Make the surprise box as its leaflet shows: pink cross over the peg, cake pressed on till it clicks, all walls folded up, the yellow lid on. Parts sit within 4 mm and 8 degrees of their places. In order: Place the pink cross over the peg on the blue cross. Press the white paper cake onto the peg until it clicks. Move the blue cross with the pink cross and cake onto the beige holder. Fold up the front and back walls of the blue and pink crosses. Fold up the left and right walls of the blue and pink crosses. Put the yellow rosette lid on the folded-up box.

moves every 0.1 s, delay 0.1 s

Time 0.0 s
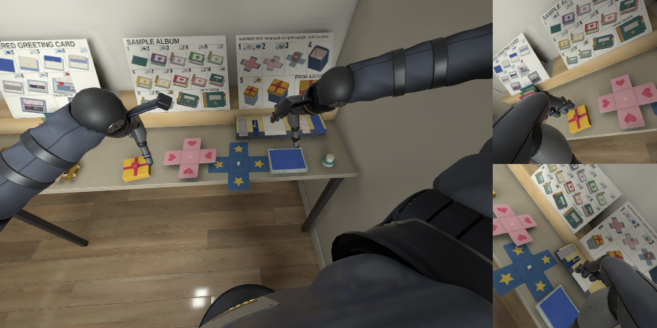C552 R524604361500600500454500589096t515488623i521606624m504606625r487607622l472604602e604520313 L428602343500600500546500411096t515512623i521394624m504394625r487393622l472396602e386575263

hold
B504500500
B515500500
B529500500
B542500500
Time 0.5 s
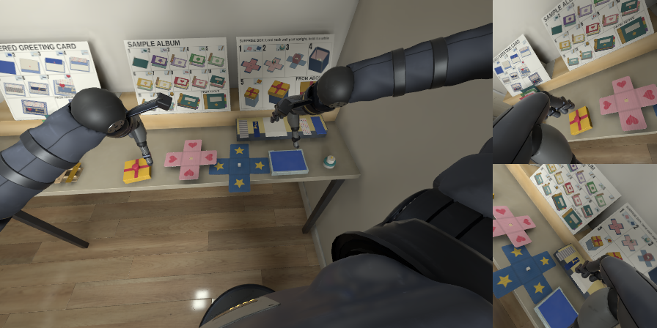C552 R524603361500600501454499589096t515488623i521606624m504606625r487607622l472604602e603520313 L428602344500600500546501411096t515512623i521394624m504394625r487393622l472396602e386575264

B551500500
B557500500
B558500500
B556500499
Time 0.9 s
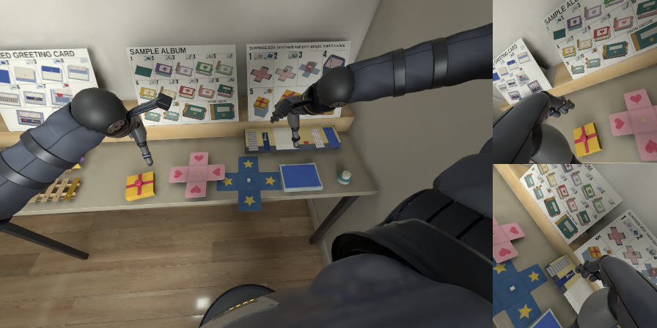C553 R524604361500600500454500589096t515488623i521606624m504606625r487607622l472604602e605520309 L428603343500600500546500411096t515512623i521394624m504394625r487393622l472396602e388575260

B550500499
B541500500
B528500500
B514500500
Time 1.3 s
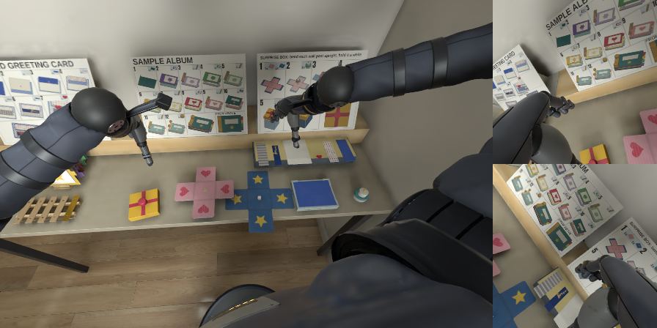C553 R525604360500600500454500589096t515488623i521606624m504606625r487607622l472604602e605520310 L428603343500600499546499411096t515512623i521394624m504394625r487393622l472396602e387575261

hold
hold
hold
hold
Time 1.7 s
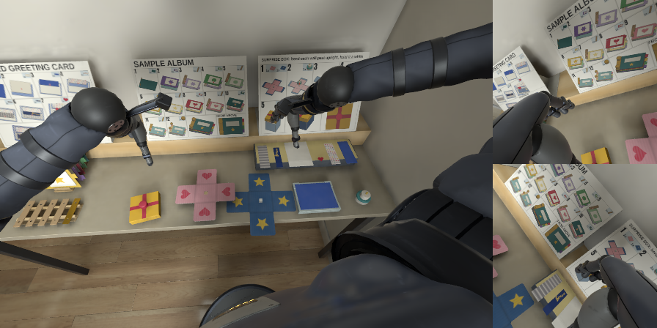C552 R524604361500600500454500589096t515488623i521606624m504606625r487607622l472604602e603520314 L428602343500600500546500411096t515512623i521394624m504394625r487393622l472396602e386575264

hold
hold
hold
hold
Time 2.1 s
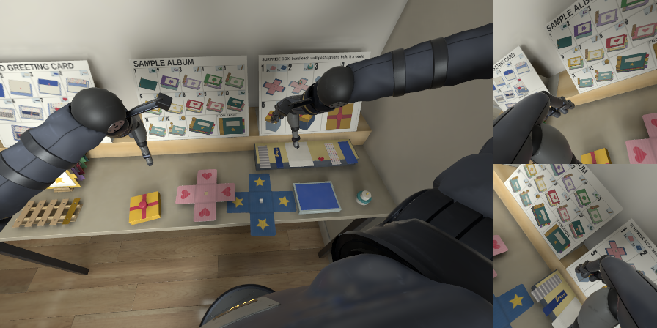C553 R524604361500600500454500589096t515488623i521606624m504606625r487607622l472604602e604520312 L428603343500600500546500411096t515512623i521394624m504394625r487393622l472396602e386575263

hold
hold
Lt500502500i500497499m500499500
Lt500508496i500490495m500494497r500497499l500499499
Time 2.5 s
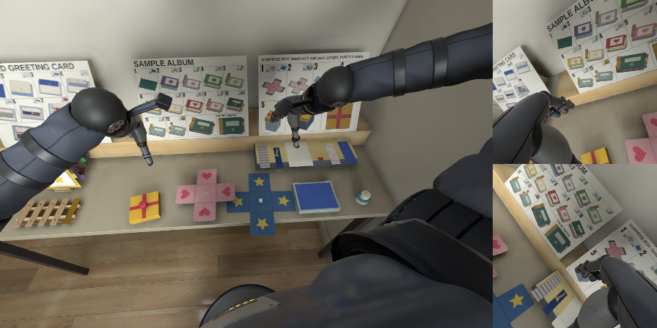C552 R524604361500600500454500589096t515488623i521606624m504606625r487607622l472604602e604520313 L428602343500600500546500411096t515512623i521394624m504394625r487393622l472396602e386575263

Lt500516491i500483489m500487492r500492495l499494496
Lt503520487i500480485m500480486r500482488l498487490
Lt500516488m500486489r500481486l498484486
Lt501509492i500491492m500491493l498485486
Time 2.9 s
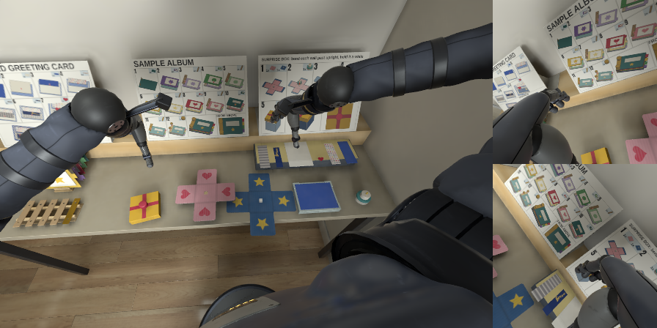C552 R524604361500600500454500589096t515488623i521606624m504606625r487607622l472604602e604520313 L428602343500600500546500411096t516531612i521376612m504377615r487380613l471387596e386575264

Lt498504496m500495495r500493494l499491490
Lt497501499m500496497r500497497
Rt500501500i500499500m500498500r500498500l500499501 Lt499499500i500501500m500499499r500499499
R509504498500504500500t500510501i500490501m500490500r500490500l500493504 L503505500500504500500
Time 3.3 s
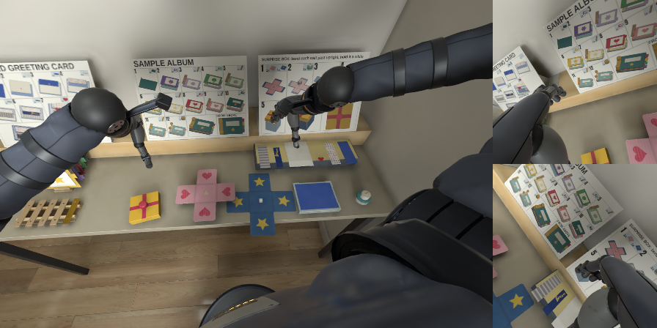C552 R524604361500600500454500589096t515488623i521606624m504606625r487607622l472604602e604520313 L428602343500600500546500411096t514536607i521370607m504370609r487370605l470378587e386575263

R521511496500510500500t500512501i500487501m500488500r500488500l500492504 L508513500500509499500
R531517493500514500500t500515501i500487501m500488500r500488500l501492504 L512520500500513499500
R537520492500516500500t500512500i500489500m500488500r500488500l501492503e519520482 L515523501500515499500
R538521491500518500500t500507500i500497500m500498500r500494500e512504483 L515525500500517499500
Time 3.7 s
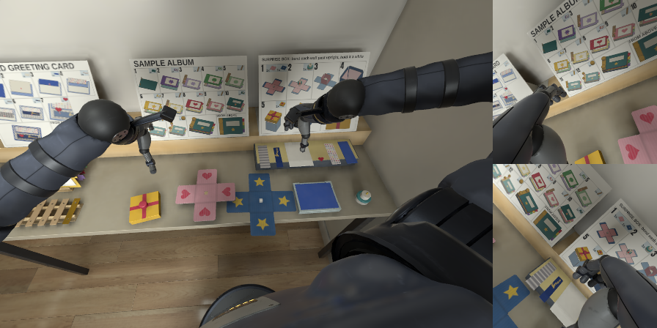C552 R534610359499600500469500595074t515503625i521591626m504592625r488593622l472595607e610528309 L432609343501600499532499405096t515535607i521371608m504371609r487370605l470378587e386578262

R538522491500518499500t500501500m500499500r500499500l500495502e506495487 L514525500500517498500
R539523491500518499500t500504500i500498500m500499500r500498500l500497501e502492490 L513526500500517498500
R539522491500519499500t501519499i500490500m500493500 L514525501500517498500
R540522491500519499500t500501500i500497500m500496500 L515525501500517499500
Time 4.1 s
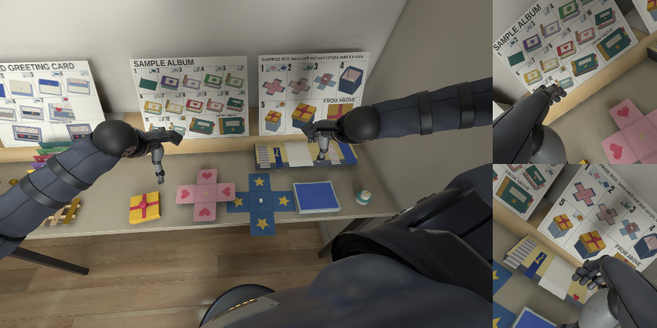C552 R552620355499600500497500600064t515509624i521587626m504589625r488587622l473589609e614527302 L439620344503600498506498400096t515535607i521371608m504371609r487370605l470378587e386583259

R541522491500518500500 L516525501500517499500
R540522491500518500500 L516525501500517498500
R539521491500518499500 L516525501500517498500
R539521491500518499500 L515526501500517498500
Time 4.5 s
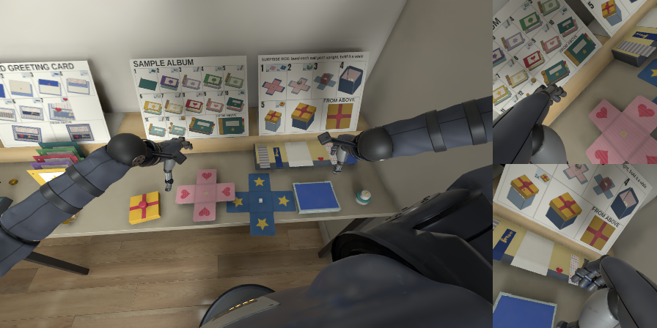C552 R569629351499600500525500597061t515509624i521585626m504585625r488586622l473588609e615525299 L446631344504600497479498402096t515535607i521371608m504371609r487370605l470378587e388587259

R539522491500518500500 L516525502501517498500
R539523492499518500500 L516524502501517499500e508504506
R539523491499518499500 L515525501500517499500
R539522491500519499500 L514524501500517498500
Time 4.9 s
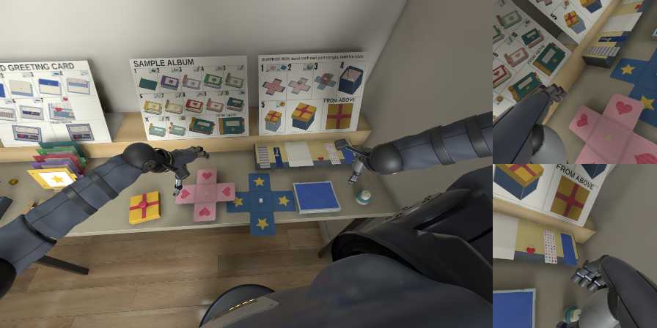C552 R587639348499600500551500586062t515509624i521585626m504585625r488586622l473588609e616527299 L453643345505600496454499411096t515535607i521371608m504371609r487370605l470378587e392590261

R538522491500519500500 L514525500500517498500
R535523492500516500500 L513527500500515499500
R530525493500513499500 L510529500500512499500
R520527496500509499500 L506529500500507500500
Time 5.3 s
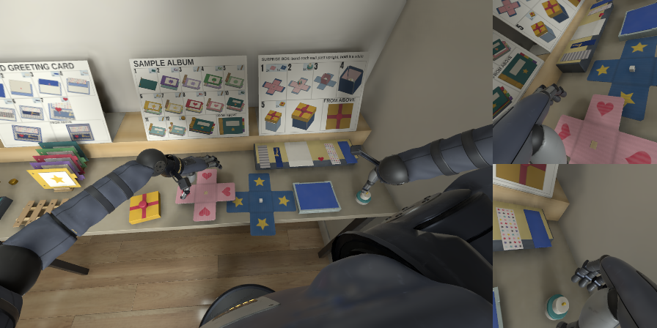C552 R603649345500600500571500570062t515509624i521585626m504585625r488586622l473588609e617532300 L459655345506600494434500425096t515535607i521371608m504371609r487370605l470378587e398593264

R508527499500504500500 L503527501500503500500
R502519500 L501518500
L499507500
R499500499500500499500
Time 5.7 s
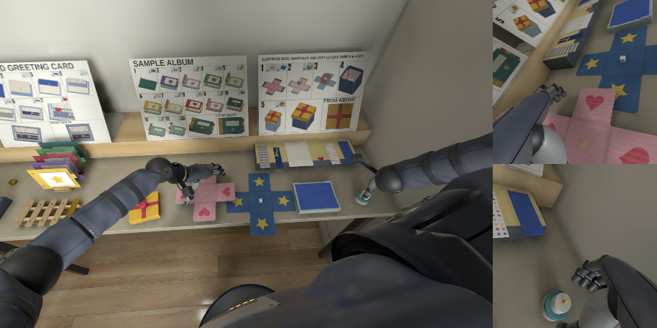C553 R607659344499600500575500566062t515509624i521585626m504585625r488586622l473588609e618541301 L460664345506600493430499428096t515535607i521371608m504371609r487370605l470378587e403598264

hold
hold
R500506502 L500508501
R501512504 L501516501
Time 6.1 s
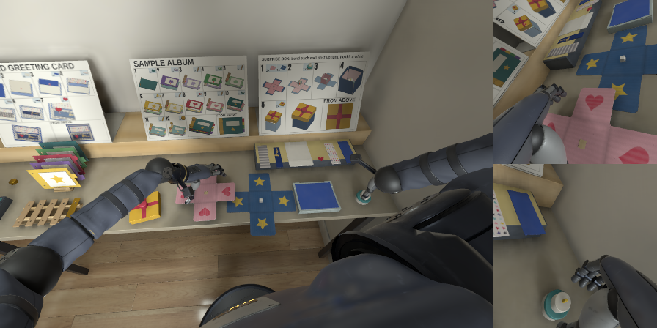C552 R607659344500600500575500566062t515509624i521585626m504585625r488586622l473588609e618542301 L460665346506600494430500428096t515535607i521371608m504371609r487370605l470378587e403598265

R500514503 L501518500
R500512501 L499516500
R500511499 L500510500
R500510499
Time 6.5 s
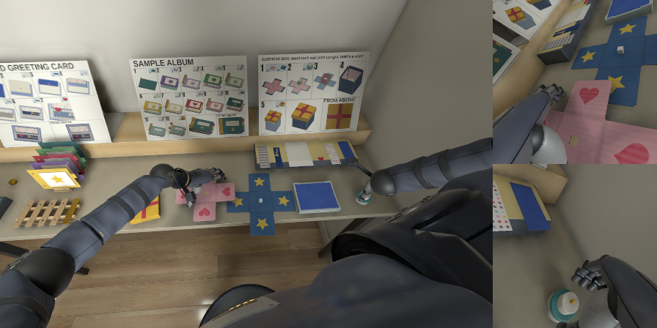C553 R607665345500600500575500566062t515509624i521585626m504585625r488586622l473588609e618547302 L460672346506600493430500428096t515535607i521371608m504371609r487370605l470378587e407601264

R500507500
R500502500
hold
hold
Rt500504500i500496500m500496500r500496500l500496500 Lt500497503i500503503m500504504r500504504l501505505
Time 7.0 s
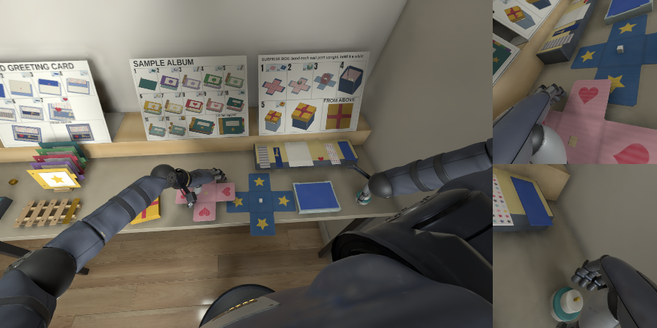C552 R607668345500600500575500566062t515509624i521585626m504585625r488586622l473588609e618550302 L460672346506600494430500428096t515535607i521371608m504371609r487370605l470378587e407601264

Rt500511500i500489500m500488500r500488500l500488500 Lt500490509i500511510m500512510r500512510l502505506
Rt500511500i500489500m500488500r500488500 Lt500489509i500511509m500512509r500512510l501506505
Rt500511500i500488500m500488500r500488500l500490500 Lt500490507i500506505m500506504r500506504l500504503
Rt500510500i500488500m500489500r500489500l500489500 Lt500497503m500500499l500504504
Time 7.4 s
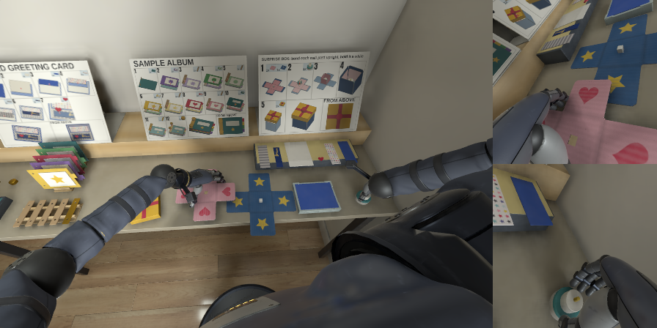C552 R607668345500600500575500566041t515518625i521574626m504574625r488574622l473577609e618550302 L460672346506600494430500428096t515528614i521380616m504382618r488380614l472385594e407601264

Rt500510500i500494500m500495500r500495500l500496500 Lt500501498i500503501m500499499r500502501
Rt500504500i500495500m500496500r500496500l500496500 Lt500503497r500502501
Rt500501499i500497499m500499499r500494500l500493500 Lt499499499i501505503m500503502l500503502
Rt500504499i500495499m500498499 Lt500496502i501503502
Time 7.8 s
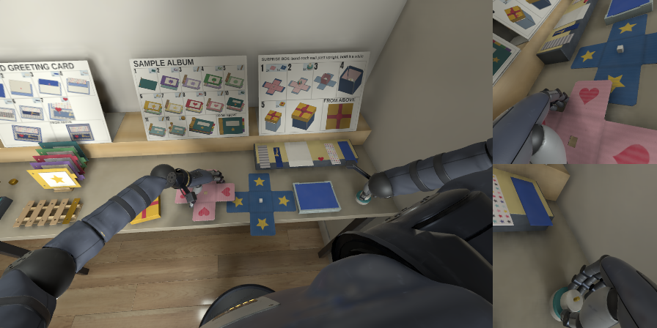C552 R607667345500600500575500566027t515525625i521567626m504567626r488566622l473569610e618550302 L460672346506600494430500428096t515529613i521382616m504381617r488381614l472388597e407601265

Rt501505498
Rt501507499i500495499m500497500r500497500l500497500 Lt500497502i500503502m500502501l500502501
Rt501505499i500496499m500498500 Ll500501501
R500497500 L499499500i501504502r499501501
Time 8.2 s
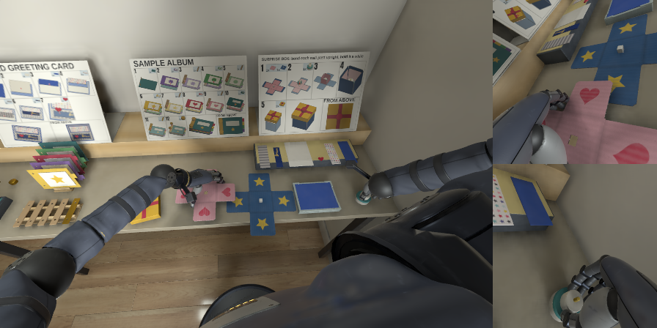C552 R607668345500600500575500566026t515524624i521566626m504566626r488560622l472562610e618550302 L460672346506600494430500428096t516525615i521382617m504385619r488380614l472392599e407601264

R500485500 L500493500t499499500r499502501
R498472500500499500500 L502485500
R492470499500494500500 L509475499e492488504
R485475499500488500500 L519472497
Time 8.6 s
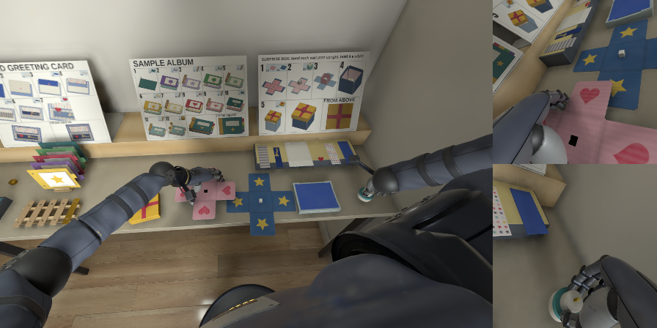C553 R606660345500600500574500567027t515524624i522566626m504566626r488559622l472561610e618544301 L461668346506600494431500428096t516525615i521382617m504385620r488380614l472392599e406600264

R482485499500484500500 L534481496500501500500
R481495499500483501500 L547494495
R481499498500483501500 L553500496500501500500
R481499498500483500500 L553501495500502500500
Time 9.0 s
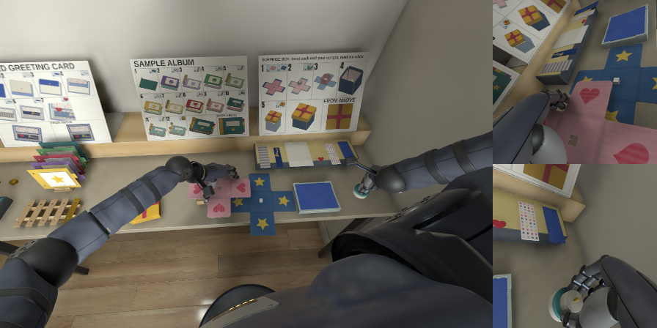C552 R598654344500600500556500583027t515524624i522566626m504566626r488559622l472561610e618537301 L477661345506600494430500429096t516525615i521382617m504385620r488380614l472392599e409598268

R481498498500483500500 L552500494
R480498498500483500500 L550500494501501500500t498499500i502503501r498503501e531502512
R480498498500483500500 L549502494501501500500
R480498499500483500500 L544505495500501500500
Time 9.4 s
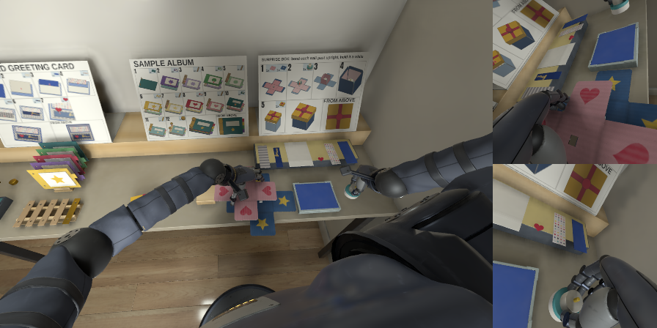C552 R590654343500600500532500595027t515524624i522566626m504566626r488559622l472561610e618537301 L500662342506600494428500430096t515525615i521382617m504385620r488380614l472392599e422600274

R481498499500483500500 L532512496
R481498499500483501500 L517518498
R480498498500483501500 L506522499
R479497498500483500500 L501521499
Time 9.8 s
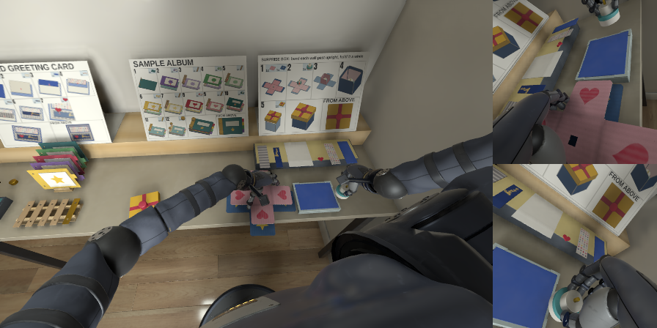C552 R581653343500600500506500600027t515524624i522566626m504566626r488559622l472561610e617536301 L512668341505600493428499431096t515525615i521382617m504385620r488380614l472392599e434602275

R479498498500483500500 L499513499
R480499498500483500500
R480498499500483500500
R480498499500484501500
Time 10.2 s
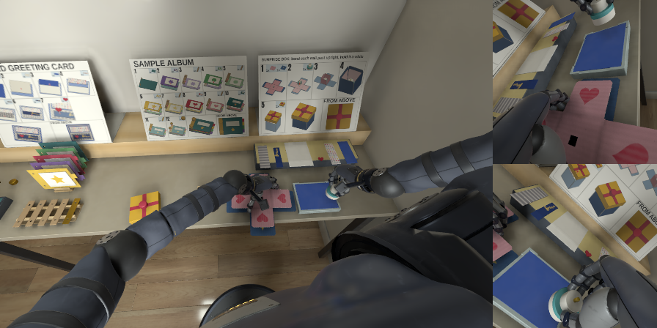C552 R572652342501600500480500598027t515524624i522566626m504566626r488559622l472561610e618537301 L512673341506600494428500431096t515525615i521382617m504385620r488380614l472392599e437604274

R484498499500486501500
R488499499500489500500
R493499500500494500500
hold
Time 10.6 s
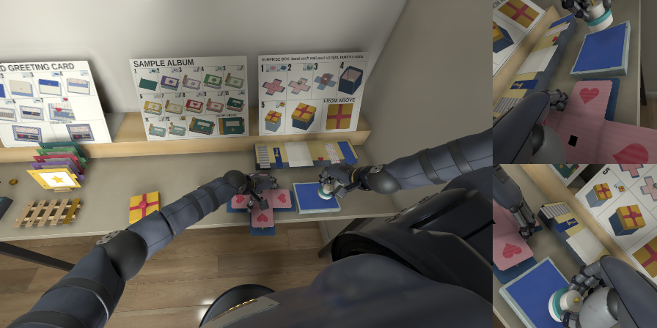C552 R566651341500600500461500592027t515524624i522566626m504566626r488559622l472561610e618537301 L512673341506600494428500431096t515525615i521382617m504385620r488380614l472392599e437604274

hold
hold
L500501500501500499500
L500503499502500499500
L500504499503500499500
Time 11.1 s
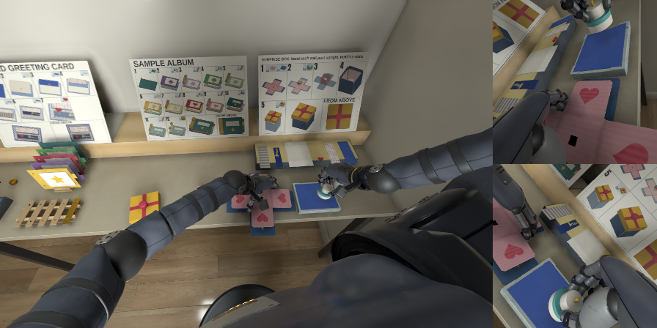C552 R566651341500600500461500592027t515524624i522566626m504566626r488559622l472561610e617537301 L512673341506600494428500431096t515525615i521382617m504385620r488380614l472392599e437604274

L500504499502499499500
L499505499
L500505500
L500503500
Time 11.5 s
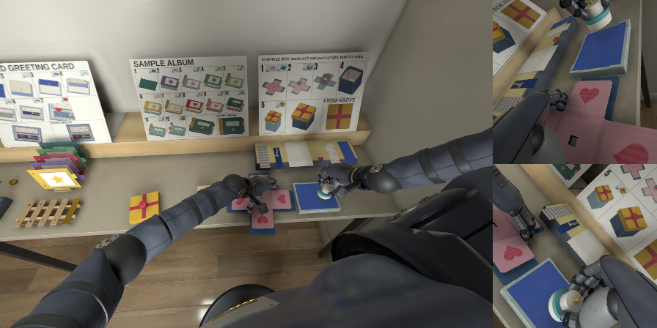C552 R566651341500600500461500592027t515524624i522566626m504566626r488559622l472561610e617537301 L512675341507600497428503430096t515525615i521382617m504385620r488380614l472392599e436606273

hold
hold
Lt500500501i501502501r499502501
Lt500500501i500501500r500501500
Lt500501499i500499499m500499499r500499499l500499499
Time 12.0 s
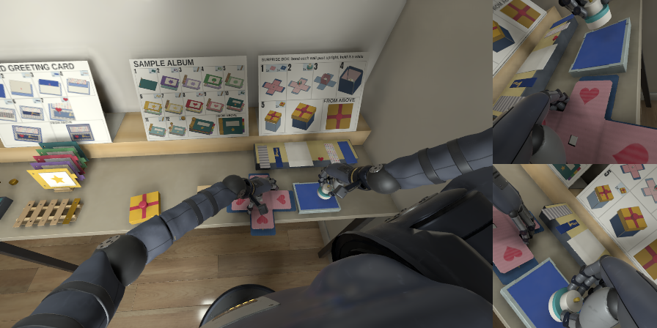C552 R566651341500600500461500592027t515524624i522566626m504566626r488559622l472561610e617537301 L512675341507600497428503430096t515525615i521382617m504385619r488380614l472392599e437606272

L500501500t498502498i500498498m500498498r500498498l500498498
Lt498504497i501497497m500496497r500496497l500496497
Li501497498
Lt501503498i500497498m500496498l500497498
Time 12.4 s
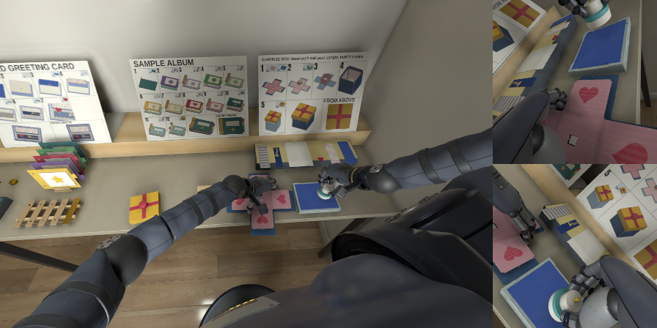C552 R566651341500600500461500592027t515524624i522566626m504566626r488559622l472561610e617537301 L512676341507600497428503430096t514527614i520380615m504383617r488378611l472389598e437606272

Lt502501500m500496498l499492493
Li500499500r499500500
Lm500498499
hold
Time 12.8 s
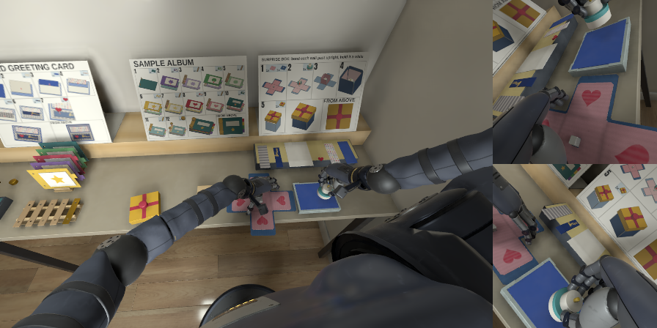C552 R566651341500600500461500592027t515524624i522566626m504566626r488559622l472561610e617537301 L512676341507600497428503430096t515530613i521377613m504378615r488376610l471381591e437606272

Li500501500
hold
Rt501507499i499495499m500497499 L500498500
Rt501513497i499493498m500496498 L500486500
R497500499t502519495i499489497m501494498 L499472500
R483501500 L498460499e481487508
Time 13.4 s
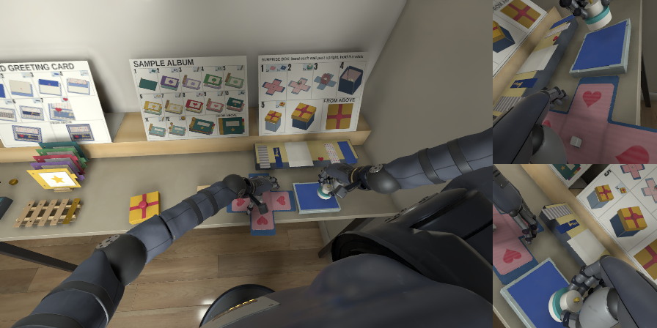C552 R566651341500600500461500592026t515525624i521565626m504565625r488559622l472561610e617537301 L512673341507600497428503430096t515530613i521378613m504377615r487376610l471380590e436605273

R466502500r500499500 L495453498e478484509
R454503500t501517496m500494498 L483457493500497500500e470487502
R448503499 L469465489500494501500
R445503499 L459476484500492501500
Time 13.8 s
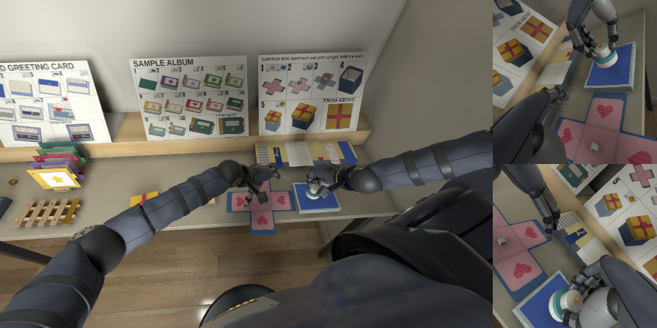C553 R552652341500600500461500592025t515526624i521565626m504566625r488559622l472561610e617547303 L509654340507600498430504429096t515530613i521378613m504377615r487376610l471380590e425600275

R445503500t501515496i499490497 L454484482499491501500
R445503500t501513497 L452489482499491501500
R446504500t501512497i499491498m500495498 L452489482499491501500
R451507501 L451490482499491501500
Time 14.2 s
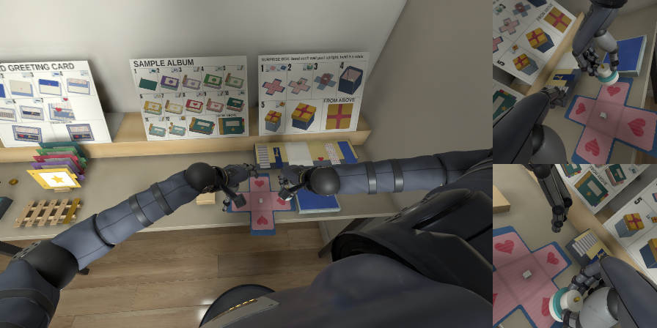C552 R528654341500600500461500592025t515526624i521565626m504566625r488558622l472561610e613576305 L490646332506600499440503420096t515530613i521378613m504377615r487376610l471380590e407599266

R459510500t501511497i500492498 L450490481499490502500
R474515499m501496499 L451490481499490502500e465490471
R489519499 L453489481500491501500
R497513500t501513497i499492498 L454489481500491501500
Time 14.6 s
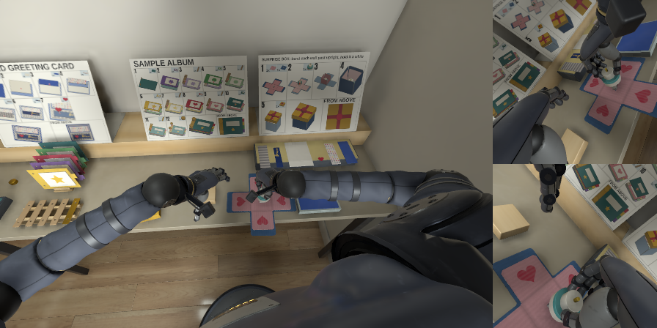C552 R511659341500600500461500592025t515525624i521565626m504565625r488558622l472561610e600596306 L468641324504600499452502412096t515530613i521378613m504377615r487376610l471380590e391597253

Rt501514497i499491498m500495499 L453489481499491502500
Rm500495498 L452489481499491502500
L452490481499490501500
Rt501513497 L452490482500490501500
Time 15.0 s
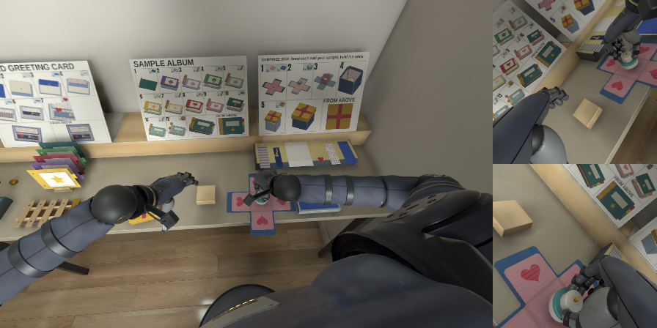C552 R510662341500600500461500592025t515525624i521565626m504566626r488558622l472561610e599598305 L447636315502600500465501406096t515530613i521378613m504377615r487376610l471380590e378591237

Rt501512498i499492498 L452489482500491501500e480477463
Rt501511498m500496499 L453489482499491501500e482475463
Ri500493498 L454489483499491501500e486476464
Rt500510498i500494498 L460490485500492501500
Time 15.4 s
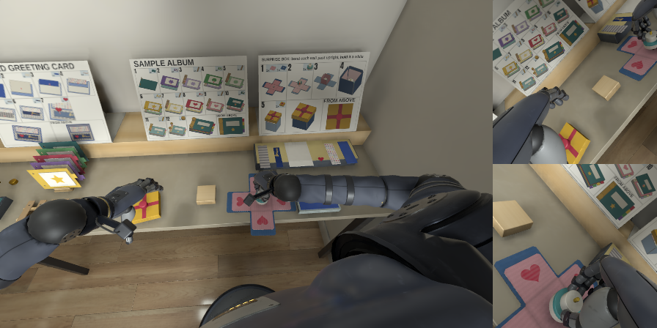C552 R510662341500600500461500592025t515525625i521565626m504565625r488558622l472561610e599598306 L426631307501600500480501402096t515530613i521378613m504377615r487376610l471380590e370582220

Rt500508498m501497499 L469492489500494501500
Rt500507499i499495499 L483496494
hold
Rt501510498i500494499
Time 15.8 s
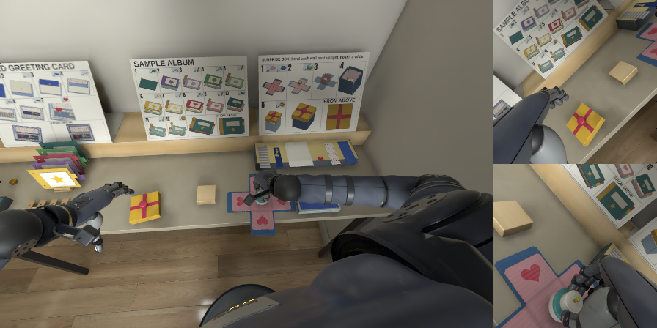C552 R510662341500600500461500592026t515524625i521565626m504565626r488558622l472561610e599598306 L412628302500600500488500401096t515530613i521378613m504377615r487376610l471380590e367575209

Rt501510498
R500501499t501507498i500496498
R499503499t501506499m500498499
R499506500t501505499i499496499
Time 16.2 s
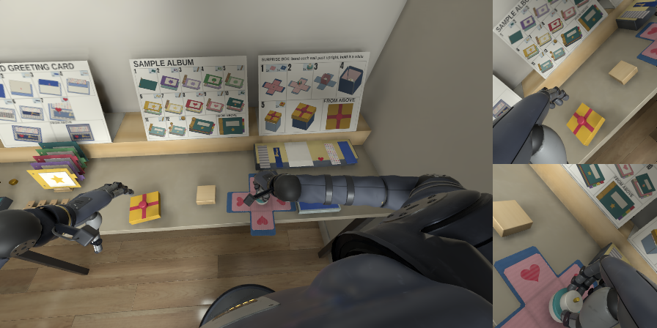C552 R510662341500600500461500592026t515524625i521565626m504565626r488558622l472561610e599598305 L412628302500600500488500401096t515530613i521378613m504377615r487376610l471380590e367575209

R499506500t501510498i499494499m500497499
R499505500t501516496i499492498m500496498
R500505500t501517496i500491498m500495499
R500506500t501515496
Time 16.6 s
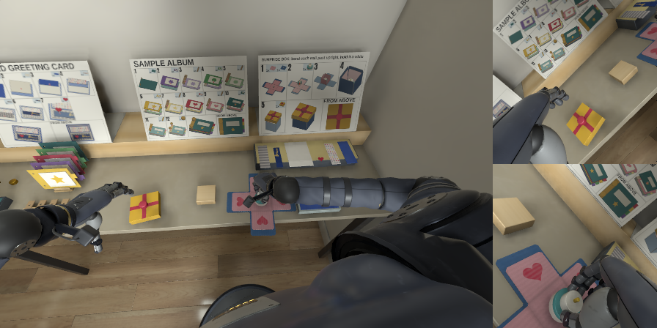C552 R510665341500600500461500592025t515525624i521565626m504565625r488558622l472561610e598599305 L412628302500600500488500401096t515530613i521378613m504377615r487376610l471380590e367575209

R500507500t501514497
R500507500t501512497i499491497m500495498
R500507500t501510498i499492498
R500508500t501511498i499493498
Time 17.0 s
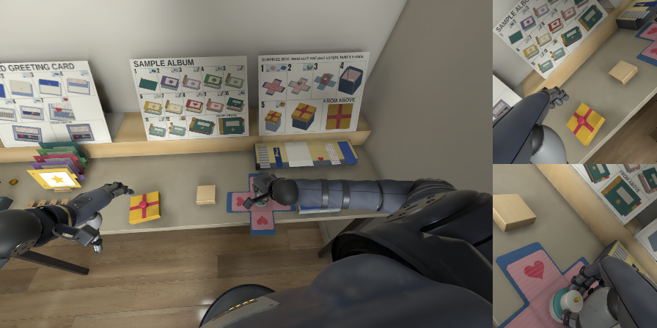C552 R510667341500600500461500592025t515525624i521564626m504565626r488558622l472561610e597600304 L412628302500600500488500401096t515530613i521378613m504377615r487376610l471380590e367575209

R500508500t502514497i499493498
Rt503519495i499492497
R501502500t503520495i500491497m501496498
R501496499m501495498
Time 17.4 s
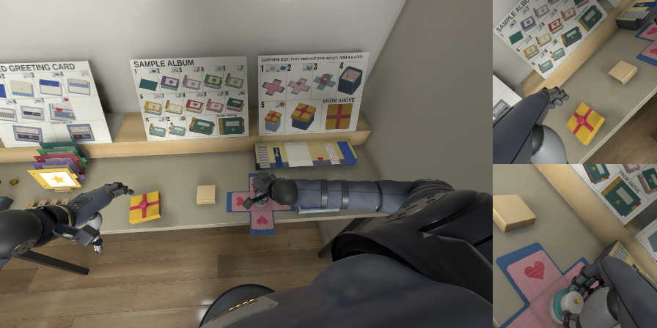C552 R509667342499600500461499592025t514524624i521563625m504564625r488558622l472561610e597601305 L412628302500600500488500401096t515530613i521378613m504377615r487376610l471380590e367575210

R500489495t503523494i499488497m501493498
R501483489t502516496i499491497m500494498
R502479486t502515496i499490497m500494498
R501477486t501512497i499491497m500494498
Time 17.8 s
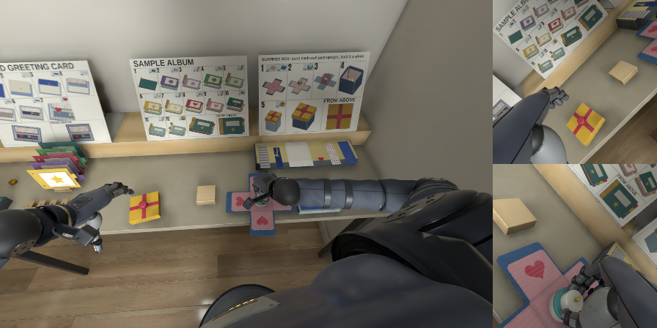C553 R510663338500600500461500592024t515526624i521565626m504566626r488558622l472561610e599599304 L412628302500600500488500401096t515530613i521378613m504377615r487376610l471380590e367575209

R500476492t501511497i499491498m501495498
R500477499i500492498
R500486501t501512497
Rt501514497i500492498
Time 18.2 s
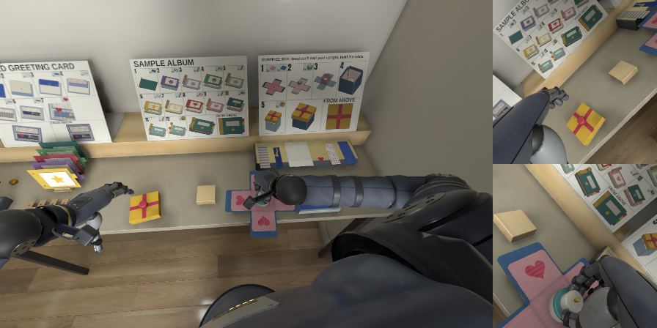C552 R510653335500600500461500592025t515525624i521565626m504565625r488558622l472561610e601596305 L412628302500600500488500401096t515530613i521378613m504377615r487376610l471380590e367575209

Rt501515496i499491497
hold
R498500500 L501501498t500496502i500503503m500504503r500504503l501504504
R486500503500504500500t502516496m500494498 L507509492503503499500t500489506i500511508m500512508r500511508l501511510
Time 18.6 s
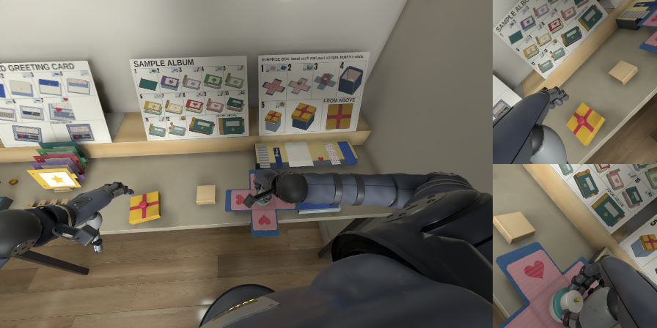C552 R510652335500600500461500592025t515525624i521565625m504566625r488558622l472561610e601596305 L412628302500600500488500401096t515530613i521378613m504377615r487376610l471380590e367575209

R473500506500508500500t502517496i499490497 L514518484507508498500t500488507i500512508m500512508r500511508l501512510
R461499508501510500500t502518495i499489497e454535509 L518526478510511497500i500513508m500512507r500512507l501511508
R454499509501512500500t502517496e444534510 L520529475511513497500i500506504m500505503r500505503l500505503
R452499510500513500500i500490497 L521530473511513497500t500498501i500505502m500504502r500505503l500503502
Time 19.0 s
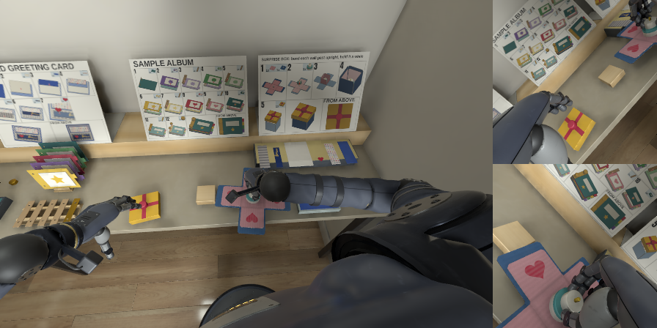C552 R499652337500600500470500596025t515526624i521565625m504566625r488558622l472561610e588606307 L418635296503600509478509403096t515518620i521389622m504390623r487388619l472393600e367576201

R453500510500513500500i500489497 L522529474511513496500t500495503
R453500510501514500500t501515496i499490497 L520526477509512496500t500496501i500505502m500504501
R453500511501513500500 L516520482507509497500t500501500i501497499m500500501
R454500511501512501500 L509511490t500499501m500499500
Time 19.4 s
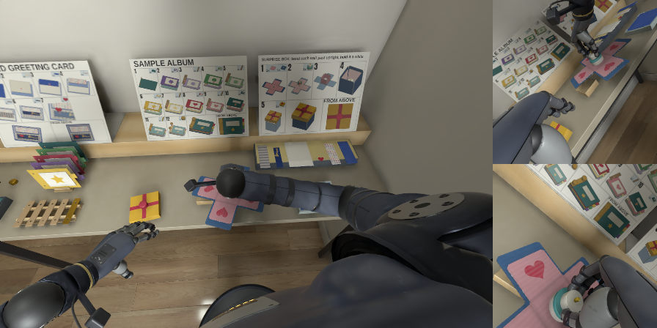C552 R478652341500600500491500600025t515526624i521565626m504566625r488558622l472561610e560618309 L428647286511597524460526412096t515513622i521398626m504394625r487393622l472396602e370578192

R457501510501512501500t501516496e447500502 L503503497501501500500
R469507507501509500500t501518495i500489497 L500500500
R482513504500505500500t501519495i500488497m500493498
R493517502
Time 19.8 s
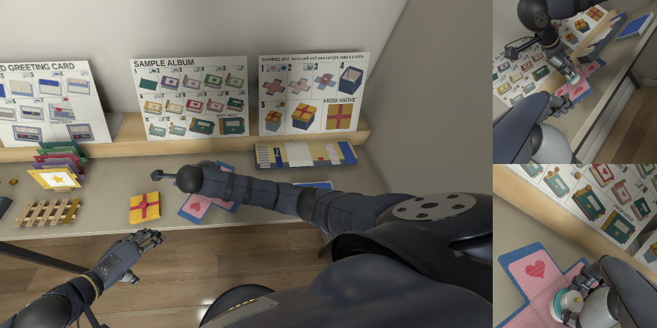C552 R460653345500600501508499600025t515526624i521565626m504566625r488558622l472561610e538619309 L430650283513596526457529414096t515513623i521394624m504393625r487393622l472396602e372580190

R499517500501501501500
R501514500t502514497i499491497m501494498
R500508500500500500500t501509498i499493498m501495498
R500504500t501508498i499494498m501496498
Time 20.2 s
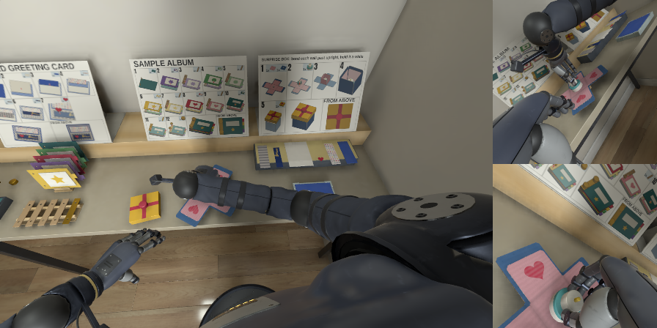C552 R458660346499600502510498599024t515526624i521565626m504566626r488558622l472561610e536620307 L430650283512596526457529414096t515512623i521394624m504393625r487393622l472396602e371579190

Rm500496499
Rt501511498i500493498m500496499
Rt502517496i500490497m500494498
Rt502516496i500491497m500495498 L501500502
R500501499t500505499i499497499m500498499 L507504514
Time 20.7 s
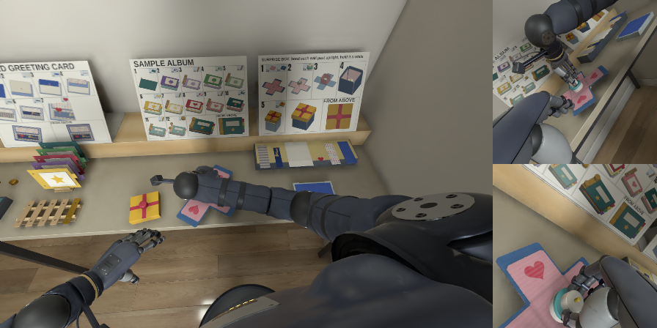C552 R458661346499600502510498599025t515525624i521564625m504565625r488558622l472561610e536620307 L430650283512596526457529414096t515512623i521394624m504393625r487393622l472396602e371580190

Rt500499500i499501500m500501500r500501500l500501500 L514508526
R500499500t500497500i499502500m500502500r500503500l500503500 L517513531
R500496500t500496500i500503500m500503500r500504500l500504500 L517518530
R501482501500499500500t500495500i500504500m500504500r500505500l500505500 L511523520
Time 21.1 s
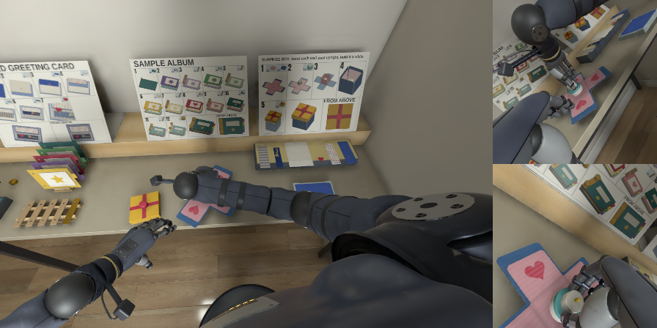C552 R458661346500600501510499599029t515523624i521567625m504567625r488560622l472563610e536620307 L436655294513596526457529414096t515512623i521394624m504393625r487393622l472396602e373588199

R503470503499497501500t500489500i500513500m500512500r500519500l501515500 L505527508
R508476508498491501500t500483500i500520500m500517500r500525500l498525500e515492514 L501528501
R512489512496485501500t500477500i500525500m501520501r500530499l498527497e525491516 L500525500
R515497515495483502500t500484500m500518500l500518495 L500515501
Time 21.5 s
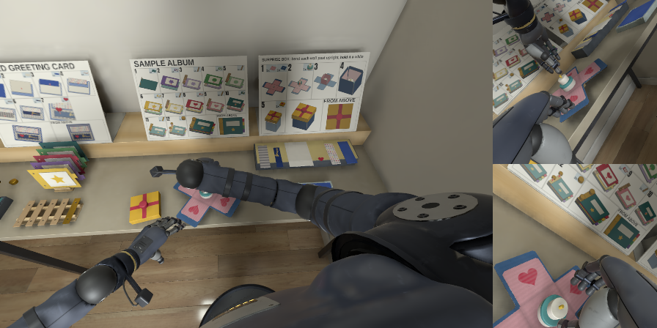C552 R461651348499600499500501600059t515509625i521584626m504582626r487582622l471585610e539618311 L438666298513596526457529414096t515512623i521394624m504393625r487393622l472396602e378597205

R516501516495483502500
R515502515495482502500m500505499r500503500
R514501515495482502500
R515501515495483502500 L500500499
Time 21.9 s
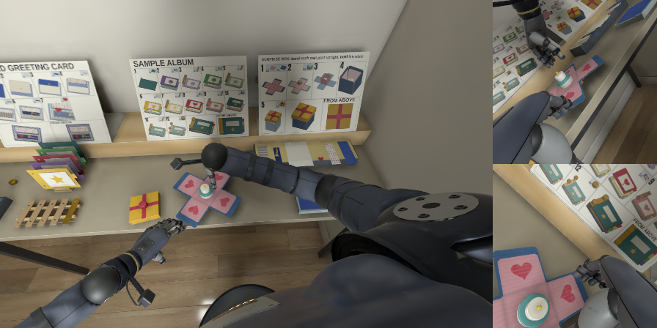C552 R467651355497600491473508596085t515496624i521597626m504597625r487597621l473594607e551614316 L438669298512596526457529414096t515512623i521394624m504393625r487393622l472396602e379599204

R515501516495483502500
R514501516495483502500
R514500516495483503500
R514501515495482503500
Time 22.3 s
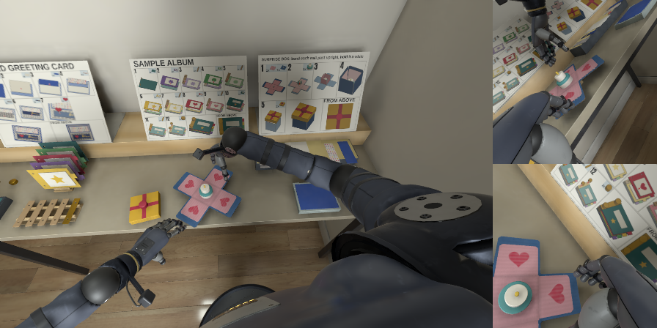C552 R473652361498598482449514585086t515496624i521597626m504597625r487598622l473594607e561609320 L438669298512596526457529414096t515512623i521394624m504393625r487393622l472396602e379599204

R515501515496482502500
R515501515496483502500
R514502515495483502500
R514502515495483502500
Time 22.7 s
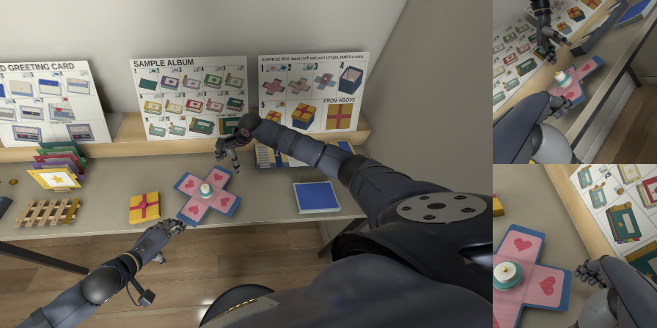C552 R479652368501597475427518566086t515496624i521597626m504597625r487598622l473594607e566604323 L438669298512596526457529414096t515512623i521394624m504393625r487393622l472396602e379599204

R514503515495483502500
R513507514496483501500
R511512512496485501500
R506519507498491501500
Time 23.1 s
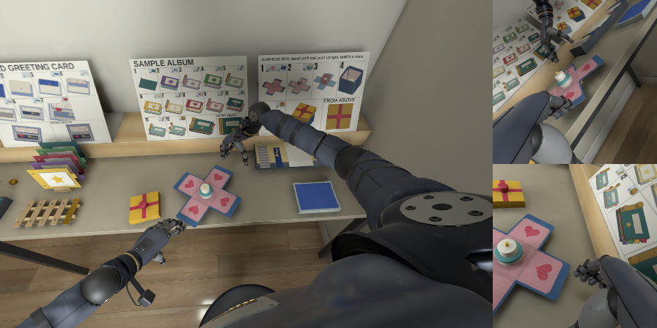C552 R485655374506595469413520544086t515496624i521597626m504597625r487598622l473594607e564600327 L438669298512596526457529414096t515512623i521394624m504393625r487393622l472396602e379599204

R502522503
R501516500500499500500
hold
hold
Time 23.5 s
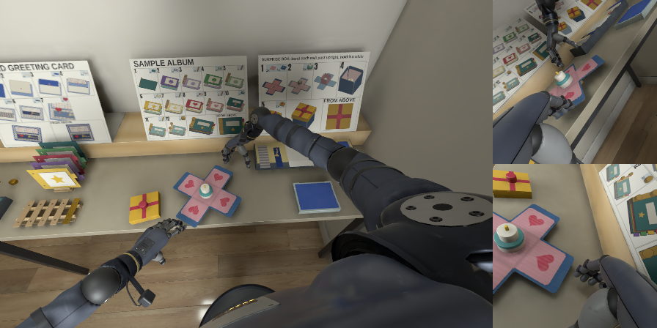C552 R487662375507594468410520539086t515496624i521597626m504597625r487598622l473594607e560601327 L438669298512596526457529414096t515512623i521394624m504393625r487393622l472396602e379599204

hold
R501506498500501500500 L499505500500501500500
R502512497 L499511500
R501514497500501500500 L500513501500501500500
R500513497 L501513502
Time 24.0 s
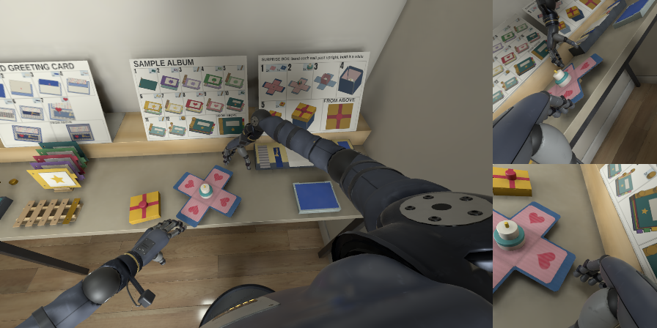C552 R487665375507594468410520539086t515496624i521597626m504597625r487598622l473594607e560602326 L438671298513596526457529415096t515512623i521394624m504393625r487393622l472396602e379600205

R498511495 L502511504
R496508494 L503508504
R496504493 L503504505
R497501493 L503500505
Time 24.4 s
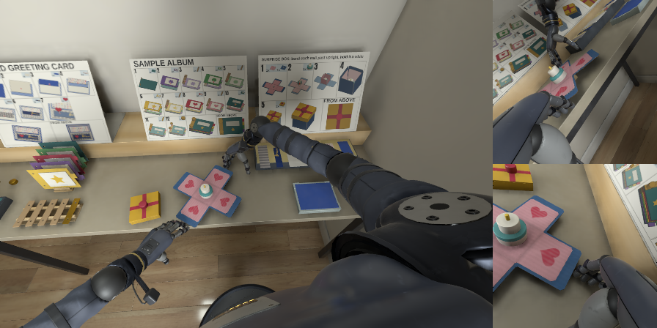C552 R486670373507594468411520540086t515496624i521597626m504597625r487598622l473594607e559604325 L438676300513596526456529415096t515512623i521394624m504393625r487393622l472396602e381603207

R499497495 L502497504
R499495497 L501494503
R498493498i502500500 L501492502
R498492498i503500500 L501491502m500495499
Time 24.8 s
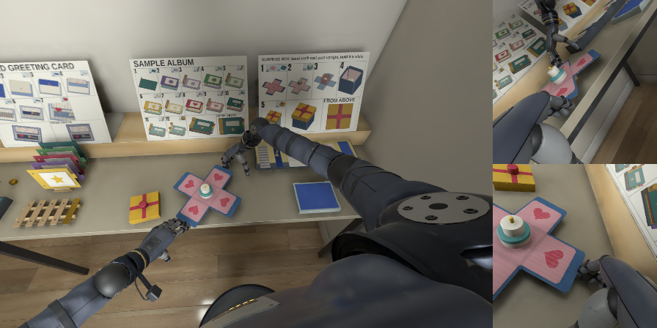C552 R486669371506595468411520541086t515496624i519597626m504597625r487598622l473594607e560605324 L439675301513596526456529415096t515512623i521394624m504397626r487393622l472396602e381603208

R498489497 L502488503
R497486495 L502485504m500494499
R496483493i504500500e507493504 L504481506m500493499
R495480490e507493504 L505479509m500492498
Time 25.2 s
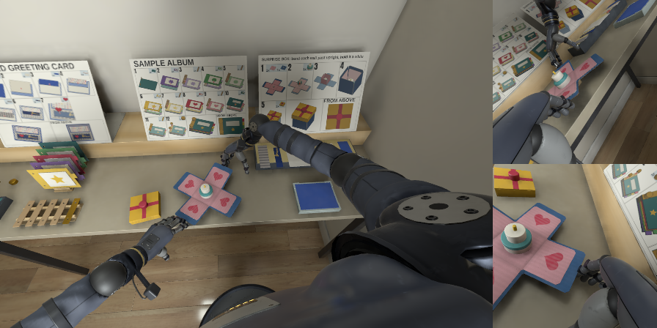C552 R485664371506595468411520541086t515496624i519597625m504597625r487598622l473594607e562604325 L439670302513596526456529415096t515512623i521394624m504397626r487394622l472396602e380601208

R493478487 L507476514
R491477483 L509476518m500491498e495492520
R488479480i503500500 L511479522
R487482478 L513482524
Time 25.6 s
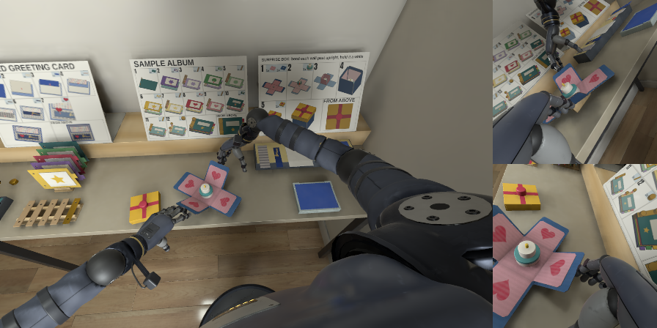C552 R482654366506595468411519541086t515496624i522597625m504597625r487598622l473594607e565601326 L442661307513595527456530415096t515512623i521394624m504392625r487393622l472396602e378599214

R487486475i501500500 L513486525
R487490474 L514490525m499500500
R487497474i499500500 L514496524m500501500
R488503476 L512502523m500501501
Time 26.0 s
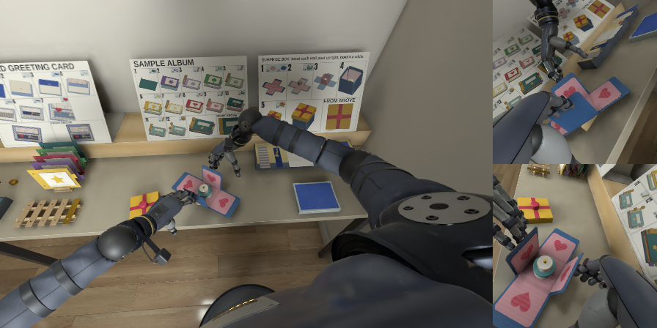C552 R477648355506595468411520540086t515496624i523597625m504597625r487598622l473594607e566602325 L448655318513596526456529415096t515512623i521394624m504389624r487393622l472396602e380599225

R490506481i499500500 L509506519m500501501
R492507486i499500500 L508508515m500501501
R495506490 L505507510m500501500
R497505493 L503505506
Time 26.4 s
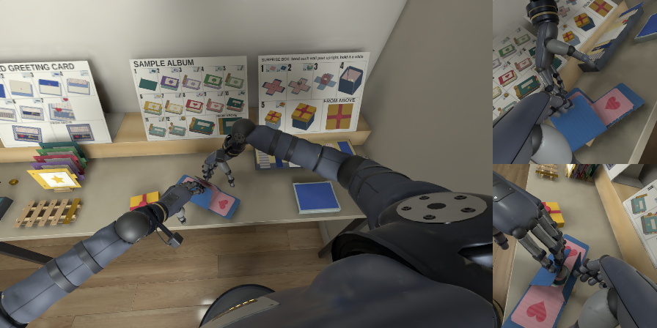C552 R473650346507594468411520540086t515496624i521597625m504597625r487598622l473594607e565604323 L452657327513596526456529415096t515512623i521394624m504392625r487393622l472396602e384602233

hold
R499503498 Lm500499500
Lm500498500
Ri503500500
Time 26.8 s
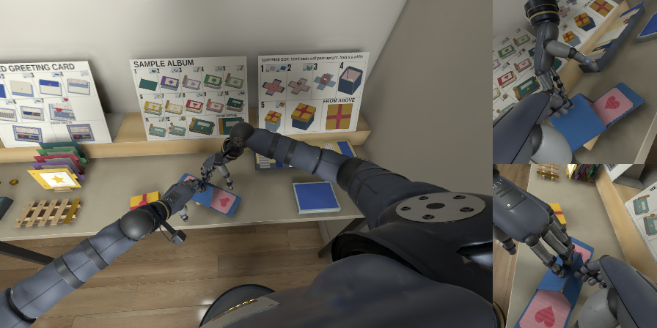C552 R472651345506595468411519541085t515496624i519596625m504597625r487598622l473594607e565605323 L453657329513595527456530415096t515512623i522394624m504395625r487393622l472396602e385603235

Lm500497500
Li499500500
Ri504501501
Lm500496500
hold
Ri504502500
L500503500m500495501
R502500502i504502499 L498500496
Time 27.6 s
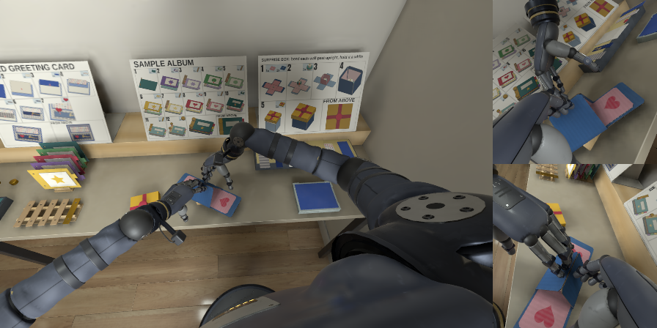C552 R472651345505595469411519541085t515496624i520596626m504597625r487598622l473594607e565605323 L453657329513595527456530415096t515512623i521394624m504395625r487393622l472396602e385603234

R504497507 L495497491
R508493515 L492494485
R512492523 L488492477m500499499
R515497528 L485498471
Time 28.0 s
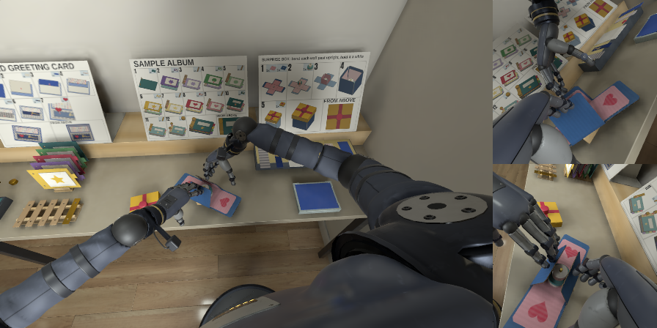C553 R475649350506594468411520540086t515496624i524598625m504597625r487598622l473594607e566604323 L450655323513596526456529415096t515512623i521394624m504391626r487393622l472396602e383602230

R518504531i498500500 L482504468m500501499
R524506533502500501500i497499500 L478507467498499499500m500502500
R530506528504501503500 L474506471496498499500m500503500
R537505507509502506500 L470504491491496499500m500502500
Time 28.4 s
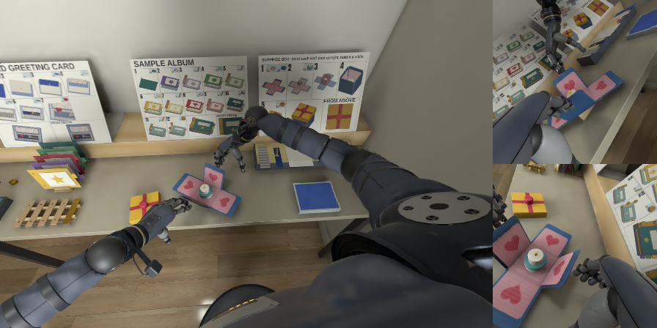C552 R484650364505595469410518541086t515496624i522597625m504597625r487598622l473594607e568601325 L442657309513596525457528414096t515512623i521394624m504392625r487393622l472396602e378597217

R541504484513502508500 L467502513486494498500
R536505467514502509500 L468501527484492498500e490473536
R528508458514502510500 L471500533484492498500
R516511451512501509500 L480498541485493498500
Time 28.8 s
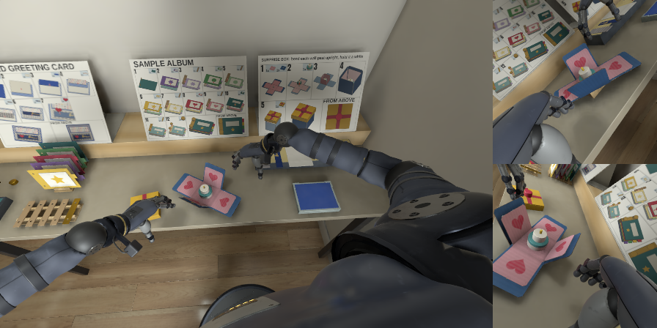C552 R499653356492599488411499545086t515496624i521597625m504597625r487598622l473594607e589598314 L427658314515599506467511406096t515512623i521394624m504394625r487393622l472396602e372587222

R507513447510501507500 L489496549486493498500
R504513446509501507500 L494495554487493499500
R505513447508501507500 L496495554488493499500
R505514449508501506500 L498498551489494499500
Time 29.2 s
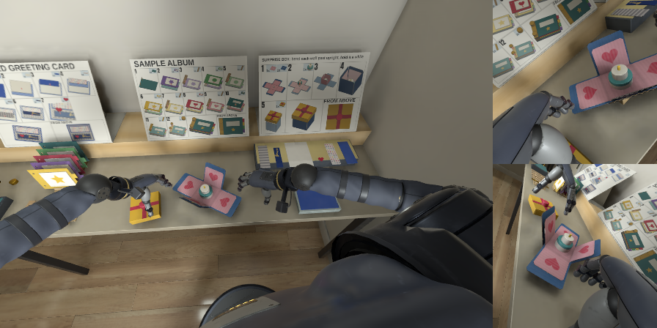C552 R503658334481598504413481545086t515496624i521597625m504597625r487598622l473594607e606597297 L422657335518598487477491403096t515512623i521394624m504394625r487393622l472396602e377583245

R504517455508501505500 L498502544490494499500
R501521472505501503500 L499512527494496500500
R499523489502500501500 L500520510498498500500
R498516498 L500517502
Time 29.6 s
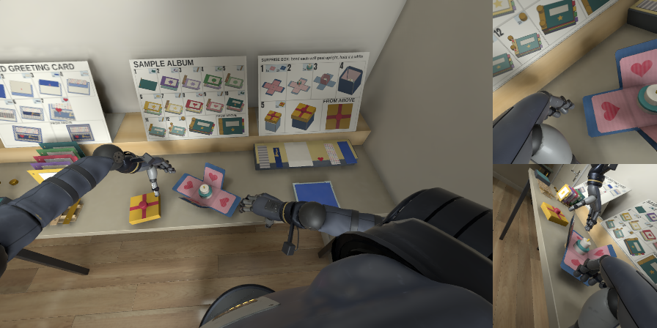C552 R504666319474596513415471544086t515496624i521597625m504597625r487598622l473594607e608603276 L422659350521595476483479404096t515512623i521394624m504394625r487393622l472396602e391584264

hold
hold
hold
R501506502500499500500t500496500i500504500m500504500r500504500l499506497 L499506497500499500500t500497501i500503501m500504500r500504500l500502501
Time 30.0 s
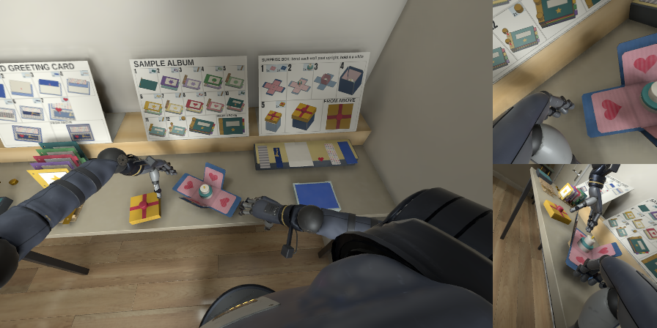C552 R504669319474596513415471544086t515496624i521597625m504597625r487598622l473594607e607605275 L422662351521595476484479404096t515512623i521394624m504394625r487393622l472396602e393586265

R501512505500498500500t500492499i500506500m500510500r500509500l499509495 L499512496500497500500t500491501i500509501m500505500r500505500l500506504e499502498
R499513504500498500500i500505500 L500514497t500496501m500505500
R497513502i500505499r500505500 L502512499t500496500m500505500r500504500
R496511502l499505497 L505511497t500496500i500501500m500502500r500505500
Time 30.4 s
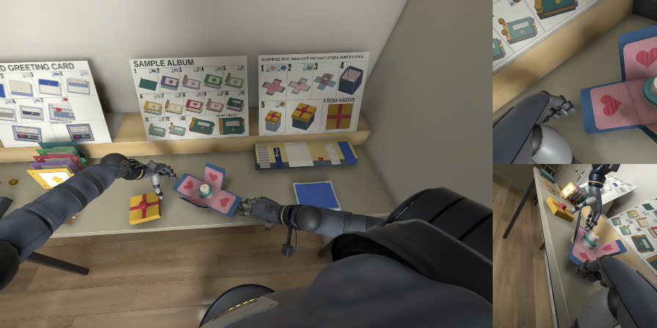C553 R504673320474596513414471542096t515489623i521603625m504606625r487606622l473600605e607605277 L422667349522595477486479403090t515506624i520403625m504399625r487398622l472403606e393587264

R495508502 L506508497t500485501i500506501m500504500
R494504503 L506505497t500495501i500502501m500502500
R495500503 L506501497t500503500i501498500
R496497502 L504497497
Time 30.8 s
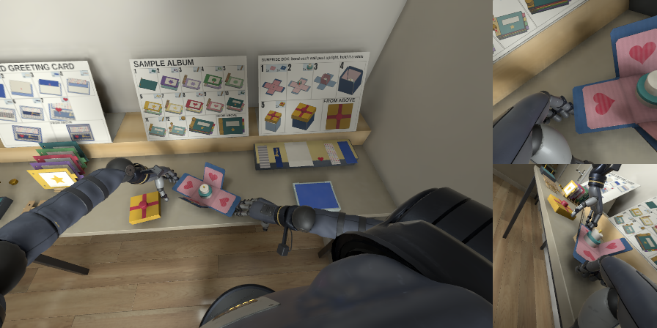C552 R501676322474596513414471542096t515488623i521606624m504606625r487607622l472601604e604608279 L425670348522595477486480403078t515497625i520406626m504403625r487403622l472404606e395589264

R497495501 L503494498
R498493501 L503493498
R499491501m500504499 L503492499
R498488501m500505499 L503490499i502502500
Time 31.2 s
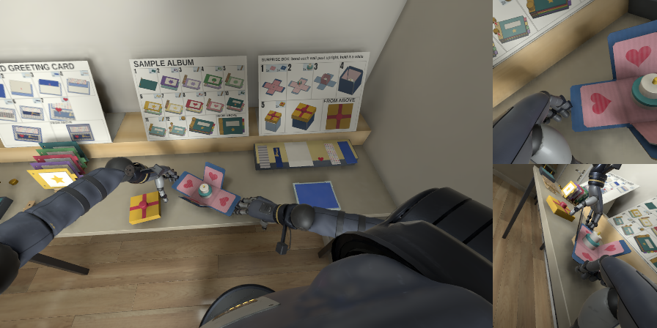C552 R500674322474596513414471542096t515488623i521606624m504603626r487607622l472601604e604608279 L425667348522595477487480403086t515503625i520401625m504403625r487403622l472404606e393588263

R496486502m500506499 L504486498
R494482503 L506483496i502503500
R491478505m500507499 L509480495
R487476506 L514478493i502503501
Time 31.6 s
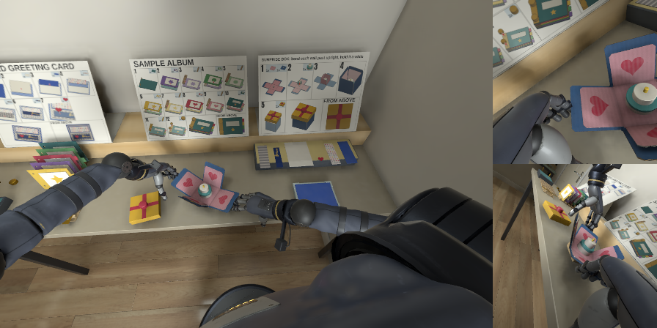C552 R499668323474596513414471542096t515488623i521606624m504604626r487607622l472601604e604607280 L427661347522595477487480403085t515503625i520402625m504403625r487403622l472404606e390585262

R484476508m500507498 L517477492e491485499
R479479511 L520479490i502502501
R476481512 L523481489
R475485512m500501500 L524486488
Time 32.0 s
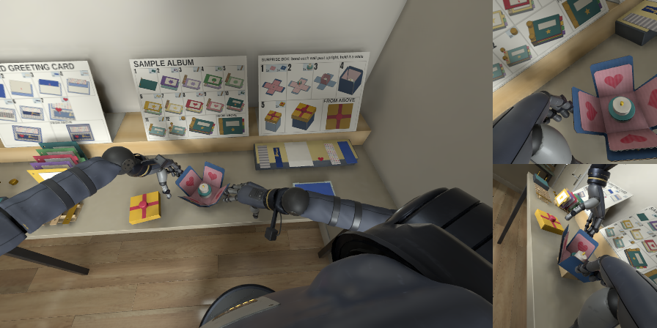C552 R491658327474596513414471542096t515488623i521606624m504610624r487607622l472601604e601608285 L435651343522595477486480403084t515503625i522404626m504403625r487403622l472404606e386580261

R474490512m500499500 L525491487
R474497512m500499501 L525498487
R476503512m500498501 L523503489
R481506510 L519506490i499499500
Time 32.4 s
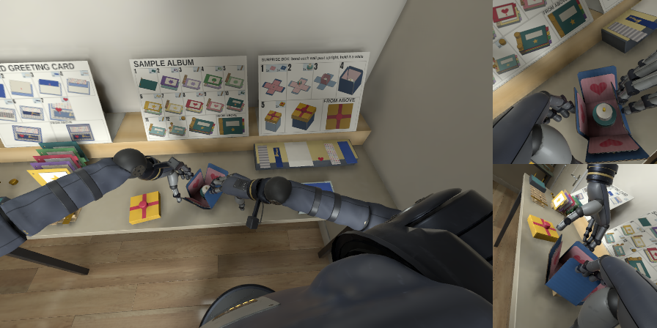C552 R479655332474596513414471542096t515488623i521606624m504609625r487607622l472601604e591614291 L446648338522595477486480403084t515503625i522405626m504403625r487403622l472404606e386579261

R486507507m500499500 L515507492
R491506504 L511506495
R494505502 L507504497
L503503499
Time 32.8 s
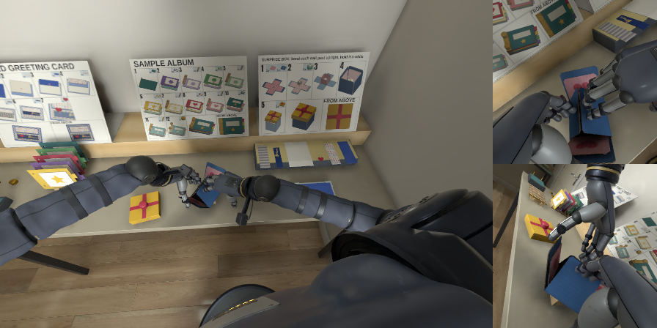C552 R474657335474596513414471542096t515488623i521606624m504606625r487607622l472601604e584618293 L452651335522595477486480403085t515503625i521403626m504403625r487403622l472404606e388581262

R499502501
L501502499
hold
hold
Rm501504500 Li502501500
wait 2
R504499498m500505500 L497499502
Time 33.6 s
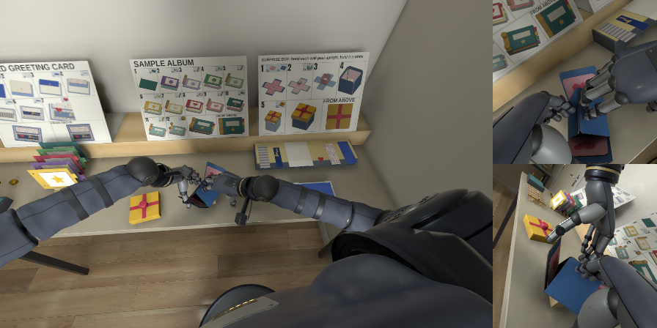C552 R473657335473595514414470541096t515488623i521606624m504604625r487607622l472601604e583618294 L452651335522595478487480403085t515503625i520402625m504403625r487403622l472404606e388582262

R509496496 L492495504i503502500
R517493493m500503500 L484492508
R524492488 L477492512i501501500e495490500
R529498485m500499500 L471497514i499499500e496492500
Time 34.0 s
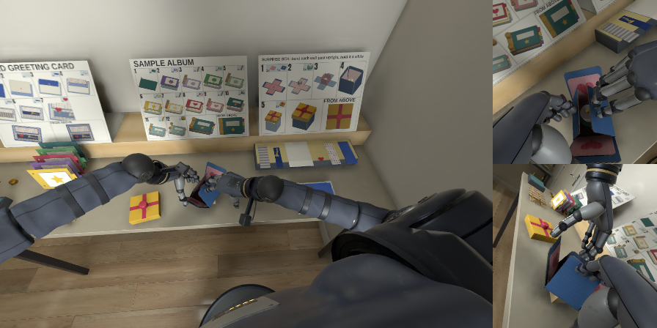C553 R478656333474596513414471542096t515488623i521606624m504609625r487607622l472601604e587616292 L449649336522595477486480403084t515503625i523404625m504403625r487403622l472403606e387580261

R533504483m500497500 L467503515i498499500
R538504481 L463503517
R539501482498501501500 L462501516501501501500
R528499495494504503500 L464500504504505503500
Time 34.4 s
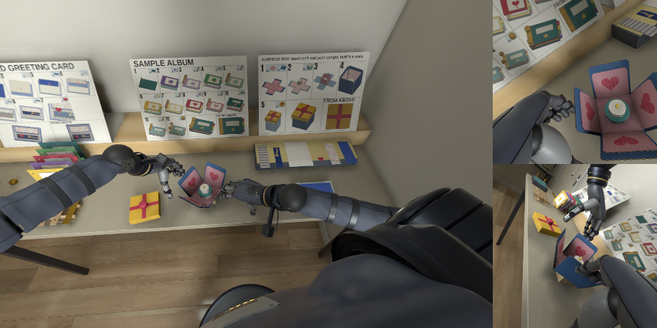C552 R492656326474596513414471542096t515488623i521606624m504607625r487607622l472601604e602607286 L434649343522595477486479403085t515503625i521403625m504403625r487403622l472403606e386578261

R515498511490507506500 L467501490508508505500
R504497521487509508500 L468503483510509507500
R498497525486510508500 L469504480510510507500e480496472
R497498526486510507500 L471504479510511506500
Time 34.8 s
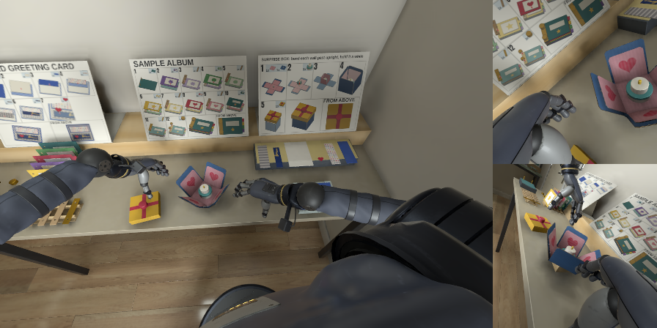C552 R500655328466594503421470554096t515488623i521606624m504607625r487607622l472601604e608599287 L418650341513598485477488403085t515503625i521403625m504403625r487403622l472403606e380578253

R499498526487510508500 L473504480509510506500
R499498525487510508500 L478510483507508506500
R498498524487510508500 L483517488506506504500
R498498524487510508500 L490522493503504502500
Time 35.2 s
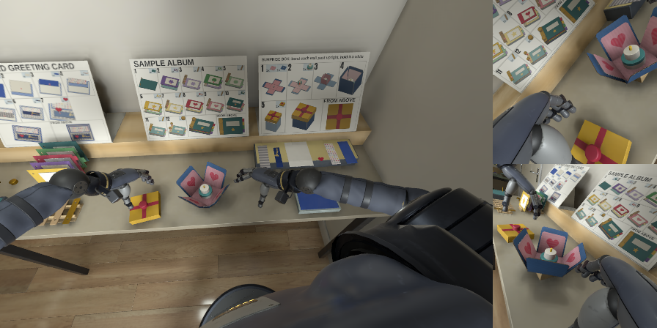C552 R498654339455589489434475571096t515488623i521606624m504607625r487607622l472601604e606598294 L406653333502600497464498407085t515503625i521403625m504403625r487403622l472403606e373578241

R498499525487510508500 L497522498
R498499525487510508500 L500513500
R498499524487510508500
R496500520487510508500
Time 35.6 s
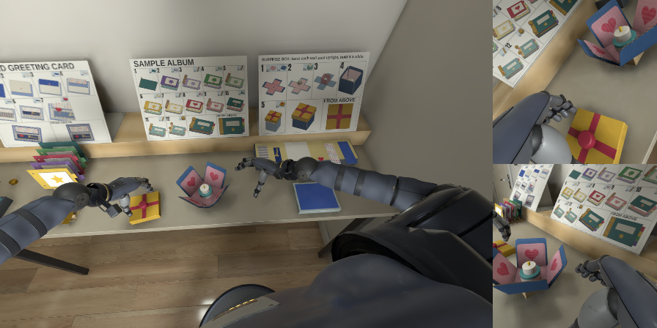C553 R497653350442579480448484584096t515488623i521606624m504607625r487607622l472601604e603598299 L404661331500600500460500408085t515503625i521403625m504403625r487403622l472403606e374581239

R493502516487510508500
R487506508487509507500 L500500500
R482510500487509507500
R481511496489509507500
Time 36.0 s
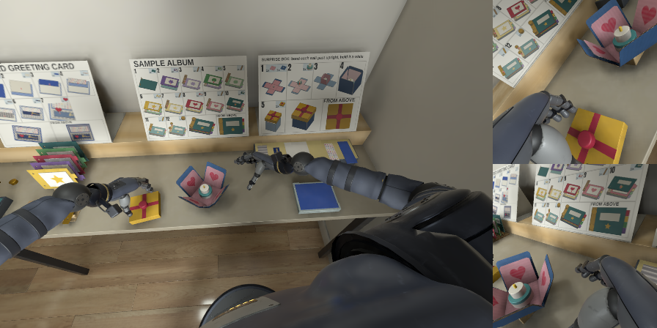C552 R493653356430567474462497593096t515488623i521606624m504607625r487607622l472601604e598602301 L404661331500600500460500408085t515503625i521403625m504403625r487403622l472403606e374581240

R484509494492507505500
R492505496496504503500
R498502499
R500500500500500500500
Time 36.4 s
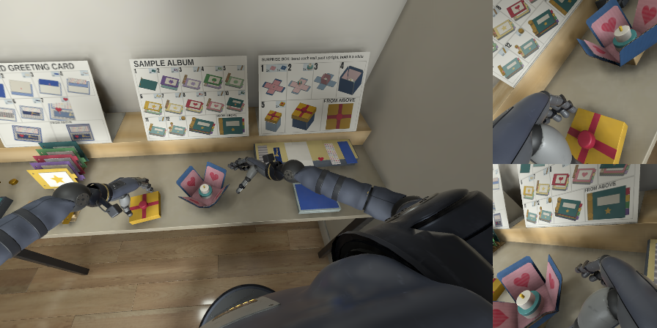C552 R486657354423557473472507596096t515488623i521606624m504607625r487607622l472601604e593609298 L404661332500600500460500408085t515503625i521403625m504403625r487403622l472403606e374581240

R500500500
L500501500t500497499i500505500m500504500r500504500l500504502
L500505500t500489499i500513500m500512500r500511500l500512503
L500510500t500489500i500513500m500512500r500511500l500512502
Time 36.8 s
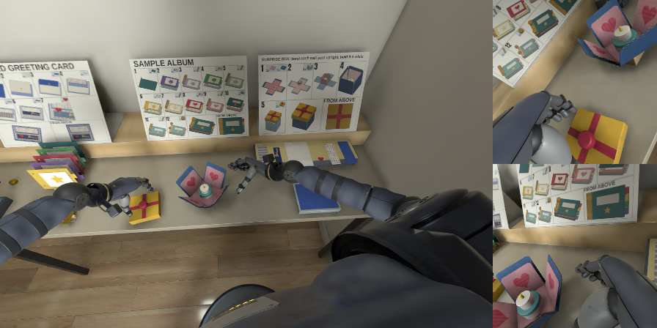C552 R486657354423557473472507596096t515488623i521606624m504607625r487607622l472601604e593610298 L404661332500600500460500408083t515502625i521404625m504404625r487404622l472405607e374581240

L499510501t500488500i500506500m500512500r500511500l500505500
L499508501t500495500i500505500m500505500r500505500l500500499
L500507500501500500500t500496500m500504500r500504500l500501499
L500506499t500497500m500501500l500502500
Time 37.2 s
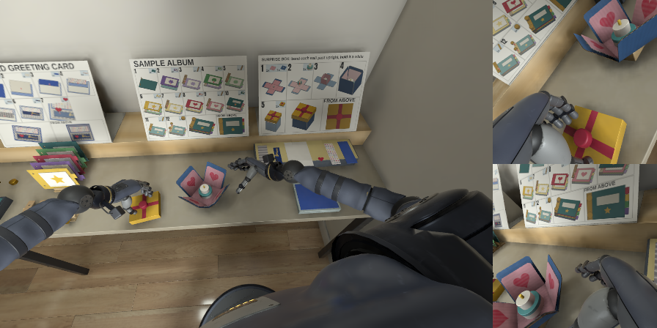C552 R486657354423557473472507596096t515488623i521606624m504607625r487607622l472601604e593610298 L404665332500600500460500408056t515489624i521416625m504418625r487417622l472415609e376584240

L500503499t500486499i500507500m500504500
L500501500t500496500i500503500m500501500
Lt500503500i500499500
hold
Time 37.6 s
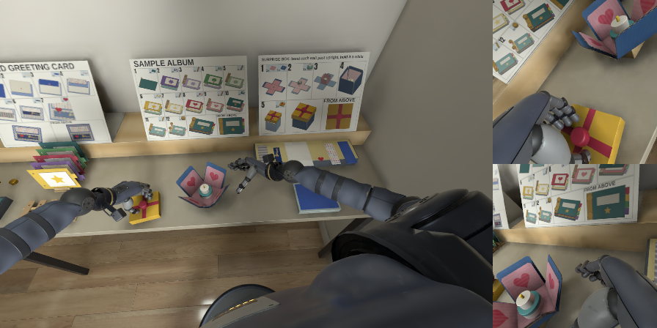C552 R486657354423557473472507596096t515488623i521606624m504607625r487607622l472601604e593610298 L404667332500600500460500408043t515480624i521423625m504421625r487419622l472417609e376585240

Rt500508501i500496501m500496500r500496500l500495502 Lt500497500i500504500m500504500r500504500l500505500
R498500498500501500500t500516501i500488501m500488500r500488500l500489505 Lt500488500i500512500m500512500r500512500l500512500
R497500497500502500500i500487501m500488500l500488504 Li500512500m500512500r500512500l500512500
R497499496500502500500t500512500i500488500m500488500r500489500l500489502 Lt500490500i500512500m500512500r500513500l500512500
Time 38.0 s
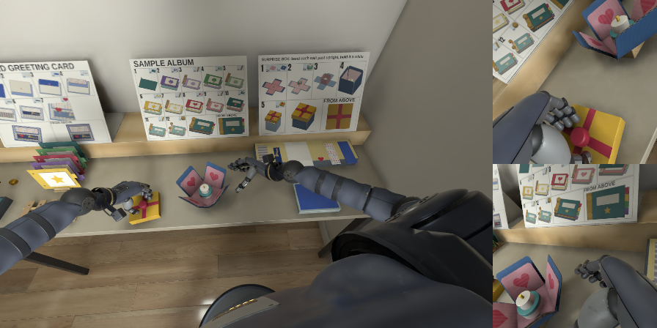C552 R485657354422557474472507596089t515497624i521600625m504601625r487601622l473594607e592610297 L404667332500600500460500408040t515481624i521426625m504425625r487424622l472423609e376585240

R497500496500502500500t500511500i500489500m500488500r500489500l500495500 Lt500492500i500505500m500505500r500506500l500505500
R498500498500502500500t500507500i500489500m500488500r500489500l500497500 Lt500497500m500505500r500506500l500505500
Rt500505500i500496500m500495500r500495500 L500499500t500495498i500504498m500501499r500505500l500505500
Rt500499500r500495500 L500492500t502483494i500512497m500504498e497493501
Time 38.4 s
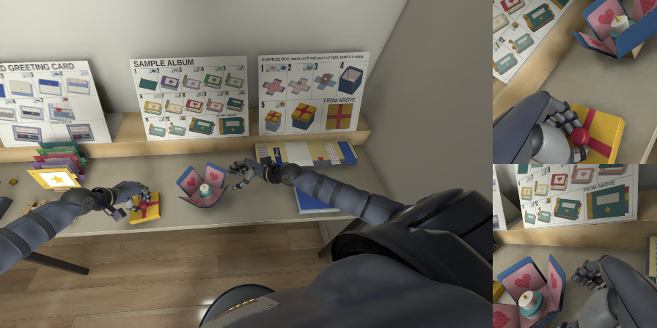C552 R484657353422557476476507597059t515511624i521584626m504585625r487586622l473584609e591613294 L404667332500600500460500408022t515472625i521434626m504436626r487436622l472434609e376585240

Rt501508500i500496500m500498500 L501482500t503472489i499516495m500506497
Rt500501500i500498500 L500467500t502479493i499513496m500505498
Rt501511499i500494499m500496499 L500455500t502479493i499516495m500507498r500502500l501502500
Rt500497500i500501500m500499500 L500447500500499499500t502478492i499517494
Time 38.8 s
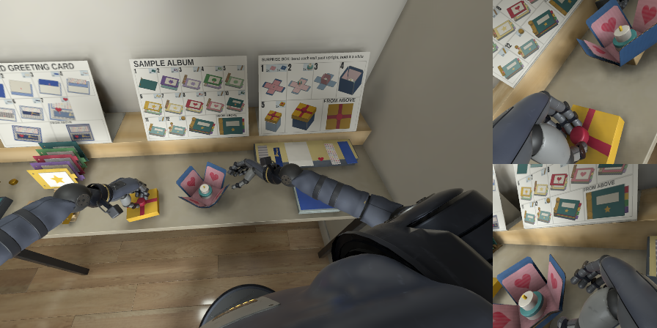C553 R484657353422557476476507597051t515516624i521580626m504582625r487582622l473583609e591613293 L404659332500600500460500408019t515470623i521434626m504436625r487440622l472438609e373580239

Ri500501500 L503448500499498498500t503474490i499519493m501508497e490475495
L509458502499493495500t503471489i499520493m501509497
L516472503498489491500t503470487i500521492m501509496
L518484503498486489500t502477491i500518494m500507497
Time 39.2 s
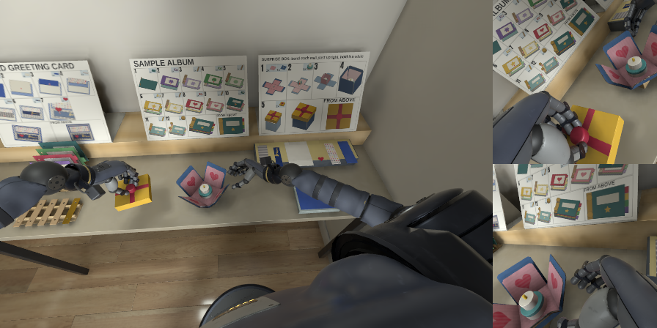C552 R484657353422557476476507597052t515513624i521580625m504581625r487582622l473583609e591613293 L406637332503600500465502406019t515470623i520435625m504437625r487441622l473440609e369570237

L518492503499485489500t502480493i499516495
L518496503499485489500
L518497503499485489500t502481494m501506498
L518497503499485489500
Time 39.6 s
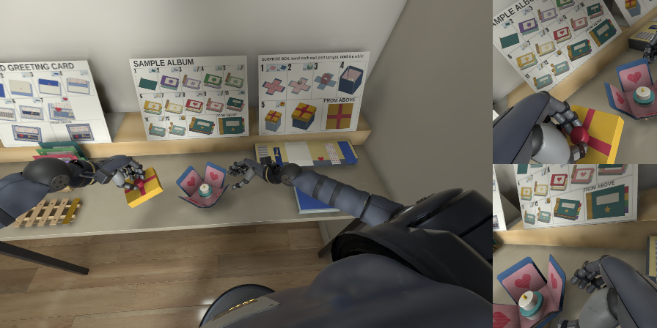C552 R484657353422557476476507597053t515513624i521581625m504581625r487582622l473583609e591613293 L414632334520598501487504401019t515470623i521435626m503437625r487441622l473440609e370571237

L519497503499485489500
L519497502499485489500
L518497502499485489500i500515496
L518497502499485489500
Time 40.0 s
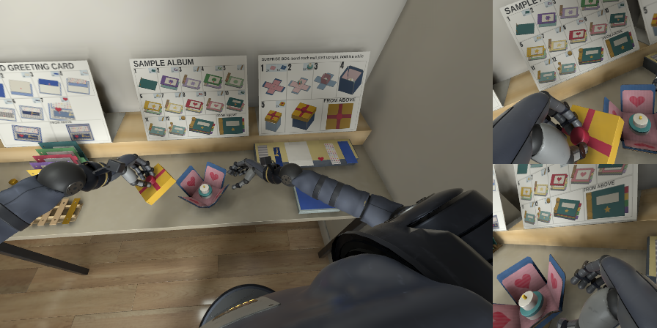C552 R484657353422557476476507597053t515513624i521581625m504581625r487582622l473583609e591613293 L423630335535593506511502401019t515470624i520435625m504437625r487441622l473440609e371576237

L517497503499486489500
L515497502499488490500
L512498501499490492500t501481494i499514495
L506499501499494496500t501482494m500505498
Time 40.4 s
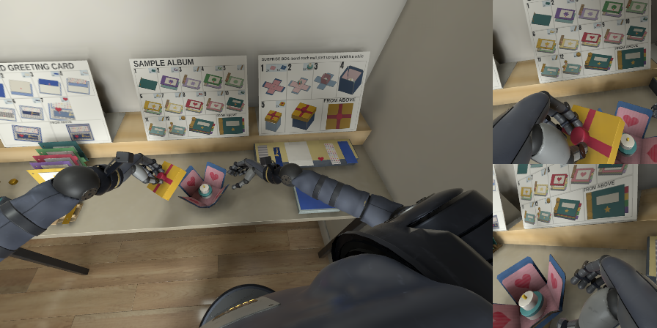C552 R484657353422557476476507597053t515513624i521581625m504581625r487582622l473583609e591613293 L431629337548587514532497405019t515470624i521435626m504437625r487441622l473440609e373582237

Li499513495
L500500500
hold
L500502499t503479493i499515495m500506498e499497500
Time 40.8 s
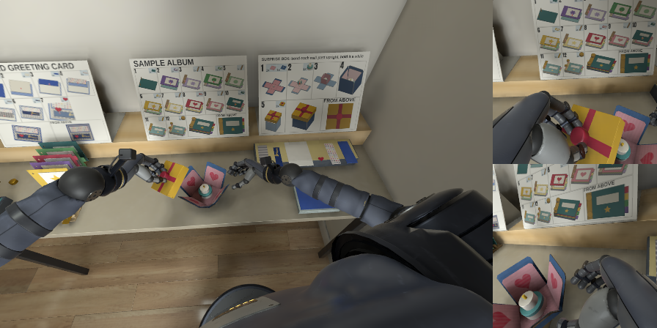C552 R484657353422557476476507597053t515513624i521581625m504581625r487582622l473583609e591613293 L433629337550585516537495407019t515470624i521435625m504437625r487441622l473440609e374583238

R499500499 L500512499502500500500
R498500499 L499521499504499501500
R497500498 L499523499t503477492i499516495
R497500499 L500519500t502479493
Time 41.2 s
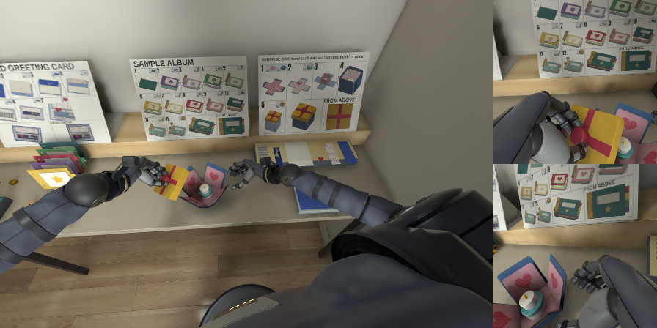C552 R484657353422557476476507597053t515513624i521581625m504581625r487582622l473583609e591613293 L432634337550585518537498407019t515470624i521435625m503437625r487441622l473440609e375586236

R497500499 L500514500
R496500499 L501509500
R495500498 L503505501t502480493i499515495
R494500498 L506502502
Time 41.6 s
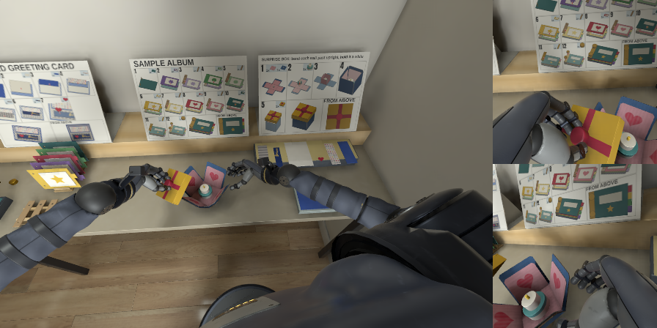C552 R482657352422557476476507597053t515513624i521581625m504581625r487582622l473583609e589615292 L433640337549585519537499407019t515470624i521435626m503437625r487441622l473440609e376589236

R493500497 L509500503t502481494
R492500497 L511500503
R491500497 L513499503
R492499498 L513497503
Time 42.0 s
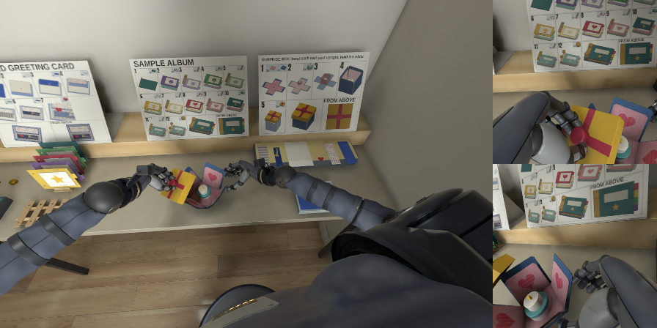C552 R479657351422557476476507597053t515513624i521581625m504581625r487582622l473583609e587617291 L436641338549585519537499407019t515470624i521435626m503437625r487441622l473440609e378591238

R491499498 L513495504e504500509
R491500498 L513495504
R491500497 L514495504
R490500497 L514495504
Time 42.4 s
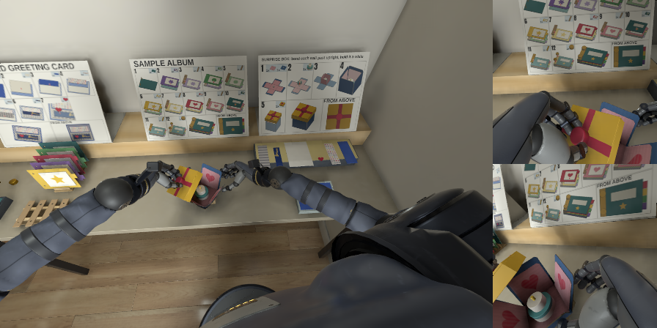C552 R475657350422557476476507597053t515513624i521581625m504581625r487582622l473583609e583619290 L442639340549585519537499407019t515470624i521435626m503437625r487441622l473440609e381592242

R489500497 L513495504
R489500497 L512496503
R489499497 L511497503500500501500
R489499496 L511499503
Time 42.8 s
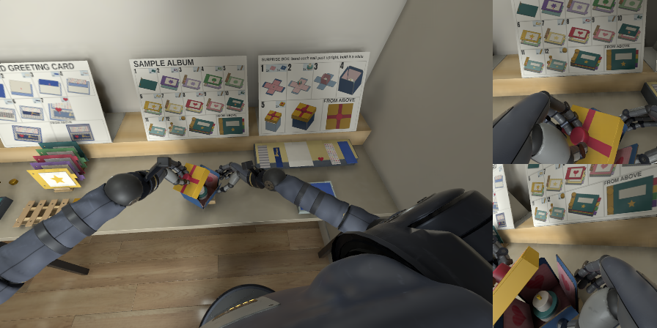C552 R471657349422557476476507597053t515513624i521581625m504581625r487582622l473583609e579622289 L448638342549585519537499407019t515470624i521435626m503437625r487441622l473440609e383593245

R491500497 L510499503499500503500
R492500498 L509500503498500504500
R495500499 L508502503498500506500t502480493i499516495
L507503502498500508500t502481494i499515495m501505498
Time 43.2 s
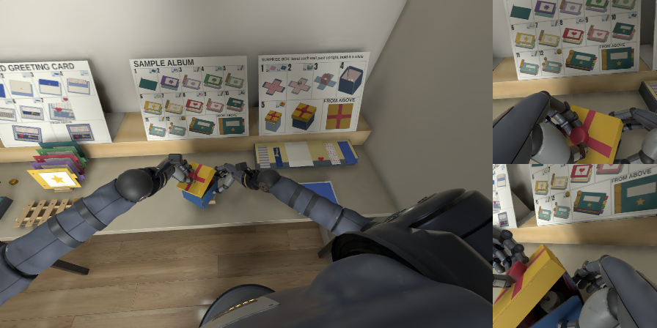C552 R467657347422557476476507597053t515513624i521581625m504581625r487582622l473583609e575624288 L452637343546587517537499407019t515470624i521435626m503437625r487441622l473440609e386594250

R499500499 L507503502498500510500t502479493i499516495
L508504502497500511500t503476492i499517494m501506498e511495518
L509505502497500512500t503473490i499519493m501507497e513494520
L510505502497500512500t504472489i499520493m501508497
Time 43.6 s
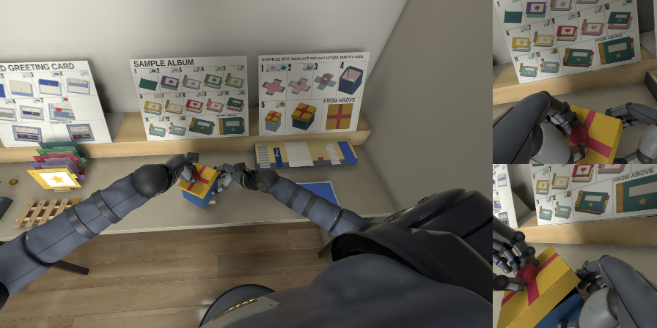C552 R466657347422557476476507597054t515513624i521581625m504581625r487582622l473583609e575624288 L454639344532594514537501407019t515470624i521435626m504437625r487441622l473440609e390593256

R500500500 L508505503497500511500
R501500500 L506505502497500509500
R505500501t500501500 L503503501498500505500
R509500502 L501501501500500502500t503474490m500508497
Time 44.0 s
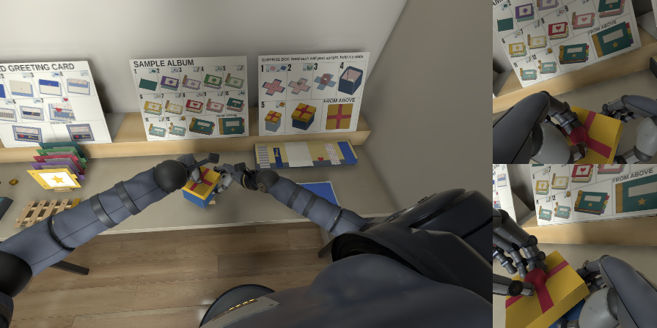C552 R466657347422557476476507597054t515512624i521582625m504581625r487582622l473583609e575624288 L457642344516598509537502407019t515470624i521435626m504437625r487441622l473440609e396592264

R514499504i500498500 L501500500500500501500t503478492i499517494m500506498
R517499505 L501501500500500501500t502485495i499514495m500505498
R515500505 L501501500499500503500
R513500504 L501502500499500504500t502485496m501504499
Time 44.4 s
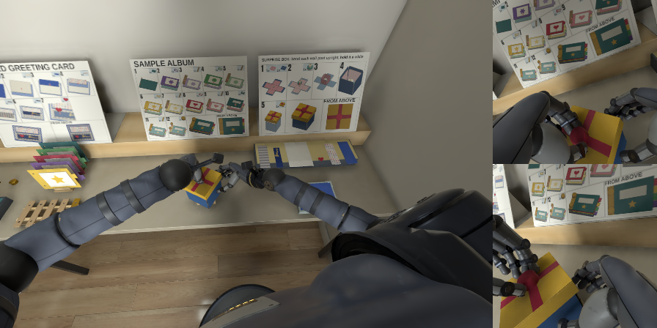C552 R472657349422557476476507597053t515513624i521581625m504581625r487582622l473583609e580621289 L458642345514599508537503407019t515470624i520435626m504437625r487441622l473440609e398592265

R511500503 L501503500499500505500t502482495
R510500502 L502504500498500506500t502479493i500515495m501504498
R510501502 L502504500498500506500m500504498
R511501503 L501503500499500505500
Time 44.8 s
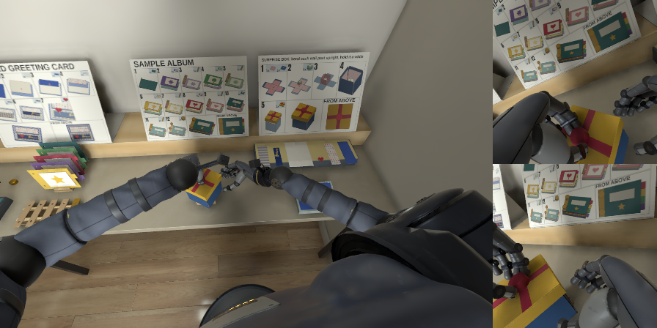C552 R477657351422557476476507597053t515513624i521580625m504581625r487582622l473583609e585618291 L458644345506600506537503407019t515471624i521436625m504437625r487441622l473440609e401591268

R510500503 L501503501499500504500t502479493
R509500502 L501504501499500504500
R505500501
Lt503477492i499517494m501506498
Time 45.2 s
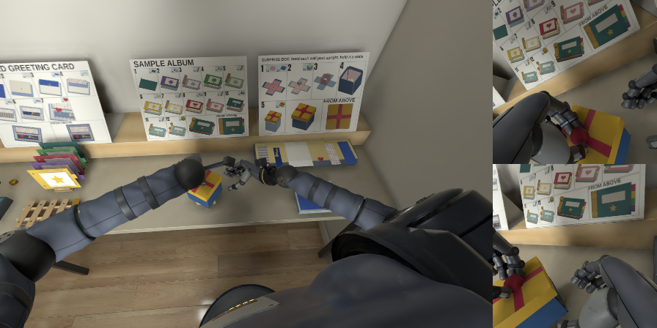C552 R481657352422557476476507597053t515513624i521580625m504581625r487582622l473583609e588615292 L458645345500600504537504407019t515471624i521436625m504437625r487441622l473440609e403591270

Lt503474490i499519493
Lt504471488i499520492m501508497
R501499501 Lt503476492i499516495m500506498
R507496503 Lt501492498i499506498m500502499
R513492504 L500500500t500501500i499499500m500499500r500499500l500499500
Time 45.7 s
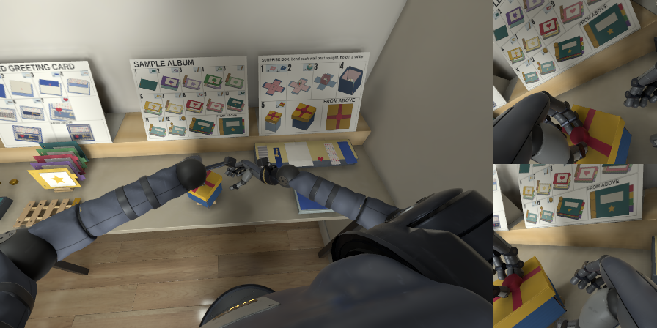C552 R482657352422557476476507597053t515513624i521580625m504581625r487582622l473583609e589615292 L458645345499600504537504407019t516470624i522435626m504437625r487441622l473440609e403591270

R516490505 L500499500t500503500i500498500m500498500r500497500l500497500
R517489505 L500497500t500503500i500497500m500497500r500496500l500496500
R517489505 L500488499t500504500i500496500m500496500r500495500l500495500
R517490505 L499479498t500511500i500489500m500488500r500487500l500487501e495488505
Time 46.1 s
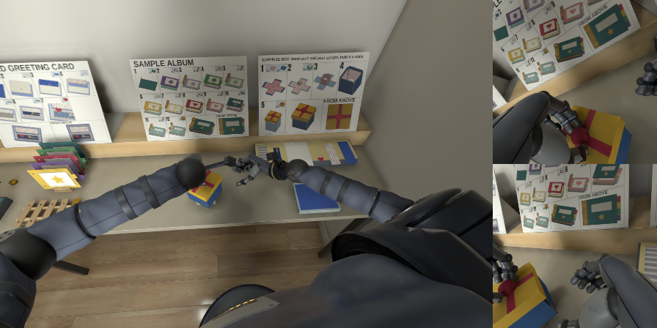C552 R489652354422557476476507597053t515513624i521580625m504581625r487582622l473583609e595610294 L458644345499600504537504407025t515474624i522432626m504434625r487438622l473436609e403591270

R516490504 L495475496t500515500i500486500m500485500r500482500l500485500
R514491504 L489476493m500488500l501487500
R508494503 L478480487i499495500r500490499l500490499
L469485481
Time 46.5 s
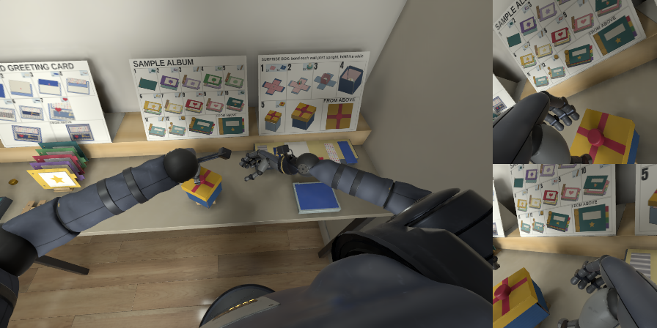C553 R496648356422557476476507597053t515513624i521580625m504581625r487582622l473583609e601602296 L455633342499600504536504407054t515488624i522418626m504419625r487420622l473420610e399586270

L463490477499500500500r500498500
L463493477e469490472
L470495481l500499500
L478495486
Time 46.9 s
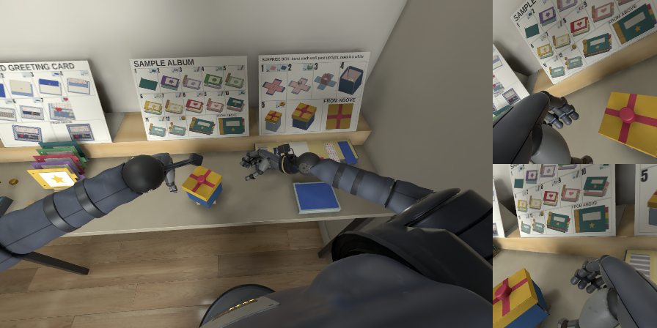C552 R496648357422557476476507597053t515513624i521580625m504581625r487582622l473583609e602602297 L439629333499600504536504407056t515489624i521418626m504418625r487417622l473416609e386582259

L488497492
hold
hold
hold
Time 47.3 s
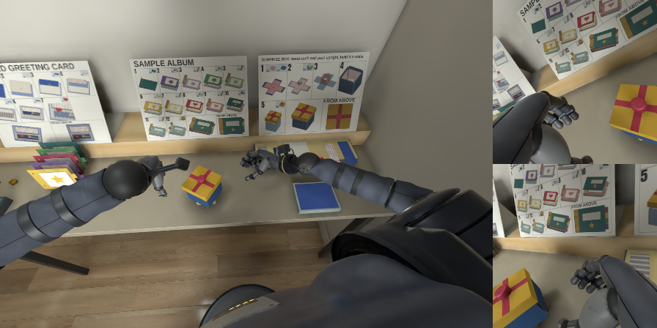C552 R496648357422557476476507597053t515513624i521580625m504581625r487582622l473583609e602602297 L435628330499600504536504407056t515489624i521418626m504418625r487417622l473415609e381581253

hold
hold
hold
hold
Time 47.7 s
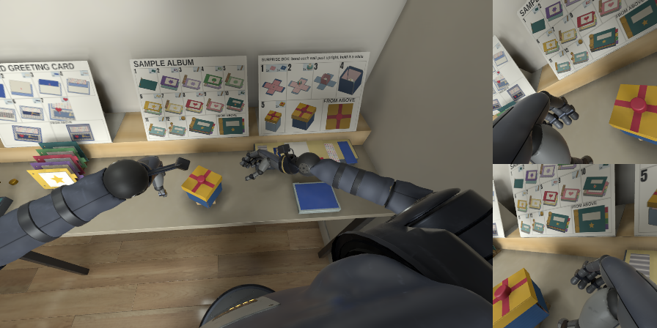C552 R496648357422557476476507597053t515513624i521580625m504581625r487582622l473583609e602602297 L435628330499600503536504407056t515489624i521418626m504418625r487417622l473415609e381581253

hold
hold
hold
hold
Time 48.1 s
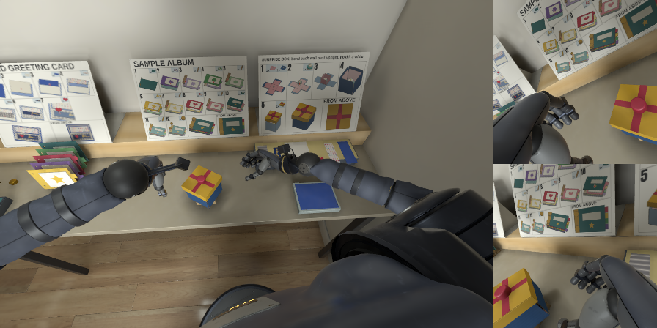C552 R496648357422557476476507597053t515513624i521580625m504581625r487582622l473583609e602602297 L435628330499600503536504407056t515489624i521418626m504418625r487417622l473415609e381581253

done
